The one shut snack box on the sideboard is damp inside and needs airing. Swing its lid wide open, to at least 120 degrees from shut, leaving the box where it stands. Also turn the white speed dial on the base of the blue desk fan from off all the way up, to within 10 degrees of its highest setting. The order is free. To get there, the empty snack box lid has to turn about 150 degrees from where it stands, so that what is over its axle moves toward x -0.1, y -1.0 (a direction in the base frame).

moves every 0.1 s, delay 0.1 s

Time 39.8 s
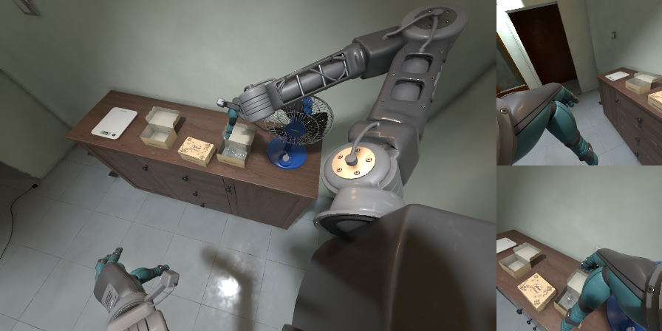C559 R484620365459591501507502600096t515488623i521606624m504606625r487607622e589548350 L437622258493591541594520473096t515512623i521394624m504394625r487393622e473640160 E427559

hold
Rm500498500
Ri498500500m500481499r500489501
Ri496500500m500456485r500458494
Ri495500500m502444462r502436467
Rm502457456r503448447
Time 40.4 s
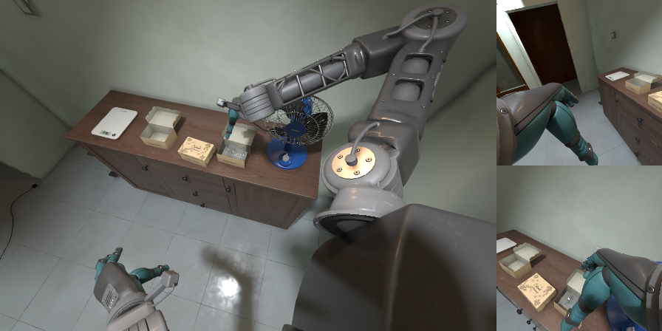C559 R484620365459591501507502600087t515488623i518605624m504574618r487579621e589548350 L437622258493591541594520473096t515512623i521394624m504394625r487393622e473640160 E427559

Ri498500500m502481468r502476456
Rr501496478
Rm500499494r500499493
Rm500500495r500500495
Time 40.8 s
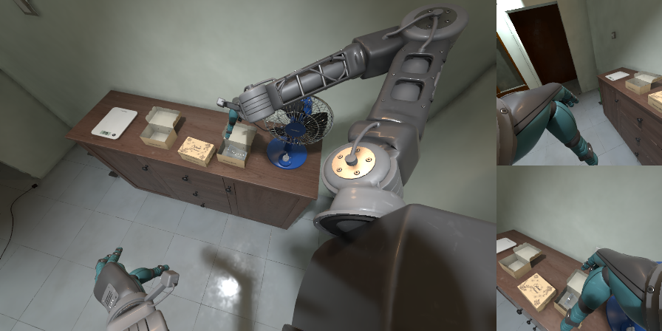C559 R484620365459591501507502600072t515488623i516605624m506544579r490540571e589548350 L437622258493591541594520473096t515512623i521394624m504394625r487393622e473640160 E427559

B500504497
B500516491
B499531483
B498544475
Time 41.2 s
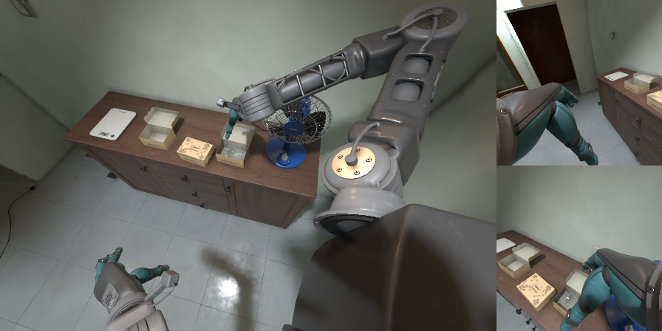C559 R484619366459591501507502600072t515488623i516605624m506544574r490540566e588548351 L437622259493591541594520473096t515512623i521394624m504394625r487393622e474640161 E427559

B497554469
B496558466
B495558466
B494553469
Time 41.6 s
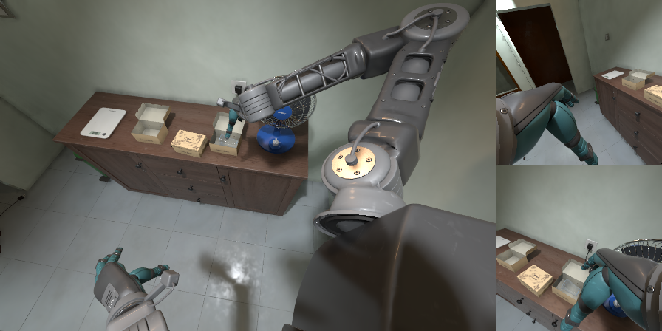C559 R484620365459591501507502600072t515488623i516605624m506544574r490540566e588548354 L437622258493591540594520473096t515512623i521394624m504394625r487393622e474640162 E427559

B493544474
B494531482
B497515491
hold
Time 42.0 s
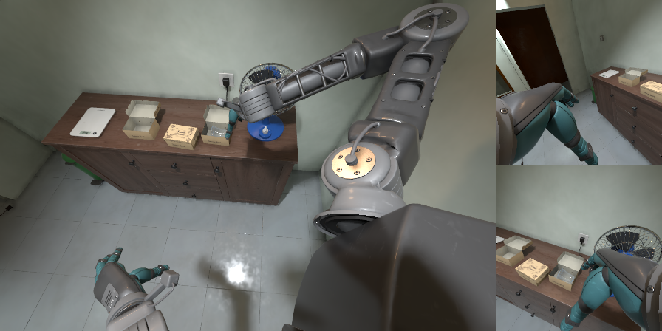C559 R484620365459591501507502600072t515488623i516605624m506544574r490540566e588548351 L437622258493591540594520473096t515512623i521394624m504394625r487393622e473640161 E427559

hold
hold
hold
hold
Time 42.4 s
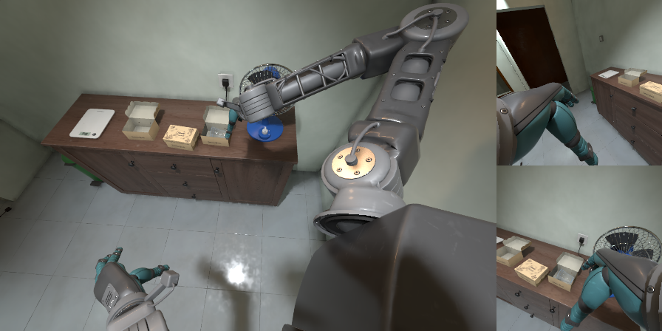C559 R484620365459591501507502600072t515488623i516605624m506544574r490540566e589548350 L437622258493591541594520473096t515512623i521394624m504394625r487393622e473640160 E427559

hold
R503504519508500498500t500501500i500499500
R505509537515499496500t500509503i500491503m500500499r500500499
R507511542518498495500t500504501i500496501m501500500
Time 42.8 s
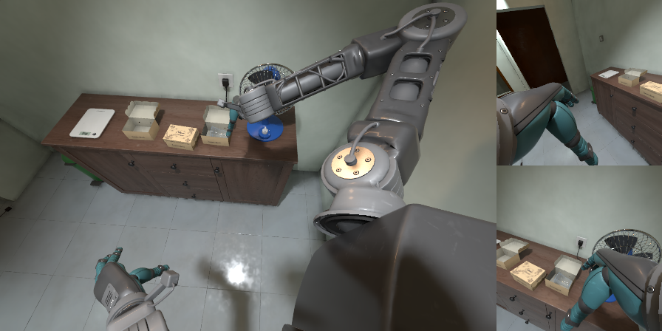C559 R485621371460591508506494600070t515489623i516604624m506544574r490540566e588548350 L437622258493591541594520473096t515512623i521394624m504394625r487393622e473640160 E427559

R508510537518498495500t500512503i500488503m500500499r500500499
R508509532518497494500t500521503i500479503m500500497r500500497
R508509528518496494500t500503500i499501499m500500501r500500501
R509509525518496493500i499509497m500500501r500500501
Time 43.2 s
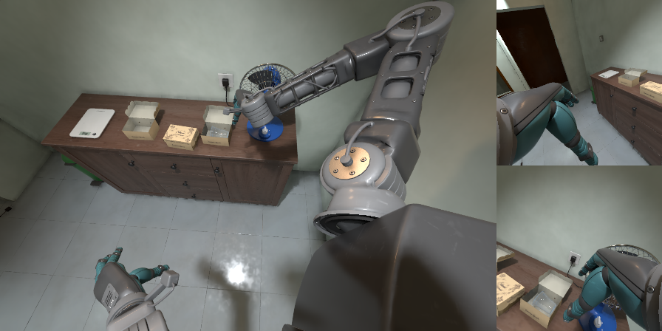C559 R488625387467590530501468595043t515505627i516583629m506544572r490540564e585548352 L437622258493591541594520473096t515512623i521394624m504394625r487393622e473640160 E427559

R509508521517495492500t500491498m500500502
R509508517516494492500t500498498
R509508515516494492500i500500498
R509508512516494491500t500503500i500501499
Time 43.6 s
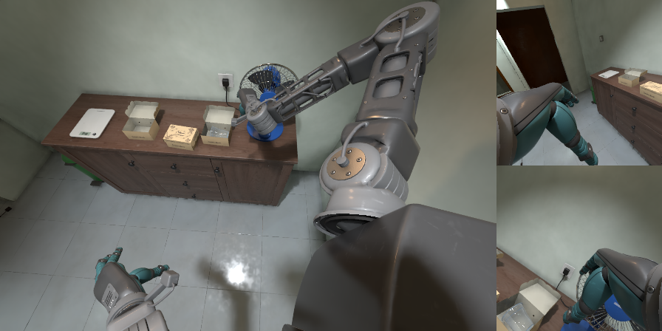C559 R493628396474583550488446584054t515499625i515593627m506544574r490540566e583549354 L437622258493591541594520473096t515512623i521394624m504394625r487393622e473640160 E427559

R509509510515493491500t500505500i500508498
R509509507514492490500t500506500
R508509505514492490500i500507499
R507509503514492490500t499505500
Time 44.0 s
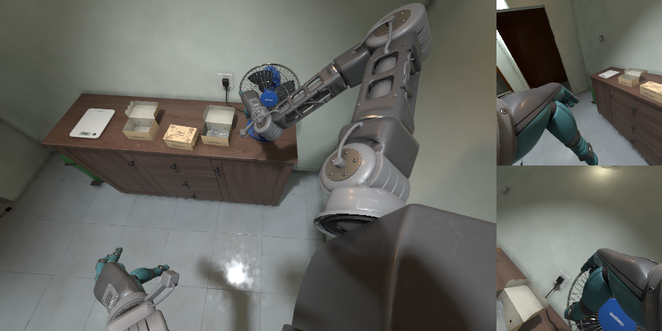C559 R497631401479574565471432568053t515505624i515601625m506544574r490540566e580550355 L437622258493591541594520473096t515512623i521394624m504394625r487393622e473640160 E427559

R508509502513491490500t500506500i500493502
R508510501512491490500t501520499i501479503m500500497r500500498
R508511500512491489500t500504500i500492500m500500501r500500501
R507512498512490489500t500502500i500496498m500500501r500500501
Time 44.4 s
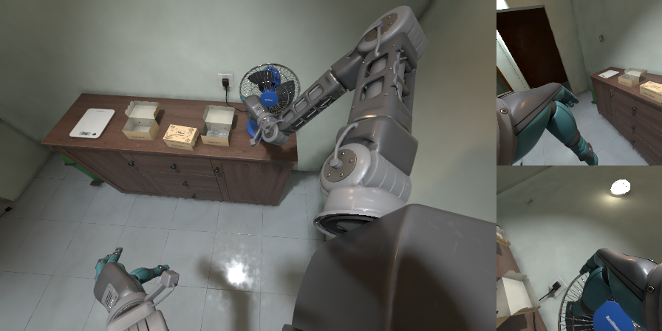C559 R500635402481563575453427549034t516517624i515588628m506544573r490540565e578552356 L437622258493591541594520473096t515512623i521394624m504394625r487393622e473640160 E427559

R507513497511489489500i499501497r500500501
R508513497511489489500i500493499
R508513496511489489500t500504499i500496500m500500499
R508514495510488489500t501518497i502483499m500500497r500500498
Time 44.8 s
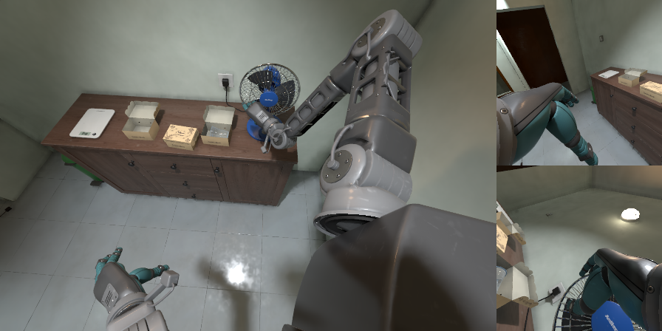C559 R503640401478553582434430527034t515515624i515584625m506544575r490540566e576553358 L437622258493591541594520473096t515512623i521394624m504394625r487393622e473640160 E427559

R509516495509488488500t500503500i500495500m500500499r501500500
R510517495508488488500t501514498i502481497m500500498r500500498
R510517495508488489500t499489502i499505501m500500502r500500501
R511517494508487489500
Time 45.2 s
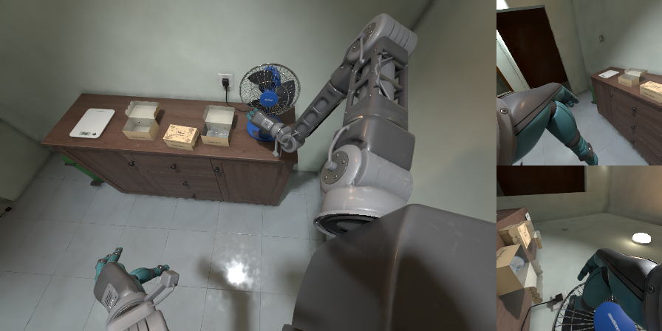C559 R507647399472546584420440505015t516526623i516570624m506544572r490540565e575555358 L437622258493591541594520473096t515512623i521394624m504394625r487393622e473640160 E427559

R512518494507487488500i499510501
R513519495507487488500t500495500
R514520496507487488500
R515520496506487488500
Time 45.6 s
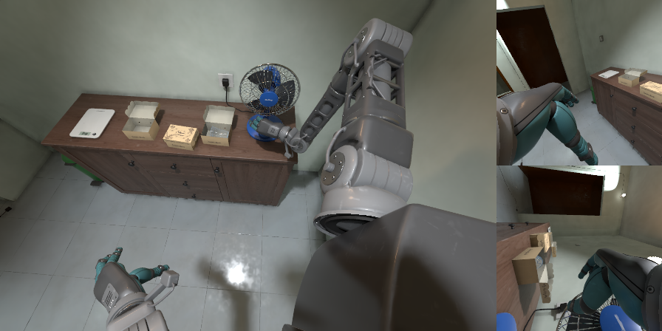C559 R511655396463542583412456483032t515515625i515579625m506544574r490540566e574557359 L437622258493591541594520473096t515512623i521394624m504394625r487393622e473640160 E427559

R517519497505486488500
R519520497505486488500
R520521498504486488500
R521520499504486489500
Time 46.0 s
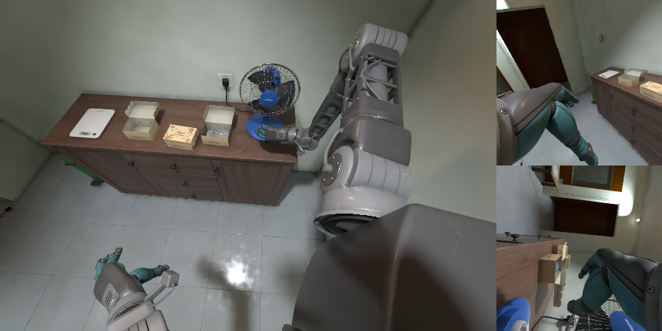C559 R519664395454543578411474462032t515515624i515579625m506544574r490540566e573558360 L437622258493591541594520473096t515512623i521394624m504394625r487393622e473640160 E427559

R523520500503486488500
R525520502503485488500
R526519503503486489500
R523516503502488490500
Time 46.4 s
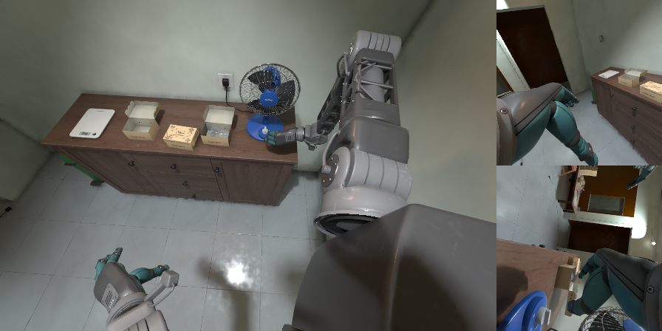C559 R529672395445547569419492442032t515515624i515579625m506544574r490540566e572561360 L437622258493591541594520473096t515512623i521394624m504394625r487393622e473640160 E427559

R518511503501491492500
R510506502501495495500
hold
R500500500500500500500
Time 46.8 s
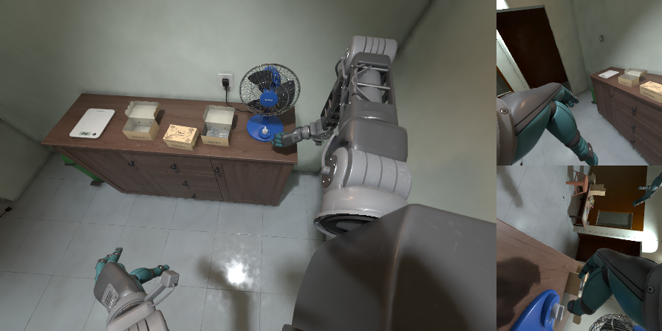C559 R535677395443551564426501433032t515515624i515579625m506544574r490540566e572564360 L437622258493591541594520473096t515512623i521394624m504394625r487393622e473640160 E427559

hold
R499501503
R493508516
R487514530
R485516534
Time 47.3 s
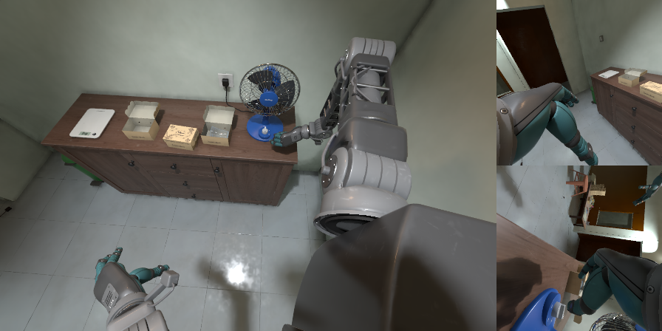C559 R534678398443551564426500433032t515515624i515579625m506544574r490540566e571566361 L437622258493591541594520473096t515512623i521394624m504394625r487393622e473640160 E427559

R486514529500500500500
R488512521
R489511515
R490510512
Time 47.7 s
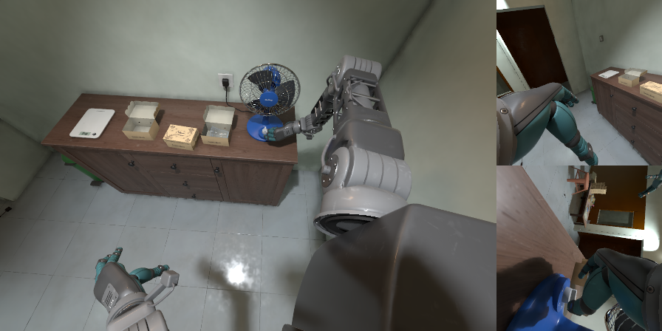C559 R528684410442551563426500433032t515515624i515579625m506544574r490540566e570576361 L437622258493591540594520473096t515512623i521394624m504394625r487393622e473640160 E427559

R491508511
R494505507
hold
hold
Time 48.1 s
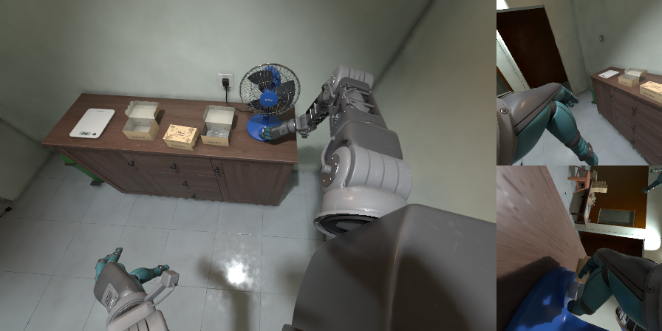C559 R524688415442551564426500433032t515515624i515579625m506544574r490540566e569582360 L437622258493591541594520473096t515512623i521394624m504394625r487393622e473640160 E427559

hold
hold
R501499501
R502499502t500507500i500494500
Rt500513500i500488500
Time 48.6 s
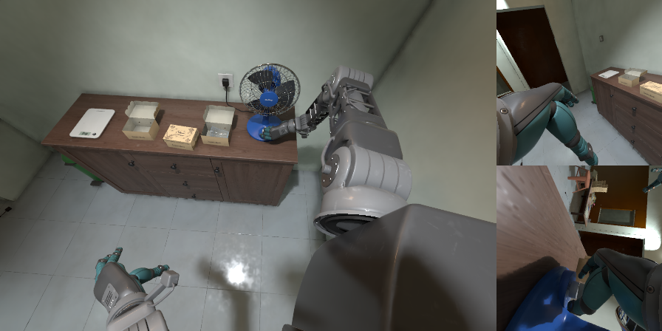C559 R524688415443551564426500433032t515515624i515579625m506544574r490540566e569582360 L437622258493591541594520473096t515512623i521394624m504394625r487393622e473640160 E427559

Rt500513500i500488500
Rt500504500i500495500
Rt500504499i500495499m500500499r500500499
R500499500t501509498i501491498m500500497r500500497
Rt501514496i501487496
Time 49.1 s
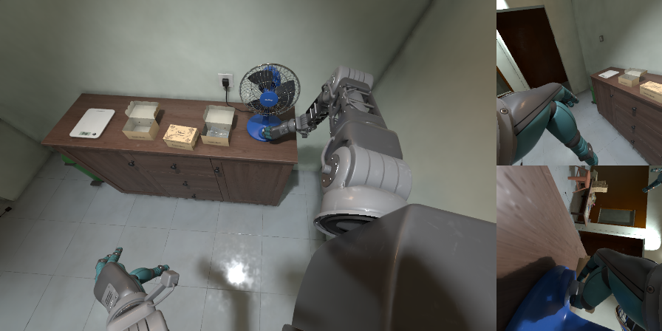C559 R525688415443551564426500433015t515526624i515568625m506544574r490540566e569582360 L437622258493591541594520473096t515512623i521394624m504394625r487393622e473640160 E427559

R499500500500505500500m500500497r500500497
R498500499500511501500t501514497i502487497m500500497r500500497
R498499498500516501500t501513497m500500497
R498499499500518500500m500500497r500500497
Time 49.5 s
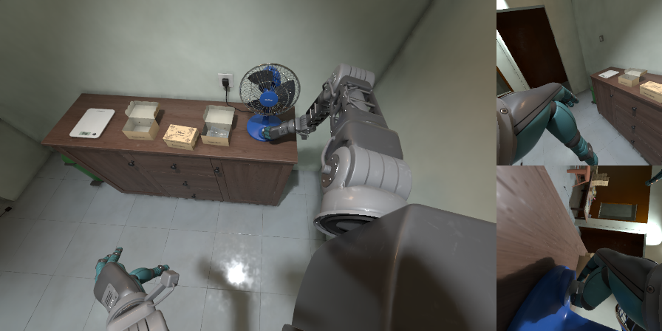C559 R525688415447551568421500439012t515528624i515567625m506544570r490540562e569580360 L437622258493591541594520473096t515512623i521394624m504394625r487393622e473640160 E427559

R498500499500519500500m500500497r500501497
R497500499501520500500
R497500499501520500500i501486496m500500497r500501497
R497500500501519500500
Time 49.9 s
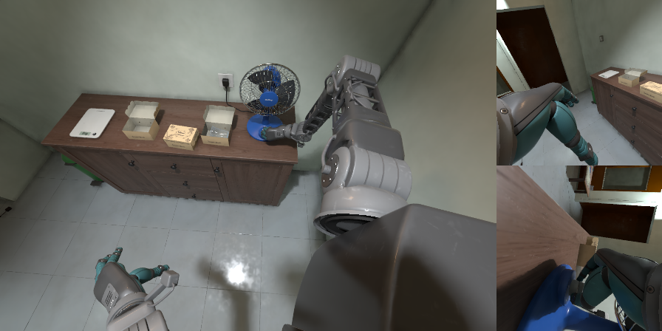C559 R524687415468551580407499464012t515528624i516567625m506544567r490541558e570576361 L437622258493591541594520473096t515512623i521394624m504394625r487393622e473640160 E427559

R498500500500519500500m500500497r500501498
R498500501500519500500
R498500501501520500500
R498500501501520499500m500501499r500501500
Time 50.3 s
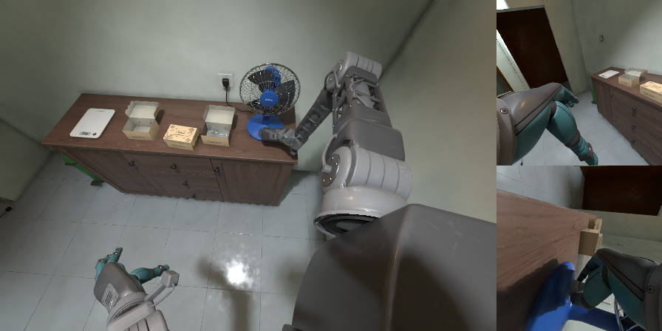C559 R524688415492551586400499491012t515529624i515567625m506544564r490542556e569574361 L437622258493591540594520473096t515512623i521394624m504394625r487393622e473640160 E427559

R498500501501519499500
R499500501501519500500
R499500502500520500500
R499500502500520500500
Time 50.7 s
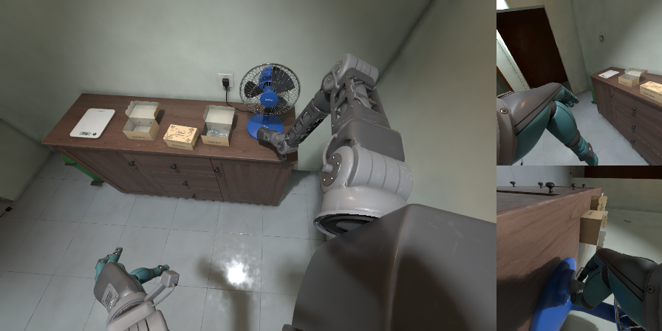C559 R523688415517550585402500520012t515529624i515568625m506545563r490543556e568577361 L437622258493591540594520473096t515512623i521394624m504394625r487393622e473640160 E427559

R499500502501520499500
R499500502501520499500
R500500503501520499500
R500500503501520500500t500511497
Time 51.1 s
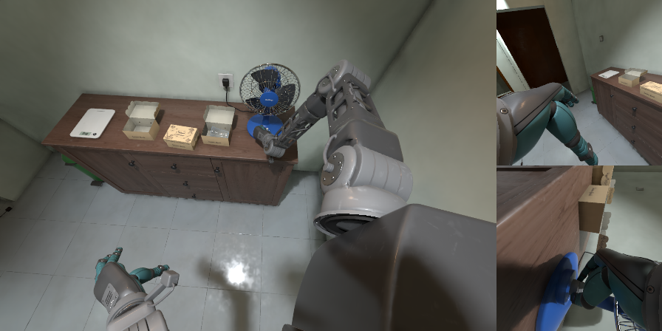C559 R523688415541550576412500547012t515529624i515568625m506545563r490543556e566581361 L437622258493591540594520473096t515512623i521394624m504394625r487393622e473640160 E427559

R500500503501520500500
R501500503501519499500
R501500503501520499500
R501500504501520499500e484513499
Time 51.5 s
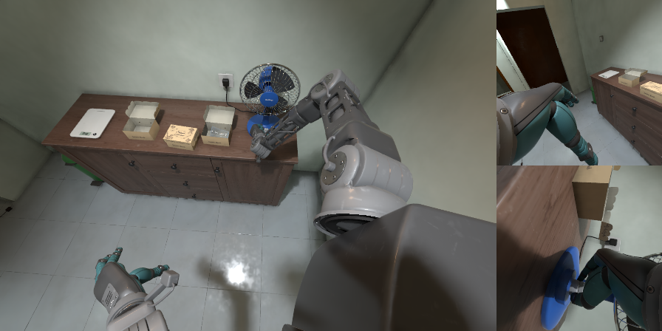C559 R522688415561549562429500570012t515530624i515568625m506545563r490543556e562588361 L437622258492591540594520473096t515512623i521394624m504394625r487393622e473640160 E427559

R502500504501520499500e484514498
R502500504501520499500
R502500504501520499500
R502500504501520499500
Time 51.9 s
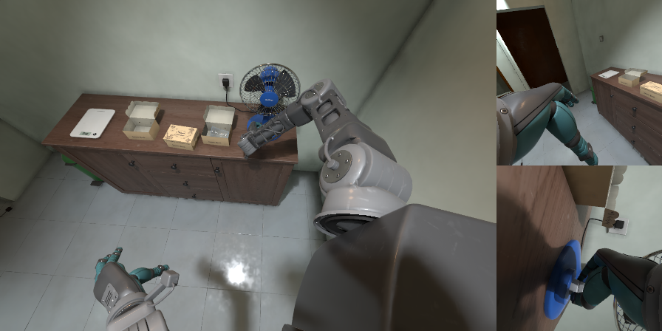C559 R522688415577549542452501588012t516530624i515568625m506545563r490543556e556594360 L437622258492591541594520473096t515512623i521394624m504394625r487393622e473640160 E427559

R503500504501520499500t499510497
R503500503501518499500t499507498i502488497
R504500502501511499500t500502499i501496499
Rt500499500i500501500
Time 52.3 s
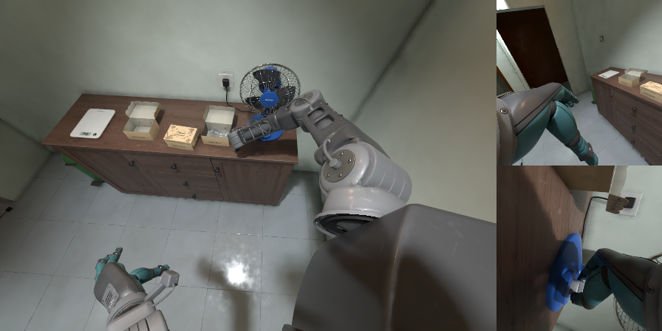C559 R522688416586548519478501598012t516530624i515568625m506545563r490543556e548601357 L437622258492591541594520473096t515512623i521394624m504394625r487393622e473640160 E427559

Rt500497500i499503500
R504500500501501500500t500495500i500504500
Rt500489501i500507500m500499505r500498504
Ri501507500m500499506r500499505
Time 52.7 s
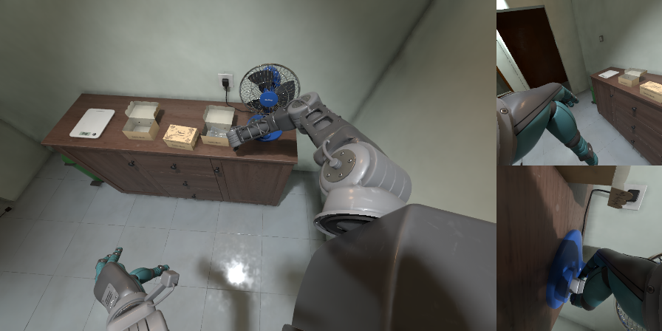C559 R523688416587547515482501598017t516527624i515573625m506545563r490543556e547602357 L437622258493591541594520473096t515512623i521394624m504394625r487393622e473640160 E427559

Ri500503500m500500506r500499505
Rt499497500i500499500m500500506r500499506
Rm500500506
R499499500t500497500i500502500r500499504
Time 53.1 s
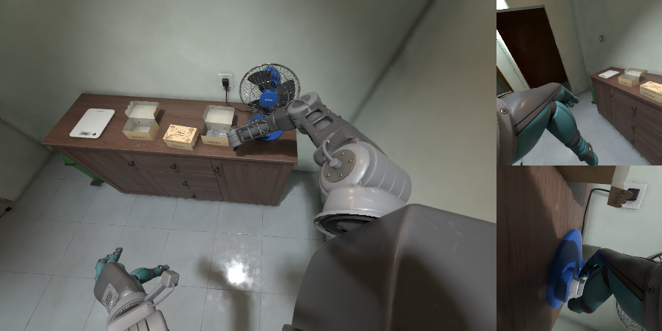C559 R523688416587547515483500598028t515518625i515578625m506544570r490541562e547602357 L437622258493591541594520473096t515512623i521394624m504394625r487393622e473640160 E427559

R492495499t500497500
R485491498
R480488494
R479485489
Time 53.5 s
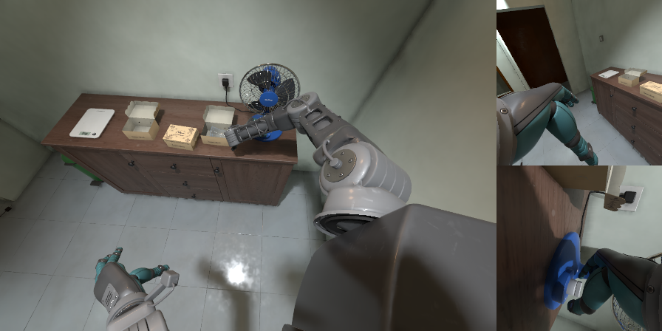C559 R520686415587547515482500598032t515515625i515579625m506544574r490540566e546602357 L437622258493591541594520473096t515512623i521394624m504394625r487393622e473640160 E427559

R485483477
R493482466
R498480458
R498479458
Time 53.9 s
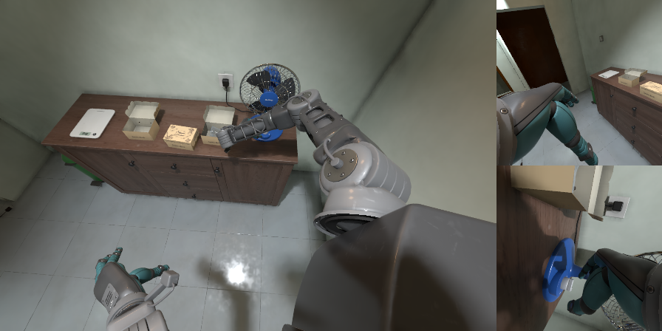C559 R513678406586548516482500598032t515515625i515579625m506544574r490540566e547599358 L437622258493591541594520473096t515512623i521394624m504394625r487393622e473640160 E427559

R498486473
R500495490
hold
hold
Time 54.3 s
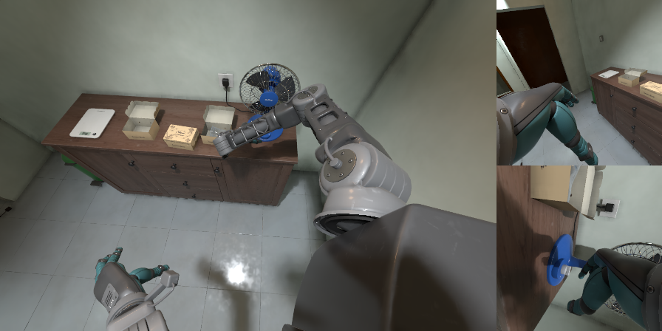C559 R512673394586548516482500598032t515515625i515579625m506544574r490540566e550597359 L437622258493591541594520473096t515512623i521394624m504394625r487393622e473640160 E427559

hold
hold
hold
hold
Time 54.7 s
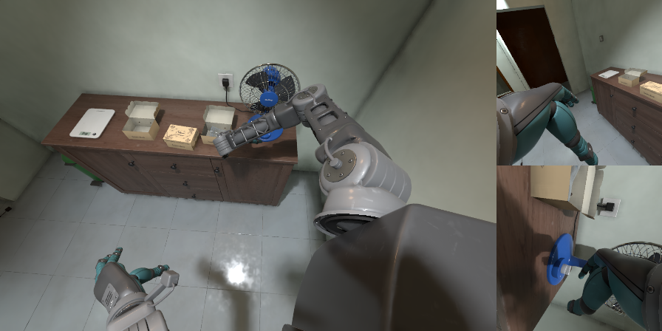C559 R512673394587548515482500598032t515515625i515579625m506544574r490540566e550597359 L437622258493591541594520473096t515512623i521394624m504394625r487393622e473640160 E427559

hold
hold
hold
hold
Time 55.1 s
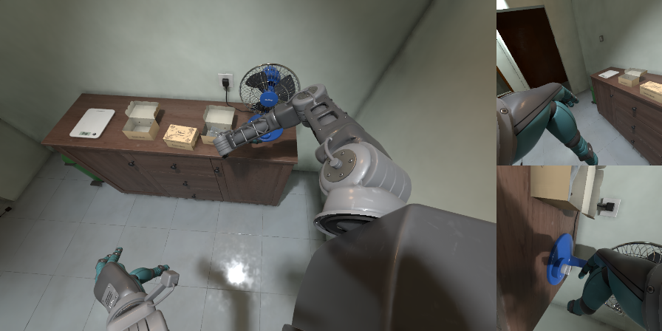C559 R512673394587547515482500598032t515515625i515579625m506544574r490540566e550597359 L437622258493591541594520473096t515512623i521394624m504394625r487393622e473640160 E427559

hold
hold
hold
hold
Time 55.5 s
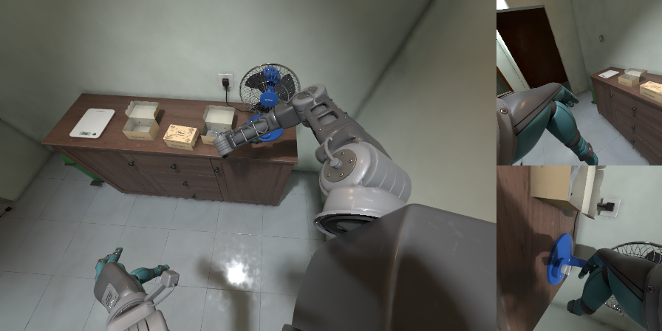C559 R512673394587547515482500598032t515515625i515579625m506544574r490540566e550597359 L437622258493591541594520473096t515512623i521394624m504394625r487393622e473640160 E427559

hold
hold
hold
hold
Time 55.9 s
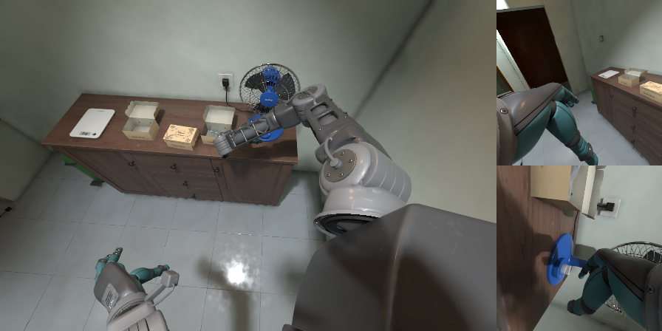C559 R512673394587547515482500598032t515515625i515579625m506544574r490540566e550597359 L437622258493591541594520473096t515512623i521394624m504394625r487393622e473640160 E427559

hold
hold
hold
hold
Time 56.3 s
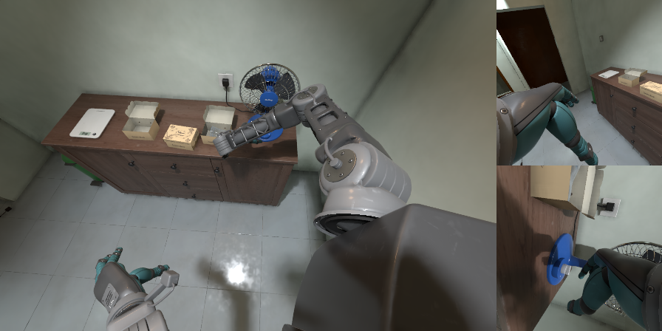C559 R512673394587547515482500598032t515515625i515579625m506544574r490540566e550597359 L437622258493591541594520473096t515512623i521394624m504394625r487393622e473640160 E427559

hold
hold
hold
hold
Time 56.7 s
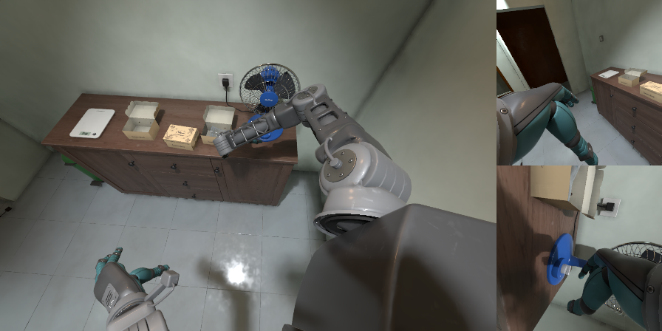C559 R512673394587547515482500598032t515515625i515579625m506544574r490540566e550597359 L437622258493591541594520473096t515512623i521394624m504394625r487393622e473640160 E427559

hold
hold
hold
hold
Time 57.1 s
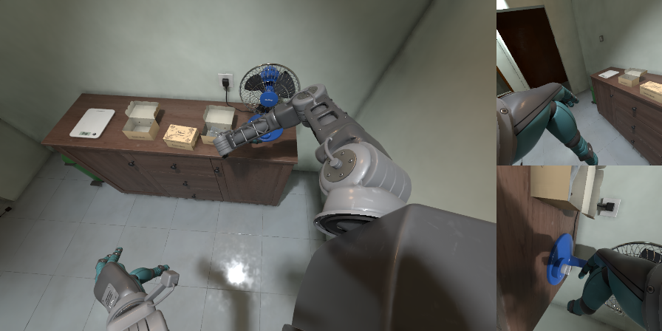C559 R512673394587547515482500598032t515515625i515579625m506544574r490540566e550597359 L437622258493591541594520473096t515512623i521394624m504394625r487393622e473640160 E427559

hold
hold
hold
hold
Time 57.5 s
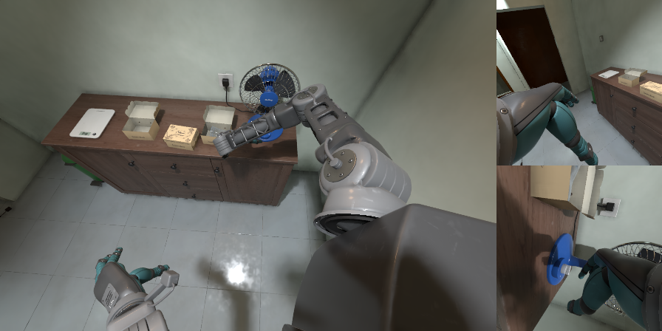C559 R512673394587547515482500598032t515515625i515579625m506544574r490540566e550597359 L437622258493591541594520473096t515512623i521394624m504394625r487393622e473640160 E427559

hold
hold
hold
hold
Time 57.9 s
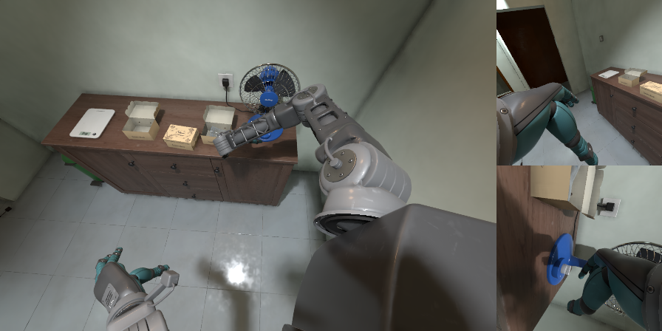C559 R512673394587547515482500598032t515515625i515579625m506544574r490540566e550597359 L437622258493591541594520473096t515512623i521394624m504394625r487393622e473640160 E427559

hold
hold
hold
hold
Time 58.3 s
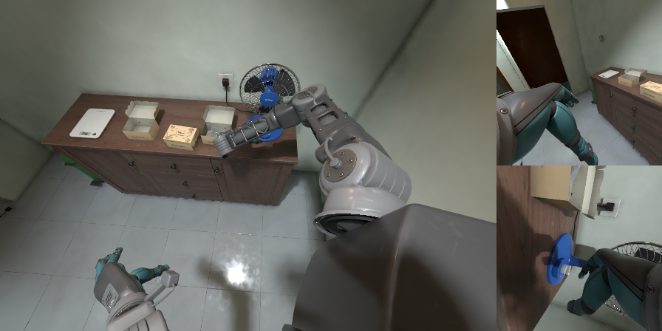C559 R512673394587547515482500598032t515515625i515579625m506544574r490540566e550597359 L437622258493591541594520473096t515512623i521394624m504394625r487393622e473640160 E427559

hold
hold
R489495482500495505500 L485507488499498506500t500498501i500502501m500502500r500502500
R479490465500490511500e505489504 L470515476497497512500t500495502i500503501r500506500
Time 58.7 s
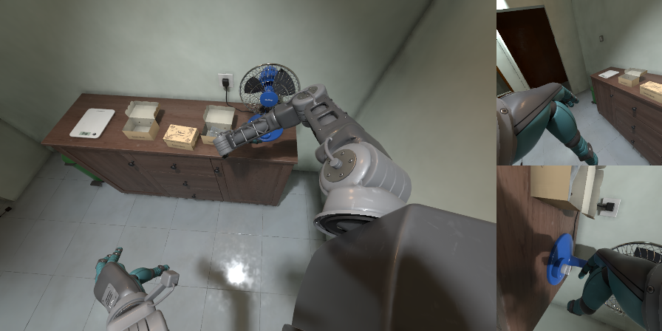C559 R512673394587547515482500598032t515515625i515579625m506544574r490540566e550597359 L437622258493591541594520473096t515512623i521394624m504394625r487393622e473640160 E427559

R476490455499488513500 L464519469496496514500t500481504i500510503m500506501r500505500
R476489457499488513500 L464519470497496514500t500494501i500506501m500505500r500505500
R476488459500488513500 L465518472497496514500i500504500m500505500r500503500e506491462
R476488459500488513500 L464518471497495514500i500499499m500504500r500505500e506490465
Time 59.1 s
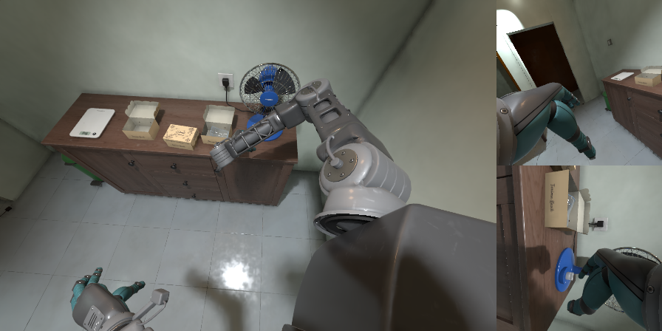C559 R502668378573562529467496594032t515515625i515579625m506544574r490540566e552593360 L422629247474590536590536476085t515500626i521402627m504399626r488399622e474638144 E427559

R476489458500488513500 L464518471497495515500i500496498m500505500r500504500e508490469
R477489458500488513500 L464519471497496515500i500501498r500505500
R477489459500488514500 L464519472497496514500t500500499i500502498m500504500r500504500
R476490459499488514500 L464519472497496514500t500497500i500491498m500505500r500505500
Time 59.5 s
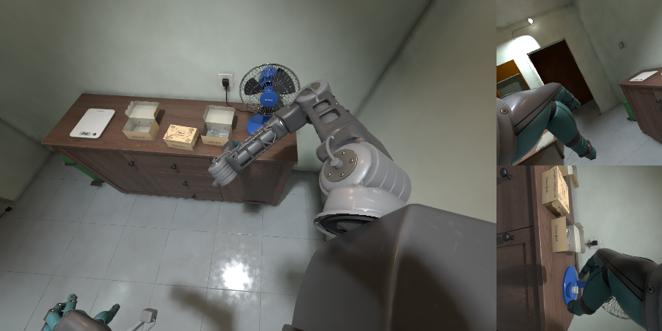C559 R491664361553574541451487586032t515515625i515579625m506544574r490540566e551594360 L406637234453583529582554480084t515503625i521405627m504404626r488404622e477635131 E427559

R477489459499488513500 L464519472497496514500t500497500r500504500
R477489459500488513500 L465519472497496514500t500491500m500505500r500505500e506498491
R477490459500488513500 L470516475497496512500t500497500m500504500
R476490459500488513500 L477512481498497509500t500497500
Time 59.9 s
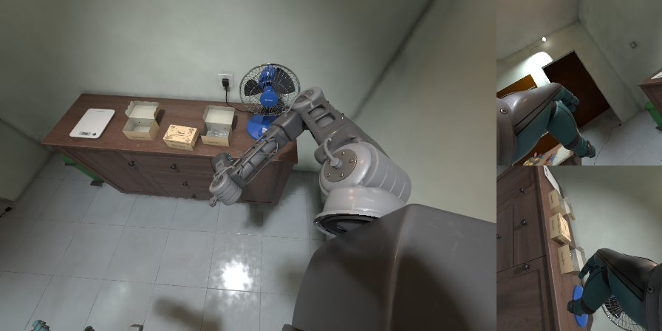C559 R480660344529583548440477577032t515515625i515579625m506544574r490540566e548599358 L390645222435573523570569482081t515500625i521397625m504409626r488410621e481633125 E427559

R477490460500488513500e484515492 L487507490499498505500t500498500
R477490460500488513500e483514492
R477490459500488514500e484517490
R477491459499487513500e484516489 Lt500497500i500501501m500502500r500498500
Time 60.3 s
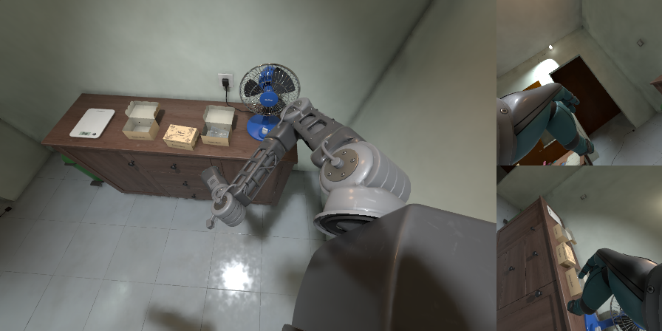C559 R469655326503586551433464565032t515515625i515579625m506544574r490540566e541606355 L383648217428567519565574482076t515495625i521398625m504412626r488412621e482634125 E427559

R478491460499487513500e483515488 Lt500484499i500509502m500506499
R477490461500488514500e483515487 Lt500499500i500509500m500500499r500501500
R476490460500488514500e482515486 Li500510500m500498500
R477491460500488513500e482513486 Li500506499
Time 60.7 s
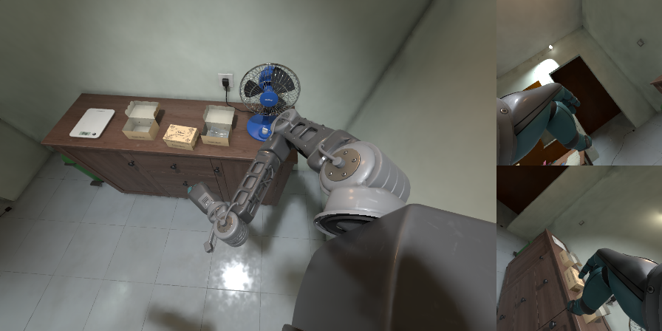C559 R458651309477584549431450553032t515515625i515579625m506544574r490540566e534613349 L383648217428567519565574483060t515486625i521405627m504416625r488410622e482634125 E427559

R477492460500487513500e482512486 Lt500495499i500498500m500501500
R477491461499487513500e483510486 Lt501478497i500504501m500507499
R480492467499490511500e485508488 Lt500499500i500501500m500501500
R485494475500492509500e488506490 Lt499509500i500504499m500498500
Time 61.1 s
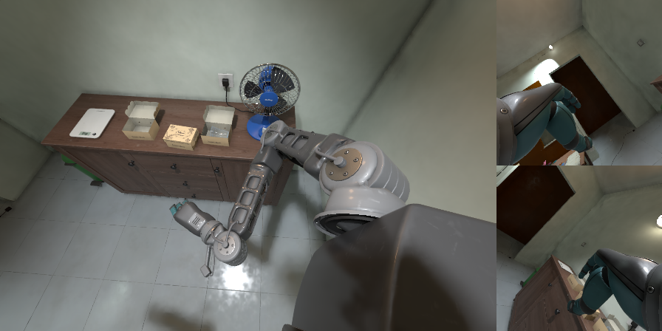C559 R446646291453577543433437540032t515515625i515579625m506544574r490540566e526619343 L383648217428567519565574483059t516485624i521408626m504415625r488412622e482634125 E427559

R492498486500495505500 Lt499515501
hold
hold
hold
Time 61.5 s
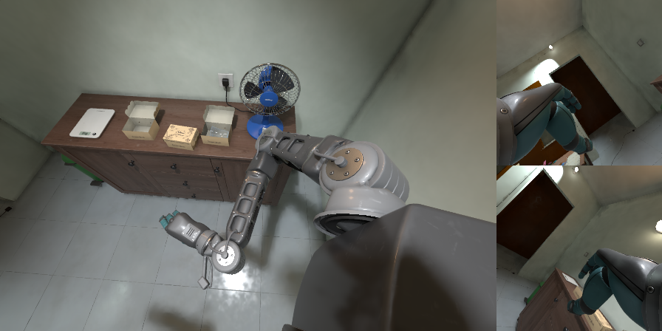C559 R442645284444573539436432535032t515515625i515579625m506544574r490540566e522620340 L383648217429567519565574483065t515493625i521412625m504413625r488412622e482634125 E427559

hold
hold
R500501500 L500501500
R500506500e500506500 L500507500e500506499
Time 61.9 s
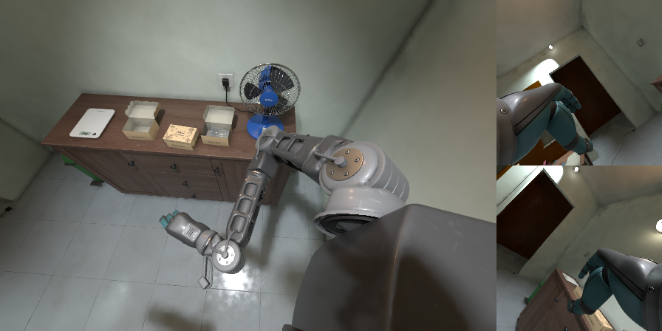C559 R442645284444573539436432535032t515515625i515579625m506544574r490540566e522620341 L383648217429567519565574483066t515493625i521412625m504413625r488412622e482634125 E427559

R500514500e500515500 L500515500e500514499
R500522500e500521500 L500522500e500521500
R500526500e501523499 L500526500e502523501
R500525500e501522499 L500525500e502522501
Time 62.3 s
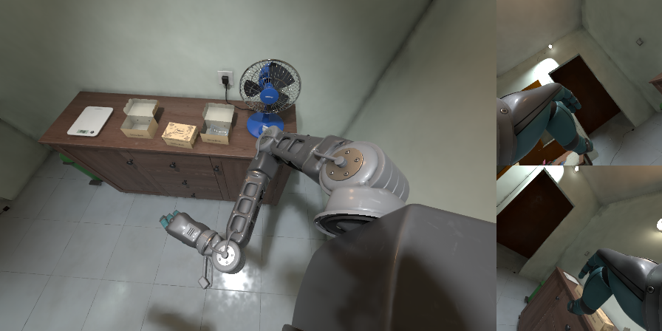C559 R442645284444573539436432535032t515515625i515579625m506544574r490540566e523621341 L383649217429567519565574482066t515493625i521412625m504413625r488412622e482634125 E427559

R500522500e500520500 L500521500e501520500
R500519500e499519500 L500519500e500519499
R500519500e500520500 L500519500e500520499
R500520500e500521500 L500520500e500521499
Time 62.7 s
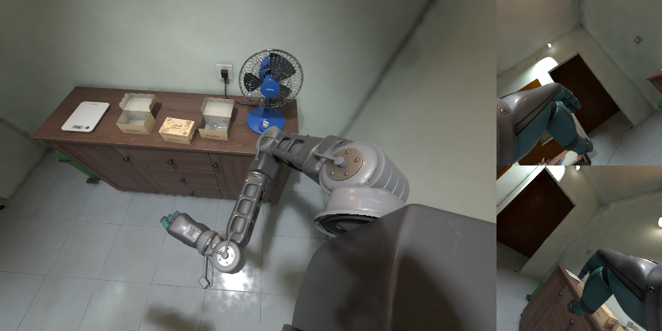C559 R442646284444573539436432535032t515515625i515579625m506544574r490540566e523621340 L383650217428567519565574483066t515493625i521412625m504413625r488412622e482634125 E427559

R500520500e500521500 L500521500e500521499
R500516500e499520501 L500517500e499520499
R500510500e499514501 L500510500e498514498
Le499506499
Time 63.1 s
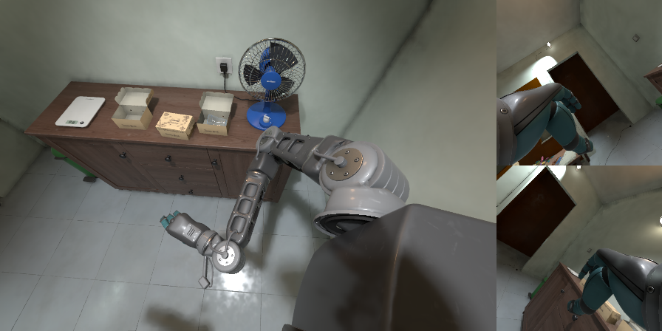C559 R442646284444573539436432535032t515515625i515579625m506544574r490540566e523621340 L383649217429567519565574483066t515493625i521412625m504413625r488412622e482634125 E427559

hold
hold
hold
L500500500
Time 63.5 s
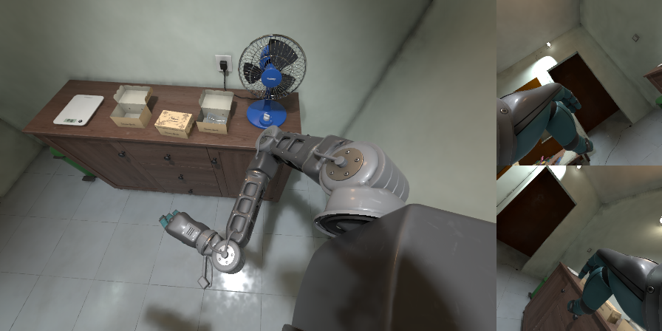C559 R442645284444573539436432535032t515515625i515579625m506544574r490540566e522620341 L383648217428567519565574483066t515493625i521412625m504413625r488412622e482633125 E427559

B501498498
B501494490
B502488478
B504481465
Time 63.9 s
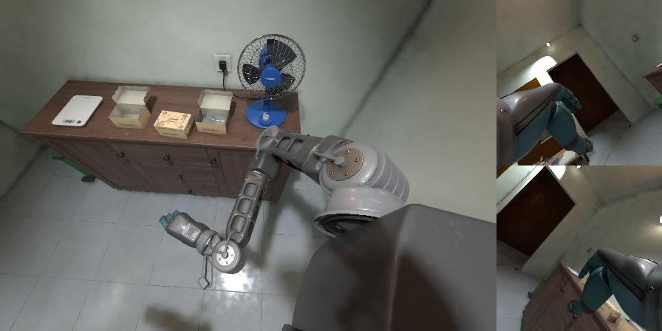C559 R442645284444573539436432535032t515515625i515579625m506544574r490540566e523620341 L383648217428567519565574482066t515493625i521412625m504413625r488412622e482633125 E427559

B506474454
B509469445
B512465437
B514461430
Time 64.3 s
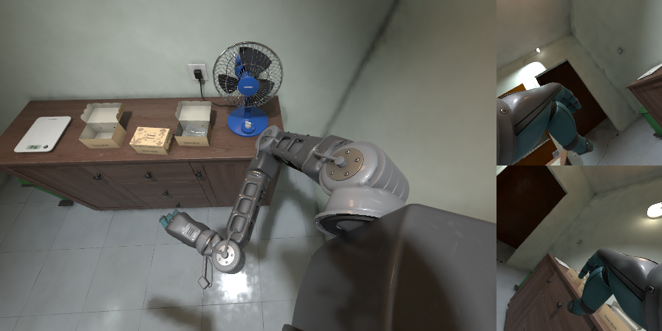C559 R442645284444573539436432535032t515515625i515579625m506544574r490540566e522620341 L383648217428567519565574482066t515493625i521412625m504413625r488412622e482633125 E427559

B516459425
B520459422
B523460421
B524462423
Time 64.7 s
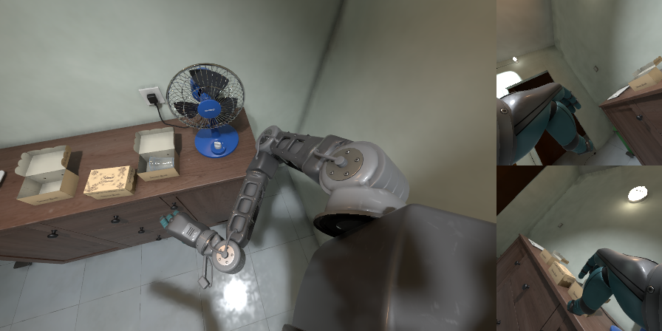C559 R442645284444573539436432535032t515515625i515579625m506544574r490540566e522620341 L383648217429567519565574483066t515493625i521412625m504413625r488412622e481633125 E427559

B524465427
B524470433
B523475440
B521480449
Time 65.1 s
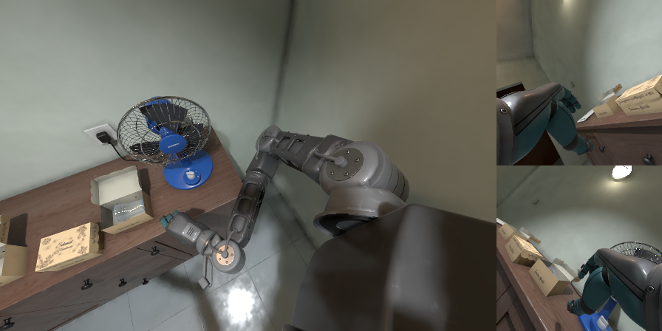C559 R442645285444573539436432535032t515515625i515579625m506544574r490540566e522620340 L383648217428567519565574483066t515493625i521412625m504413625r488412622e481634125 E427559

B517485460
B512489471
B507494483
hold
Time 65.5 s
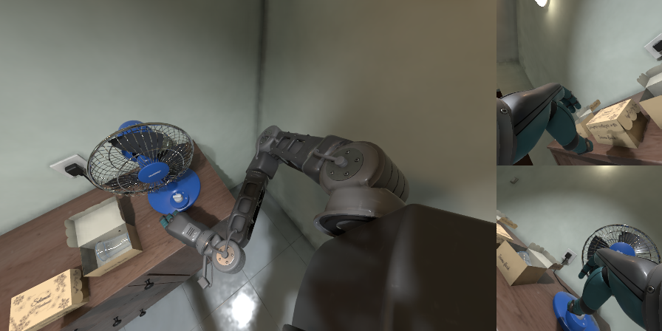C559 R442645284444573539436432535032t515515625i515579625m506544574r490540566e523620340 L383648217428567519565574483066t515493625i521412625m504413625r488412622e482634125 E427559

hold
hold
hold
hold
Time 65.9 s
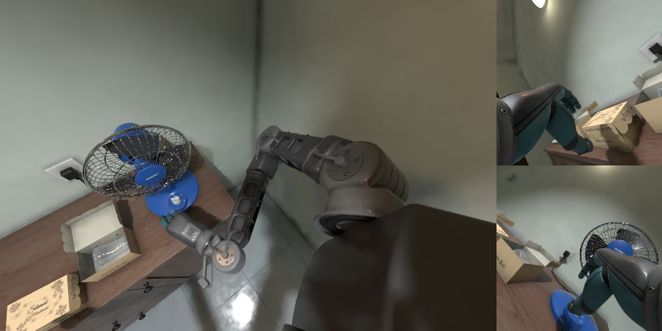C559 R442645284444573538436432535032t515515625i515579625m506544574r490540566e522620341 L383648217429567519565574482066t515493625i521412625m504413625r488412622e482633125 E427559

hold
hold
hold
hold
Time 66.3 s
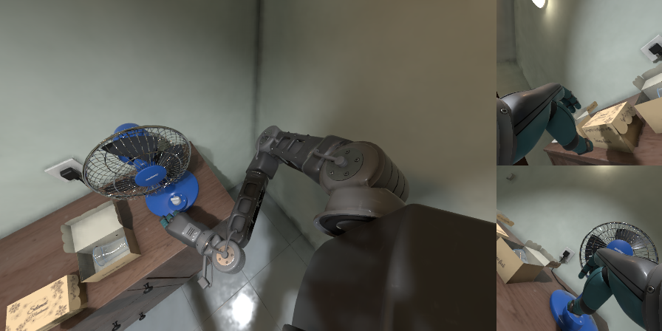C559 R442645284444573539436432535032t515515625i515579625m506544574r490540566e522620341 L383648217428567519565574482066t515493625i521412625m504413625r488412622e482633125 E427559

E501500
E512499
E535496
E565493
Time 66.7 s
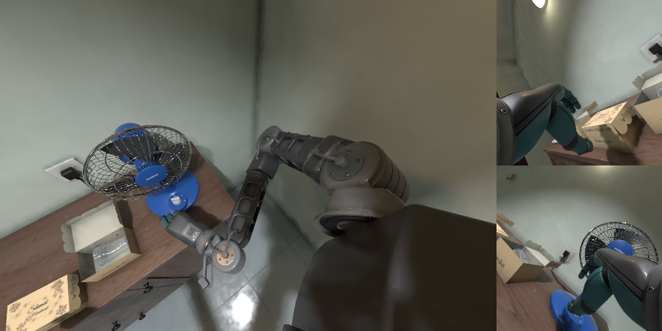C559 R443645285444573539436432536032t515515625i515579625m506544574r490540566e523620340 L383648218429567520565574482066t515493625i521412625m504413625r488412622e480633125 E427559

E597490
E624487
E645485
E657483
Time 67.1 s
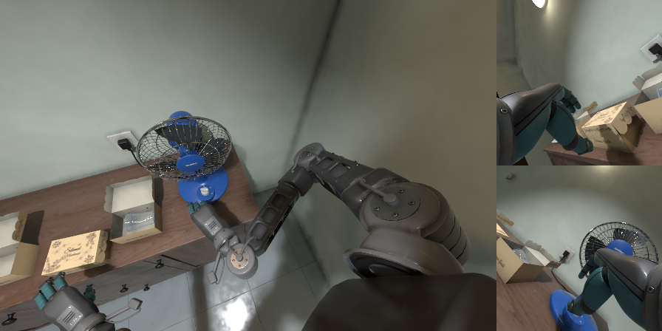C557 R464645301461573556453432556032t515515625i515579625m506544574r490540566e559621325 L385649259440567543554574461066t515493625i521412625m504413625r488412622e445634138 E447557

E661483
E655483
E641485
E618488
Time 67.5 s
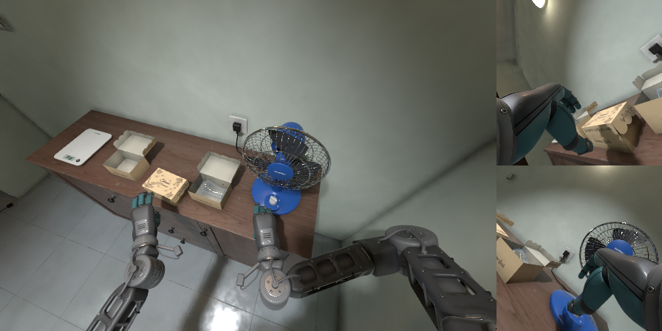C553 R515647307505573568498432573032t515515625i515579625m506544574r490540566e605622266 L428650324480567571518574435066t515493625i521412625m504413625r488412622e398635192 E486553

E589491
E555494
hold
hold
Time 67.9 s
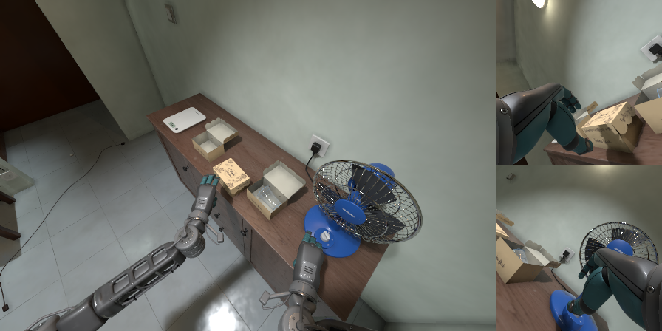C550 R546648292533573560529432567032t515515625i515579625m506544574r490540566e610623218 L474651345513567573489574434066t515493625i521412625m504413625r488412622e391636238 E511550

hold
hold
hold
hold
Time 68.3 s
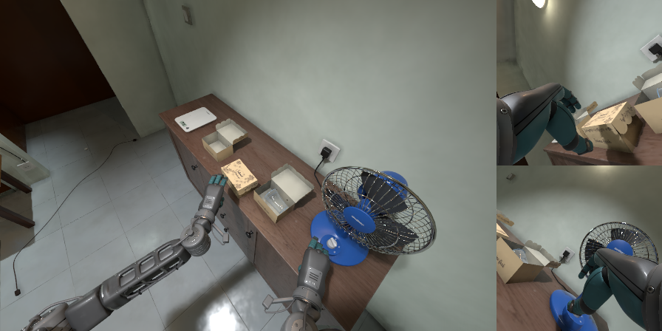C550 R548648291535573558532432566032t515515625i515579625m506544574r490540566e609623213 L478651346515567572486574434066t515493625i521412625m504413625r488412622e391636242 E514550

hold
hold
hold
hold
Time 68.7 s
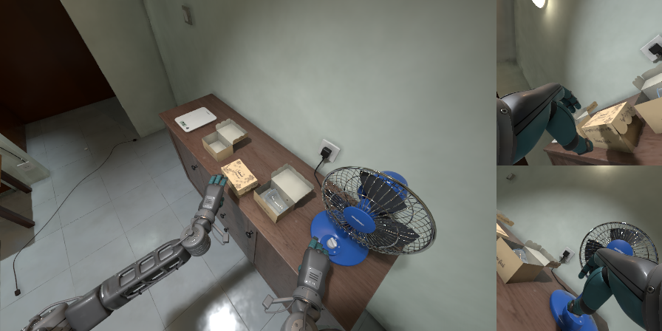C550 R548648291535573558532432566032t515515625i515579625m506544574r490540566e609623213 L478651346515567572486574434066t515493625i521412625m504413625r488412622e391636242 E514550

hold
hold
hold
hold
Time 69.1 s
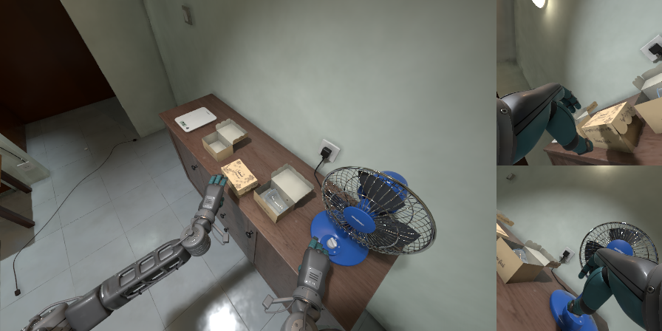C550 R548648291535573558532432566032t515515625i515579625m506544574r490540566e609623213 L478651346515567572486574434066t515493625i521412625m504413625r488412622e391636242 E514550

hold
hold
hold
hold
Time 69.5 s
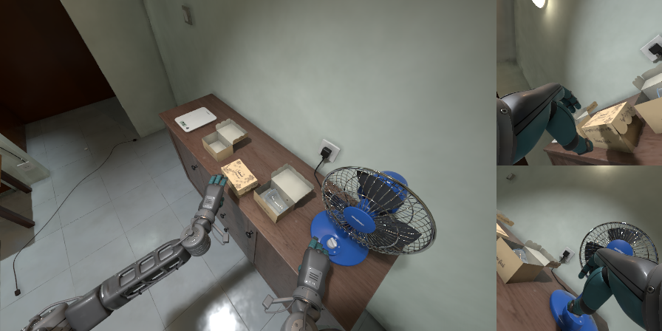C550 R548648291535573558532432566032t515515625i515579625m506544574r490540566e609623213 L478651346515567572486574434066t515493625i521412625m504413625r488412622e391636242 E514550

hold
hold
hold
hold
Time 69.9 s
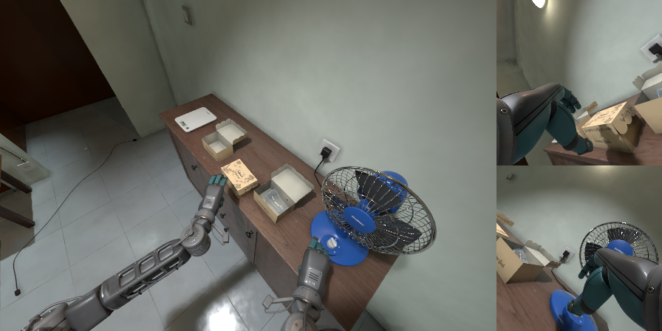C550 R548648291535573558532432566032t515515625i515579625m506544574r490540566e609623213 L478651346515567572486574434066t515493625i521412625m504413625r488412622e391636242 E514550

hold
hold
hold
hold
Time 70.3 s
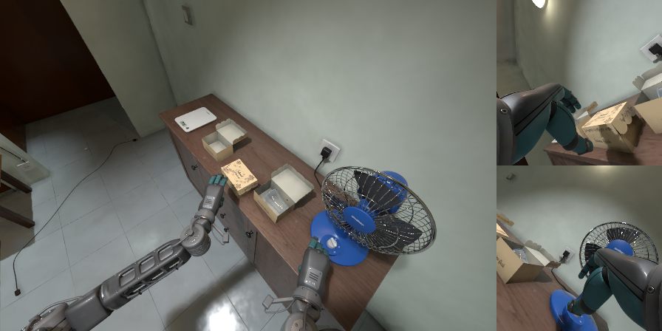C550 R548648291535573558532432566032t515515625i515579625m506544574r490540566e609623213 L478651346515567572486574434066t515493625i521412625m504413625r488412622e391636242 E514550

hold
hold
hold
hold
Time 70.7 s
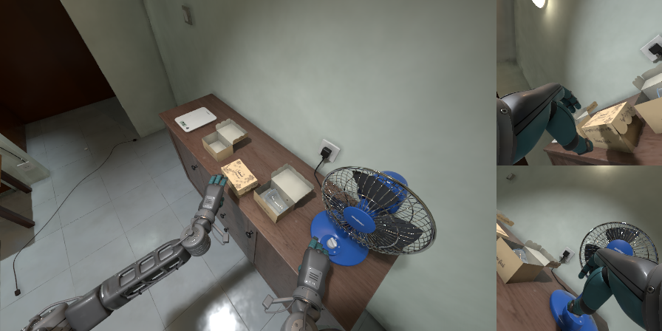C550 R548648291535573558532432566032t515515625i515579625m506544574r490540566e609623213 L478651346515567572486574434066t515493625i521412625m504413625r488412622e391636242 E514550

hold
hold
hold
hold
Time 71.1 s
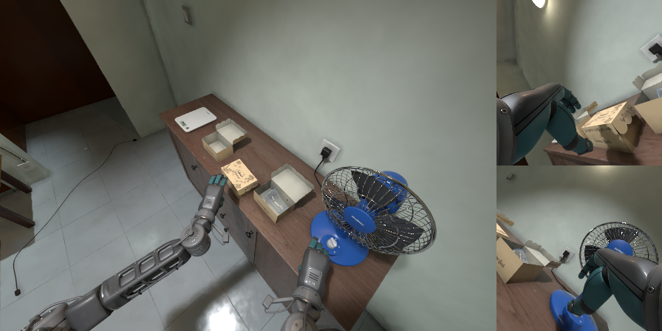C550 R548648291536573558532432566032t515515625i515579625m506544574r490540566e609623213 L478651346515567572486574434066t515493625i521412625m504413625r488412622e391636242 E514550

hold
hold
hold
hold
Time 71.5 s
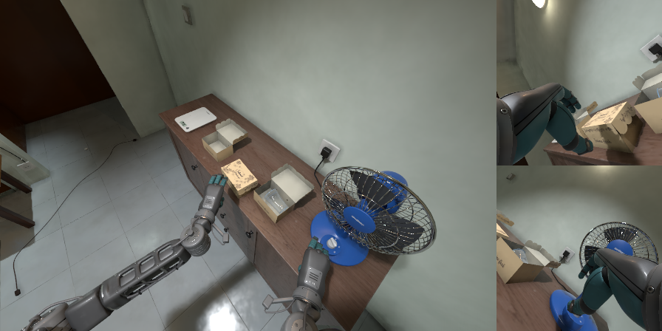C550 R548648291536573558532432566032t515515625i515579625m506544574r490540566e609623213 L478651346515567572486574434066t515493625i521412625m504413625r488412622e391636242 E514550

hold
hold
hold
hold
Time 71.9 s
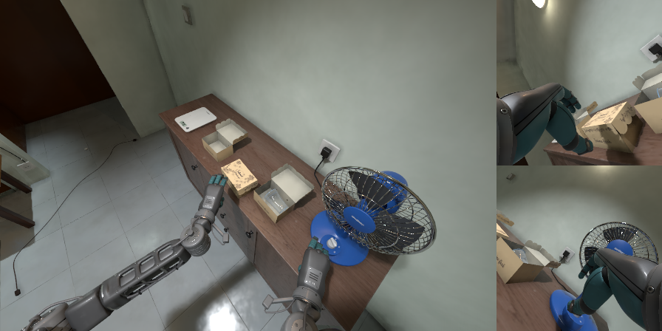C550 R548648291535573558532432566032t515515625i515579625m506544574r490540566e609623213 L478651346515567572486574434066t515493625i521412625m504413625r488412622e391636242 E514550

hold
hold
hold
hold
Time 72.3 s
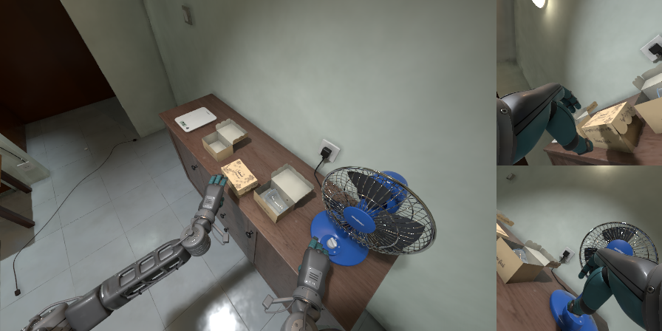C550 R548648291536573558532432566032t515515625i515579625m506544574r490540566e609623213 L478651346515567572486574434066t515493625i521412625m504413625r488412622e391636242 E514550

hold
L514514503503500499500
L528528506507500499500
L535532507508500498500e540519500
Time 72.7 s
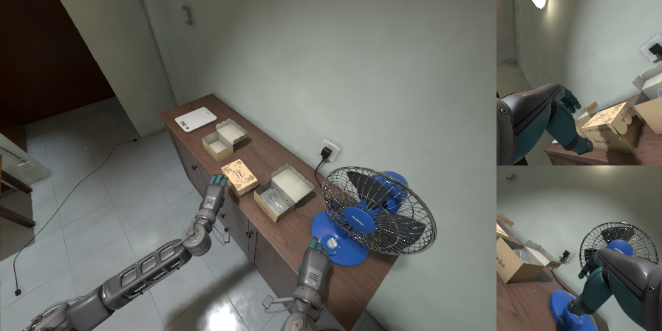C550 R548648291535573558532432566032t515515625i515579625m506544574r490540566e609623213 L480653347515566574486575436066t515494625i521412625m504413625r488412622e394638242 E514550

L531528508507500498500t500499500i500501500r500501500
L521520512505500499500t500494500i500504500m500502500
L515512514t500497500i500503500r500503500
L510506516t501488499i500507500m500504500r500502500
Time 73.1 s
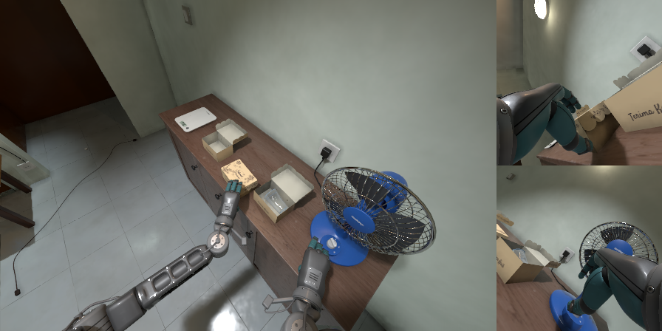C550 R548648291536573558532432566032t515515625i515579625m506544574r490540566e609623213 L493664350517558580488582444064t515492625i521413625m504413625r488413622e409644243 E514550

L505502516t500500499i500501500m500500501
L501500510t500502500m500501500
hold
L500500500
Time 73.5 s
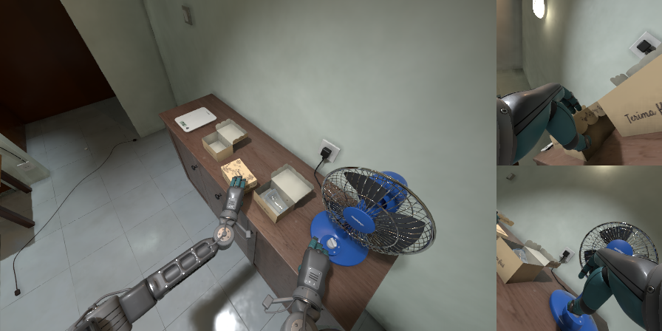C550 R548648291536573558532432566032t515515625i515579625m506544574r490540566e609623213 L496666356517557580488582444057t515488624i521417625m504415625r488415622e414644247 E514550

L500500500i500499500
hold
Lt500488500i500512500m500512500r500512500
hold
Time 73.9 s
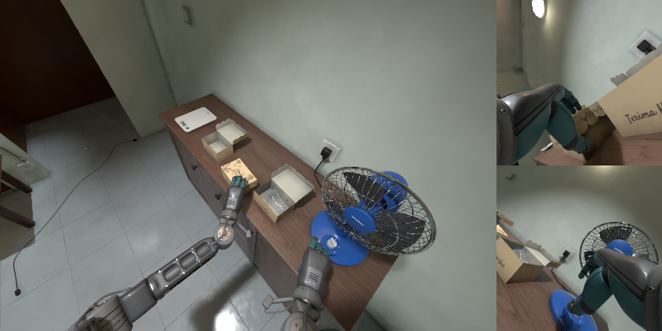C550 R548648291535573558532432566032t515515625i515579625m506544574r490540566e609623213 L496666356517557580488582444060t515491624i521416625m504416625r488415622e414644247 E514550

Lt500489500i500511500r500511500
Lt500499500i500499500m500498500r500502500
Lt500496499i500500499m500498499
hold
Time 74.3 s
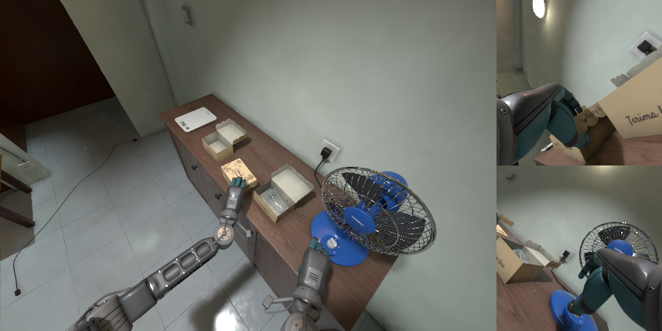C550 R548648291536573558532432566032t515515625i515579625m506544574r490540566e609623213 L496665356517557580488582444044t516483625i521424626m504424626r488426622e414644247 E514550

L500500500499500502500t499493498i500506499m500504499r500502500
L500497500497500506500t499494499m500505500r500501500
L500493500494500509500
L500490500492500511500t499494499r500501500
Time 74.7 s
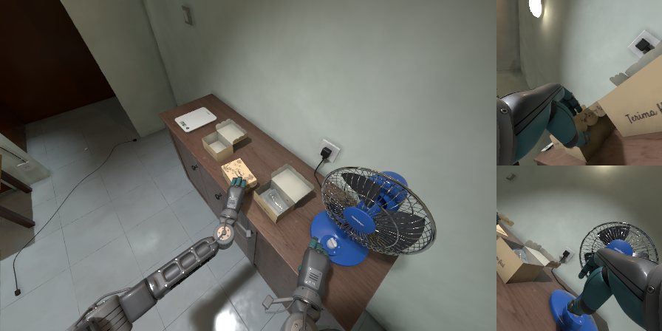C550 R548648291536573558532432566032t515515625i515579625m506544574r490540566e609623213 L496665356515560579485580442041t516480624i521424625m504424625r488426622e414644247 E514550

L501490500491500513500t500492499i500506500r500502500
L501490501491500514500t500490499m500504500
L502490501491500514500t500489498i500507499m500504499
L502490501491500513500
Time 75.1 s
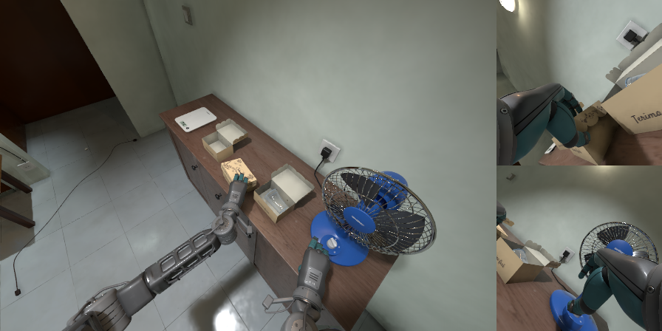C550 R548648291535573558532432566032t515515625i515579625m506544574r490540566e609623213 L496661356503570571472569434041t516480624i521425625m504424625r488427622e413642251 E514550

L503490502490500513500
L504490502490500513500
L504491502490500513500
L505492502490500513500
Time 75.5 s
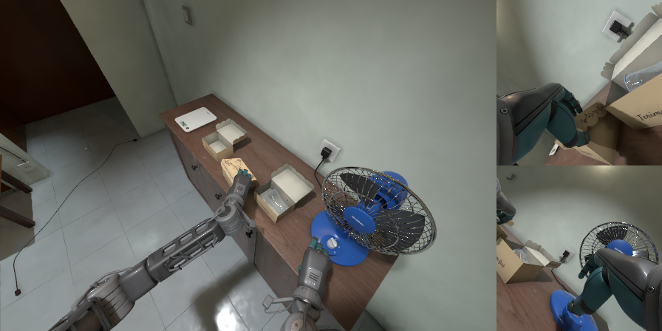C550 R548648291536573558532432566032t515515625i515579625m506544574r490540566e609623213 L496657357488577562459553426040t516480624i521425625m504424625r488427622e414638259 E514550

L505492503490500514500
L505492504490500514500
L506492504490499513500
L506493504490499513500
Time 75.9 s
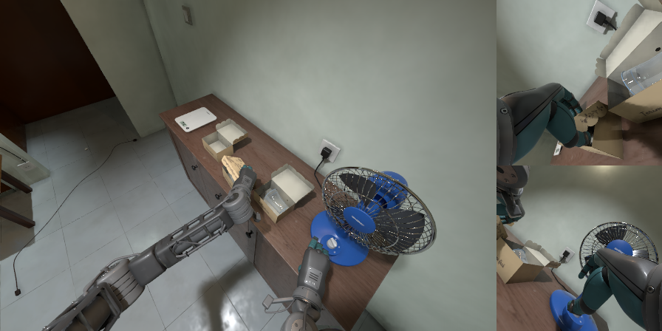C550 R548648291536573558532432566032t515515625i515579625m506544574r490540566e609623213 L498653358472581552450534420041t516480624i521425625m504424625r488427622e420634267 E514550

L506493504490500513500
L506494504490500513500
L505496503492499510500t500495499i500503500m500502500
L503499502496499505500t500499500i500499500m500500501
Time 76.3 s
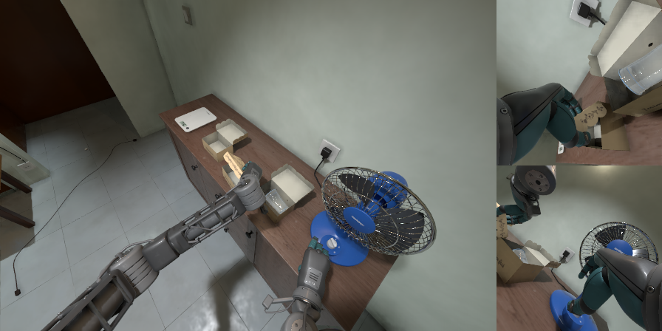C550 R548648291536573558532432566032t515515625i515579625m506544574r490540566e609623213 L500650359456580542445513417041t517481624i521425625m504424625r488428622e429629274 E514550

L500501500t500502500i500498500m500498500r500498500
L499501499499500500500t500503500i500496500m500496500r500496500
Lr500496500
hold
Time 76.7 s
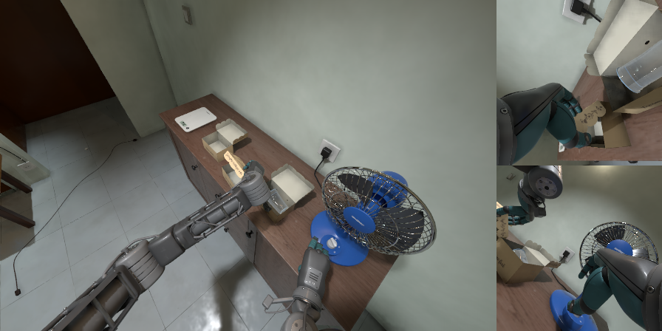C550 R548648291535573558532432566032t515515625i515579625m506544574r490540566e609623213 L500650359452579539445508417045t517483624i520423625m504423625r488426622e432627275 E514550

Lt500502500m501500500r500495500
Lt499502500r500496500
L501495495t499503500i500499500m500499500r500496500e498498502
L502488487500500501500i500498500
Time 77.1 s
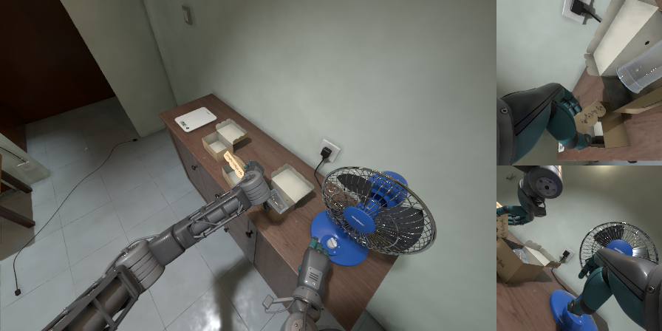C550 R548648291535573558532432566032t515515625i515579625m506544574r490540566e609623213 L500649359453579538446508417049t517485624i520421625m504421625r488421622e432627275 E514550

L503483481499500502500t499503500i500497500m500497500r500497500
L503482478r500498500
L500486480501501498500t499499500i500501500m500501500r500501500
L493494485504504494500
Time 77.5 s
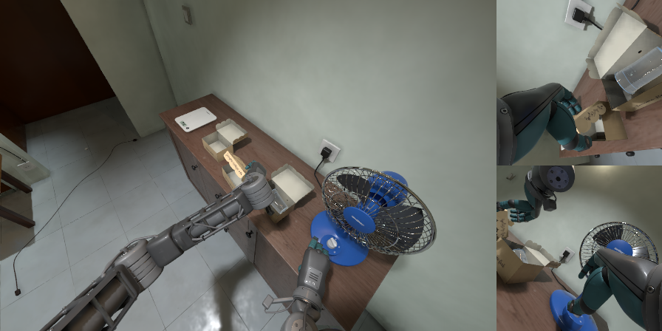C550 R548648291535573558532432566032t515515625i515579625m506544574r490540566e609623213 L501643352451579538445506417055t516488624i521419625m504418625r488418622e431627275 E514550

L487500489506507490500t500495500i500505500m500504500r500505500
L484504491507508487500i500502500m500500501
L483506492508509485500t500492499i500504500m500501500r500505500
L483507493508509485500t500496500i501504500m500505500r500504500
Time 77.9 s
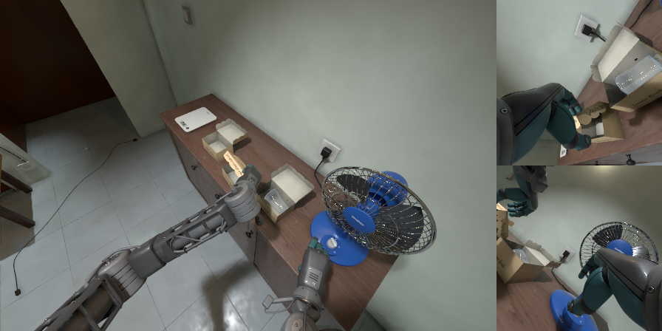C550 R548648291535573558532432566032t515515625i515579625m506544574r490540566e609623213 L498642347466581548440520423048t515485624i520422625m504421625r488422622e418631269 E514550

L483507493508509485500t500496500i501505500r500505500
L484507493509509485500t500497500i500505500m500505500r500505500
L484507494509509486500t500497500i500505500m500505500r500505500e461497474
L483508495508509486500t500497500i500504500m500505500r500505500
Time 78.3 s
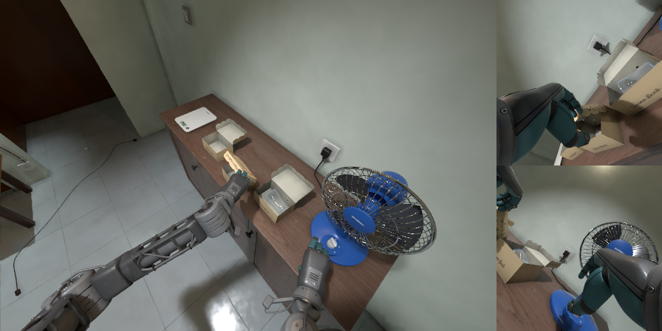C550 R548648291535573558532432566032t515515625i515579625m506544574r490540566e609623213 L491645344492579560438543435038t515479624i521427625m504426625r488427622e400633258 E514550

L484508501508509485500t500497500i500504500m500505500r500505500
L485509508509509485500t500497500i500504500m500505500
L486510514509509485500t500497500i500504500m500505500r500504500
L486511517508509485500t499502500i500504500m500505500
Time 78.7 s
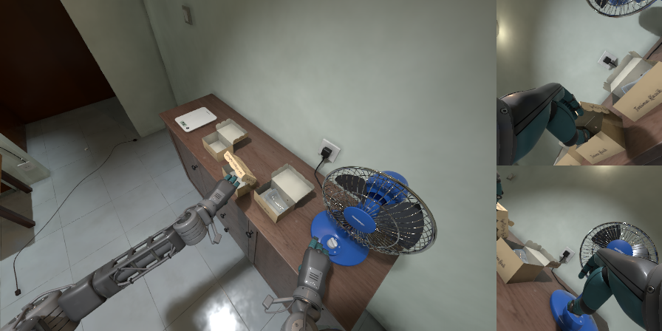C550 R548648291535573558532432566032t515515625i515579625m506544574r490540566e609623213 L485648345517571569442564449029t516476624i521432625m504432625r488433622e388632247 E514550

L486511519508509485500t500497500i500502500m500501500r500504500
L486512519509509485500t500497500i500504500m500504500
L486512519509509485500t500490500i500505500m500505500r500504500
L486512519508508486500t500496500
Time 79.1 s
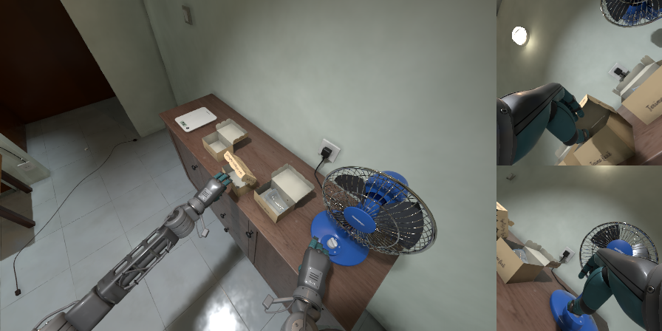C550 R548648291535573558532432566032t515515625i515579625m506544574r490540566e609623213 L480652353541556573452581465023t515474624i521436625m504436625r488437622e396641238 E514550

L489508515507506489500t500496500
L495504507504503494500t499500500
Lt500495499i500503499m500501499
Lt500497500i500501500m500499500
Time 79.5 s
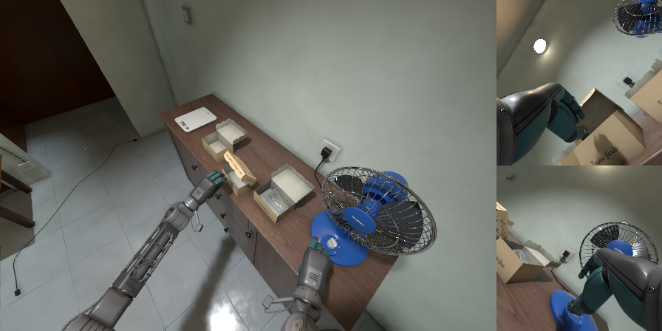C550 R548648291536573558532432566032t515515625i515579625m506544574r490540566e609623213 L477656359555541573463590477013t515469624i521440625m504441625r488440622e406645238 E514550

Li500501500m500501500
L502500502t500495499i500503500m500502500
L509502511499502500500t500499500i500501500m500501500
L517503520499503500500t500501500i500498500m500499500
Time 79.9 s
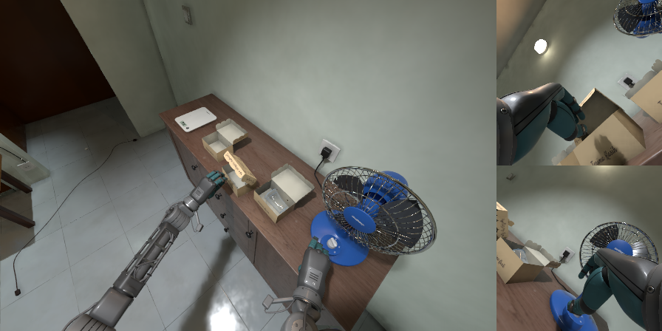C550 R548648291535573558532432566032t515515625i515579625m506544574r490540566e609623213 L477656359555541573463590477008t515465624i521442625m504442625r488440622e406645239 E514550

L519502520
L516502513500501500500
L511504506
L507503504500500501500t500503500i500497500m500497500r500497500
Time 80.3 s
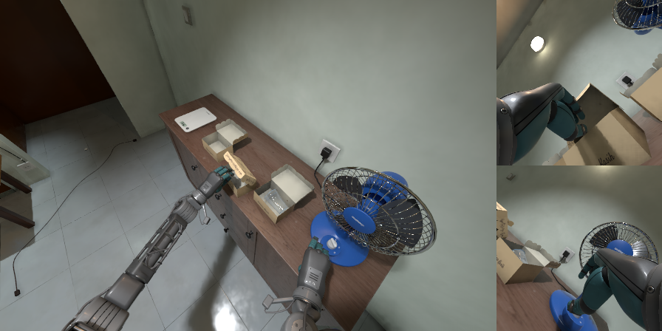C550 R548648291536573558532432566032t515515625i515579625m506544574r490540566e609623213 L484657366557542570463590477010t515466624i521441625m504441625r488440622e412644247 E514550

L505501503499500503500
L504499503497500504500t500508501i500495500m500495500r500495500
L503498502496500505500t500509501
L503498502497500505500t500513501i500495500m500494500r500495500
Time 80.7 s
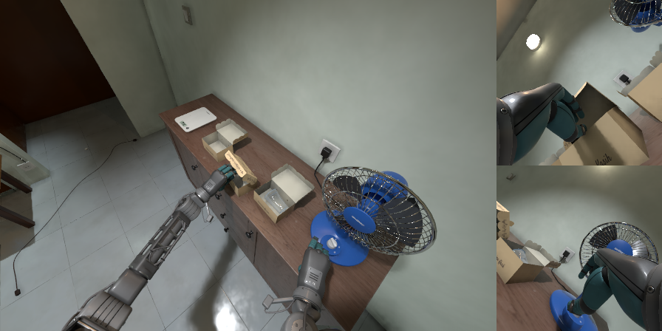C550 R548648291536573558532432566032t515515625i515579625m506544574r490540566e609623213 L487657368556545570459588476013t515466623i521437625m504438625r488437622e412643250 E514550

L503499502497500505500t500512501r500496500
L504499502497500505500t500515501i500494500m500494500r500494500
L504500502497500505500t500514501
L504500502497500505500t501517500i500494500m500494500r500494500
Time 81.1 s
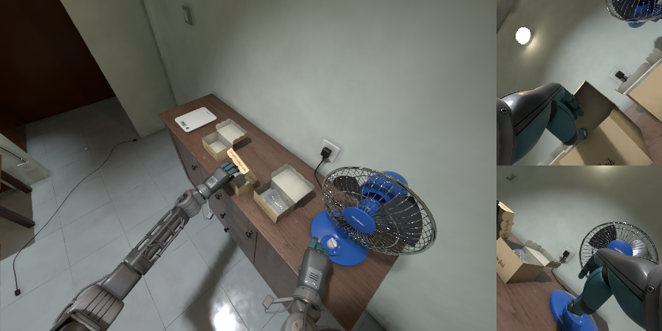C550 R548648291535573558532432566032t515515625i515579625m506544574r490540566e609623213 L488656368552552568453584472026t515473624i521432625m504432625r488431622e407639253 E514550

L504501502496500505500t501516500
L503501502496500505500t501518500i500495500m500494500r500495500
L503502502497500505500t501517500i500496500
L503502501497500505500t501518500i500494500m500495500r500495500
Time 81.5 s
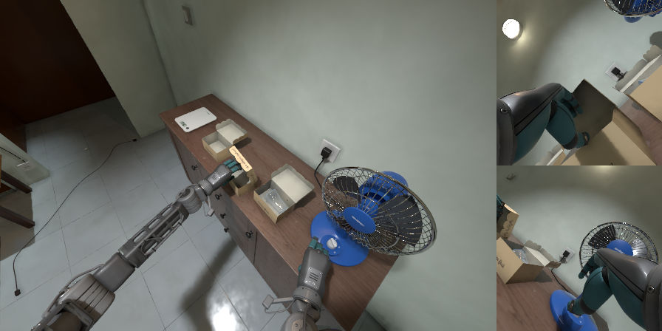C550 R548648291536573558532432566032t515515625i515579625m506544574r490540566e609623213 L489655369548559565447578468041t515481623i521426625m504425625r488425622e402634258 E514550

L504503501496501505500t501517500r500496500
L504504502496501505500t502519499i500494500m500495500r500494500
L504504502497500505500t502518499m500496500
L504505501497500505500t502519499i500495500m500494500r500494500
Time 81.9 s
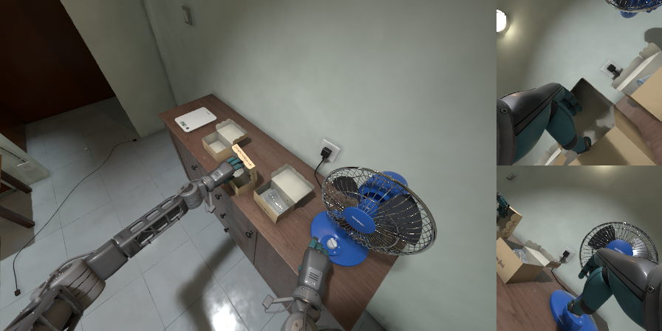C550 R548648291536573558532432566032t515515625i515579625m506544574r490540566e609623213 L491655370543566562441572465054t515489624i521420625m504420625r488420622e398626265 E514550

L504506501497500505500t502517499
L503506502496500505500t503518498i500495500m500494500r500494500
L505502502497500504500t502504499i500495500
L505501502497500504500t502502500i500492500m500494500r500494500
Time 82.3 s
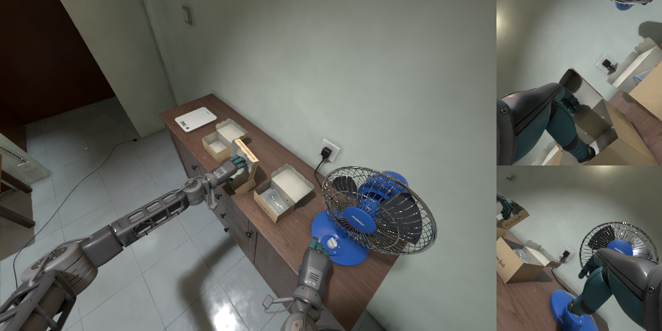C550 R548648291536573558532432566032t515515625i515579625m506544574r490540566e609623213 L492656371537572559435565461076t515505623i521415625m504414625r487414622e395617272 E514550

L506501501497501504500t501497501i500495500
L504500503497500504500i500495500m500494500r500495500
L504500503497500505500t499496501
L504500502497500505500t499499501i500495500m500495500r500495500
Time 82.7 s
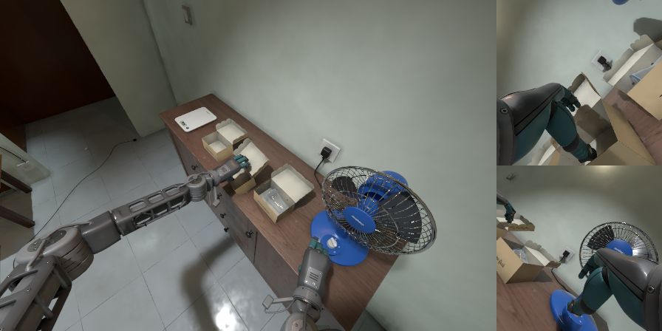C550 R548648291536573558532432566032t515515625i515579625m506544574r490540566e609623213 L494656372533577555431559459083t516505623i521407625m504408625r487407622e396609278 E514550

L504501502496500505500
L503502502496500505500t499503500i500495500m500495500r500494500
L504501503497500505500
L504502502497500505500t500505499i500496500m500494500r500494500
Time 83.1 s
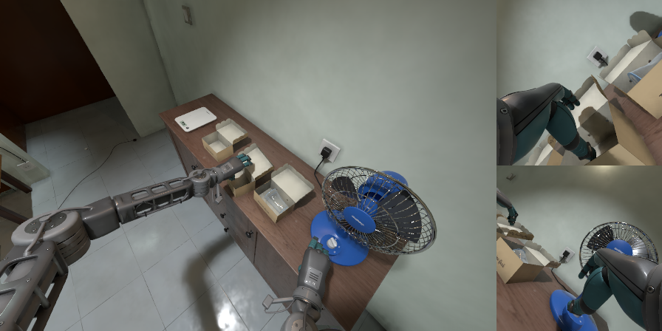C550 R548648291536573558532432566032t515515625i515579625m506544574r490540566e609623213 L495657373526581552427552456087t515505624i521402625m504403625r487402622e398599284 E514550

L504502501496500505500t500504500i500496500
L503502502496500505500t500504499i500496499m500495500r500496500
L504502502497500505500t500503499i500497499m500496500r500496499
L504503502497500505500
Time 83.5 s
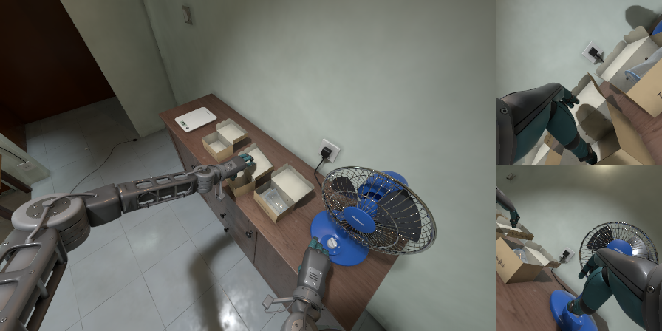C550 R548648291536573558532432566032t515515625i515579625m506544574r490540566e609623213 L496658374520586548423544454096t515510624i521396625m504397625r487396622e402591289 E514550

L503503501496500505500t500502500
L502501501497500505500
L501493501
L501483501e502479503
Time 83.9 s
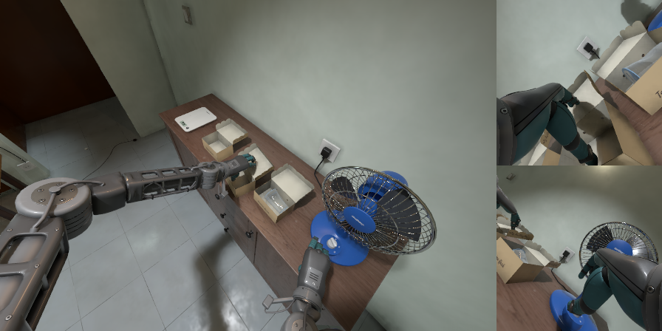C550 R548648291536573558532432566032t515515625i515579625m506544574r490540566e609623213 L497659374514589544420536452096t515512623i521398626m504394625r487393621e407583293 E514550

L496473498501500497500e489482498
L490466494504500494500
L479466487506500490500
L470468481508500487500
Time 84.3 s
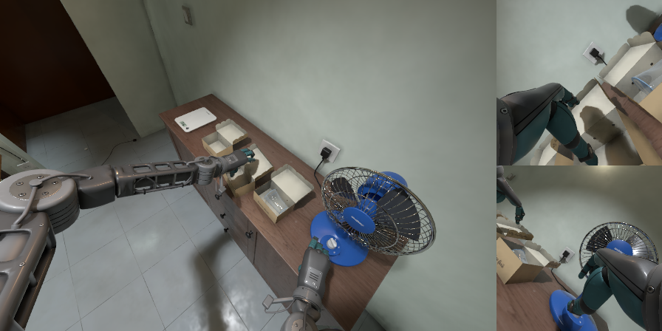C550 R549648291535573558532432566032t515515625i515579625m506544574r490540566e609623213 L495649374517587546422540453096t515512623i521398626m504394625r487393621e402577291 E514550

L463475478508500487500
L461482478508500488500e453531457
L470489484506500492500e469520468
L485496493
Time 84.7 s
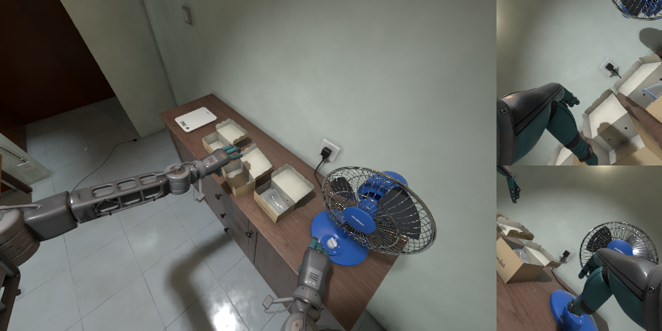C550 R548648291535573558532432566032t515515625i515579625m506544574r490540566e609623213 L482637365532577555431559458096t515512623i521398626m504394625r487393621e380588276 E514550

L498499499501501499500
hold
hold
hold
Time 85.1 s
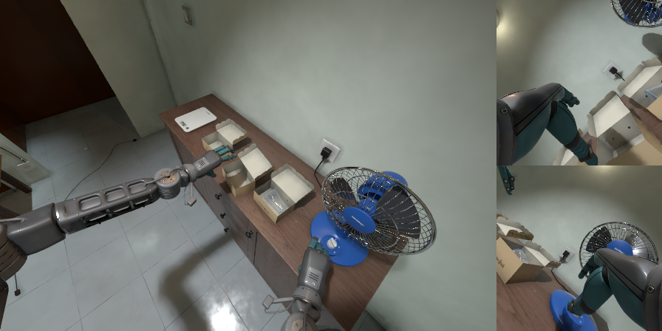C550 R548648291536573558532432566032t515515625i515579625m506544574r490540566e609623213 L479636364535575557433562460096t515512623i521398626m504394625r487393621e377591272 E514550

hold
hold
hold
hold
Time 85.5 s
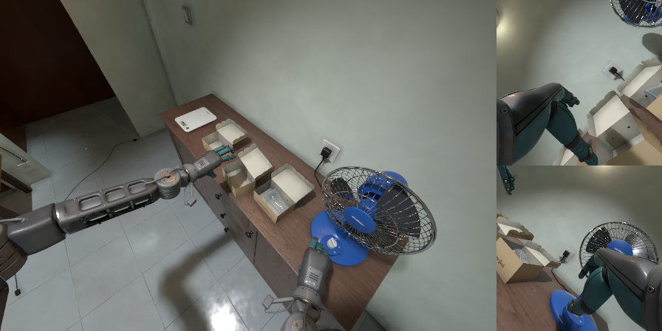C550 R548648291536573558532432566032t515515625i515579625m506544574r490540566e609623213 L479636363535575557433562460096t515512623i521398626m504394625r487393621e377591272 E514550

hold
hold
hold
hold
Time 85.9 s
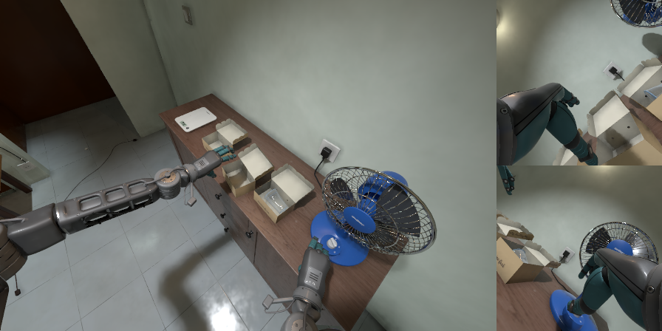C550 R548648291535573558532432566032t515515625i515579625m506544574r490540566e609623213 L479636363535575557433562460096t515512623i521398626m504394625r487393621e377591272 E514550

hold
hold
hold
hold
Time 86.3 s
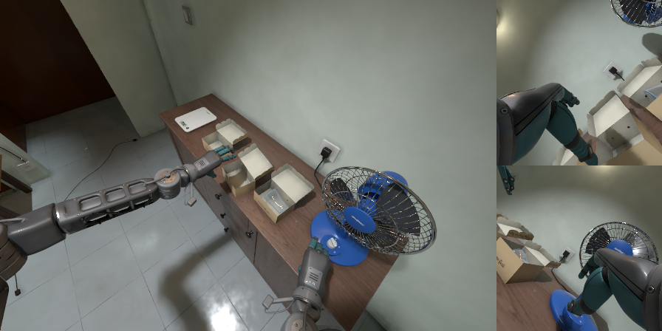C550 R548648291535573558532432566032t515515625i515579625m506544574r490540566e609623213 L479636363535575557433562460096t515512623i521398626m504394625r487393621e377591272 E514550

hold
hold
hold
hold
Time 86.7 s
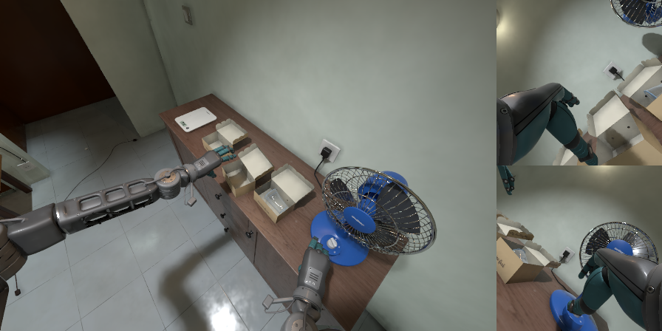C550 R548648291536573558532432566032t515515625i515579625m506544574r490540566e609623213 L479636363535575557433562460096t515512623i521398626m504394625r487393621e377591272 E514550

hold
hold
hold
hold
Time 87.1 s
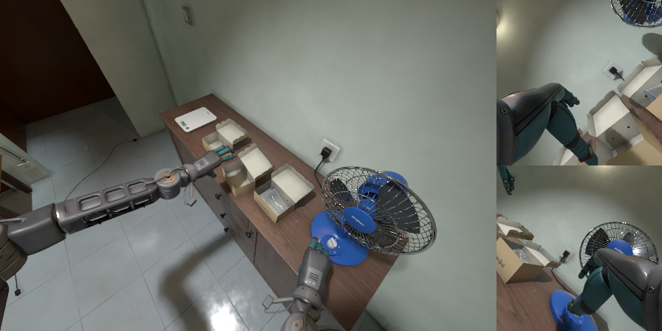C550 R548648291536573558532432566032t515515625i515579625m506544574r490540566e609623213 L479636363535575557433562460096t515512623i521398626m504394625r487393621e377591272 E514550

hold
hold
hold
hold
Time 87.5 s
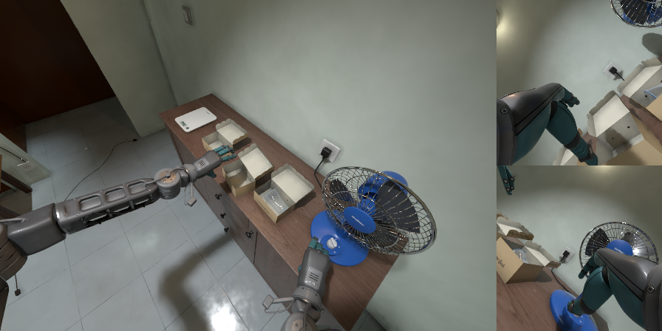C550 R548648291536573558532432566032t515515625i515579625m506544574r490540566e609623213 L479636363535575557433562460096t515512623i521398626m504394625r487393621e377591272 E514550

hold
hold
hold
hold
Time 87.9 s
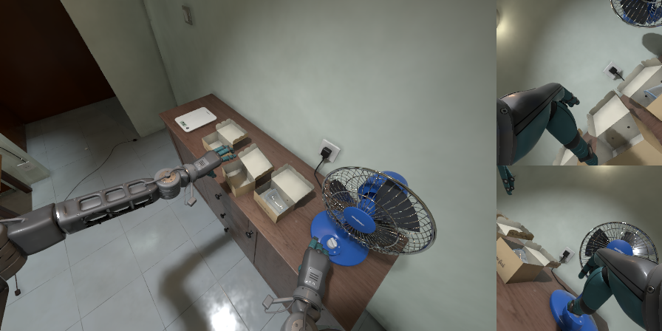C550 R548648291536573558532432566032t515515625i515579625m506544574r490540566e609623213 L479636363535575557433562460096t515512623i521398626m504394625r487393621e377591272 E514550

hold
hold
hold
hold
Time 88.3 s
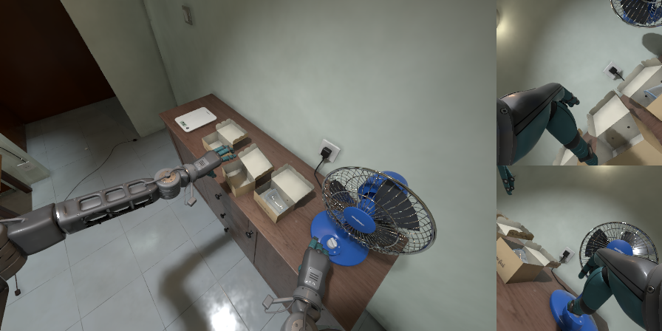C550 R548648291536573558532432566032t515515625i515579625m506544574r490540566e609623213 L479636363535575557433562460096t515512623i521398626m504394625r487393621e377591272 E514550

hold
hold
hold
hold
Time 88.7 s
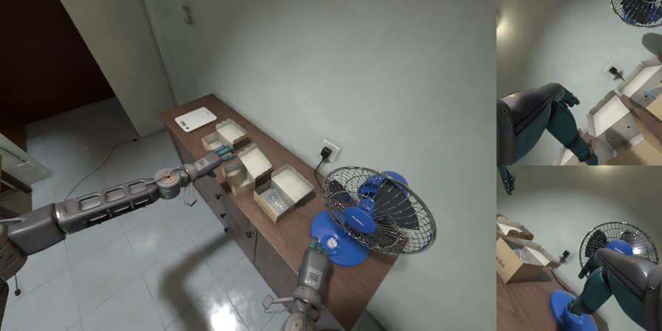C550 R548648291536573558532432566032t515515625i515579625m506544574r490540566e609623213 L479636363535575557433562460096t515512623i521398626m504394625r487393621e377591272 E514550

hold
hold
hold
hold
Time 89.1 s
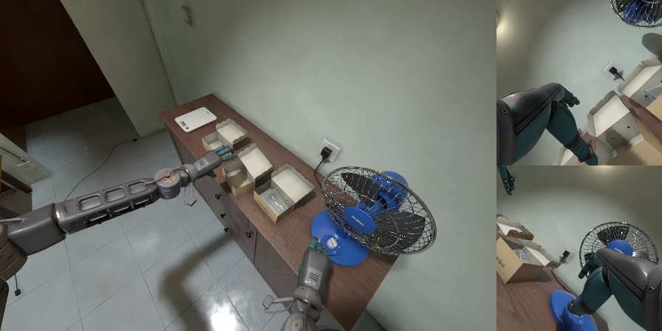C550 R548648291535573558532432566032t515515625i515579625m506544574r490540566e609623213 L479636363535575557433562460096t515512623i521398626m504394625r487393621e377591272 E514550

done
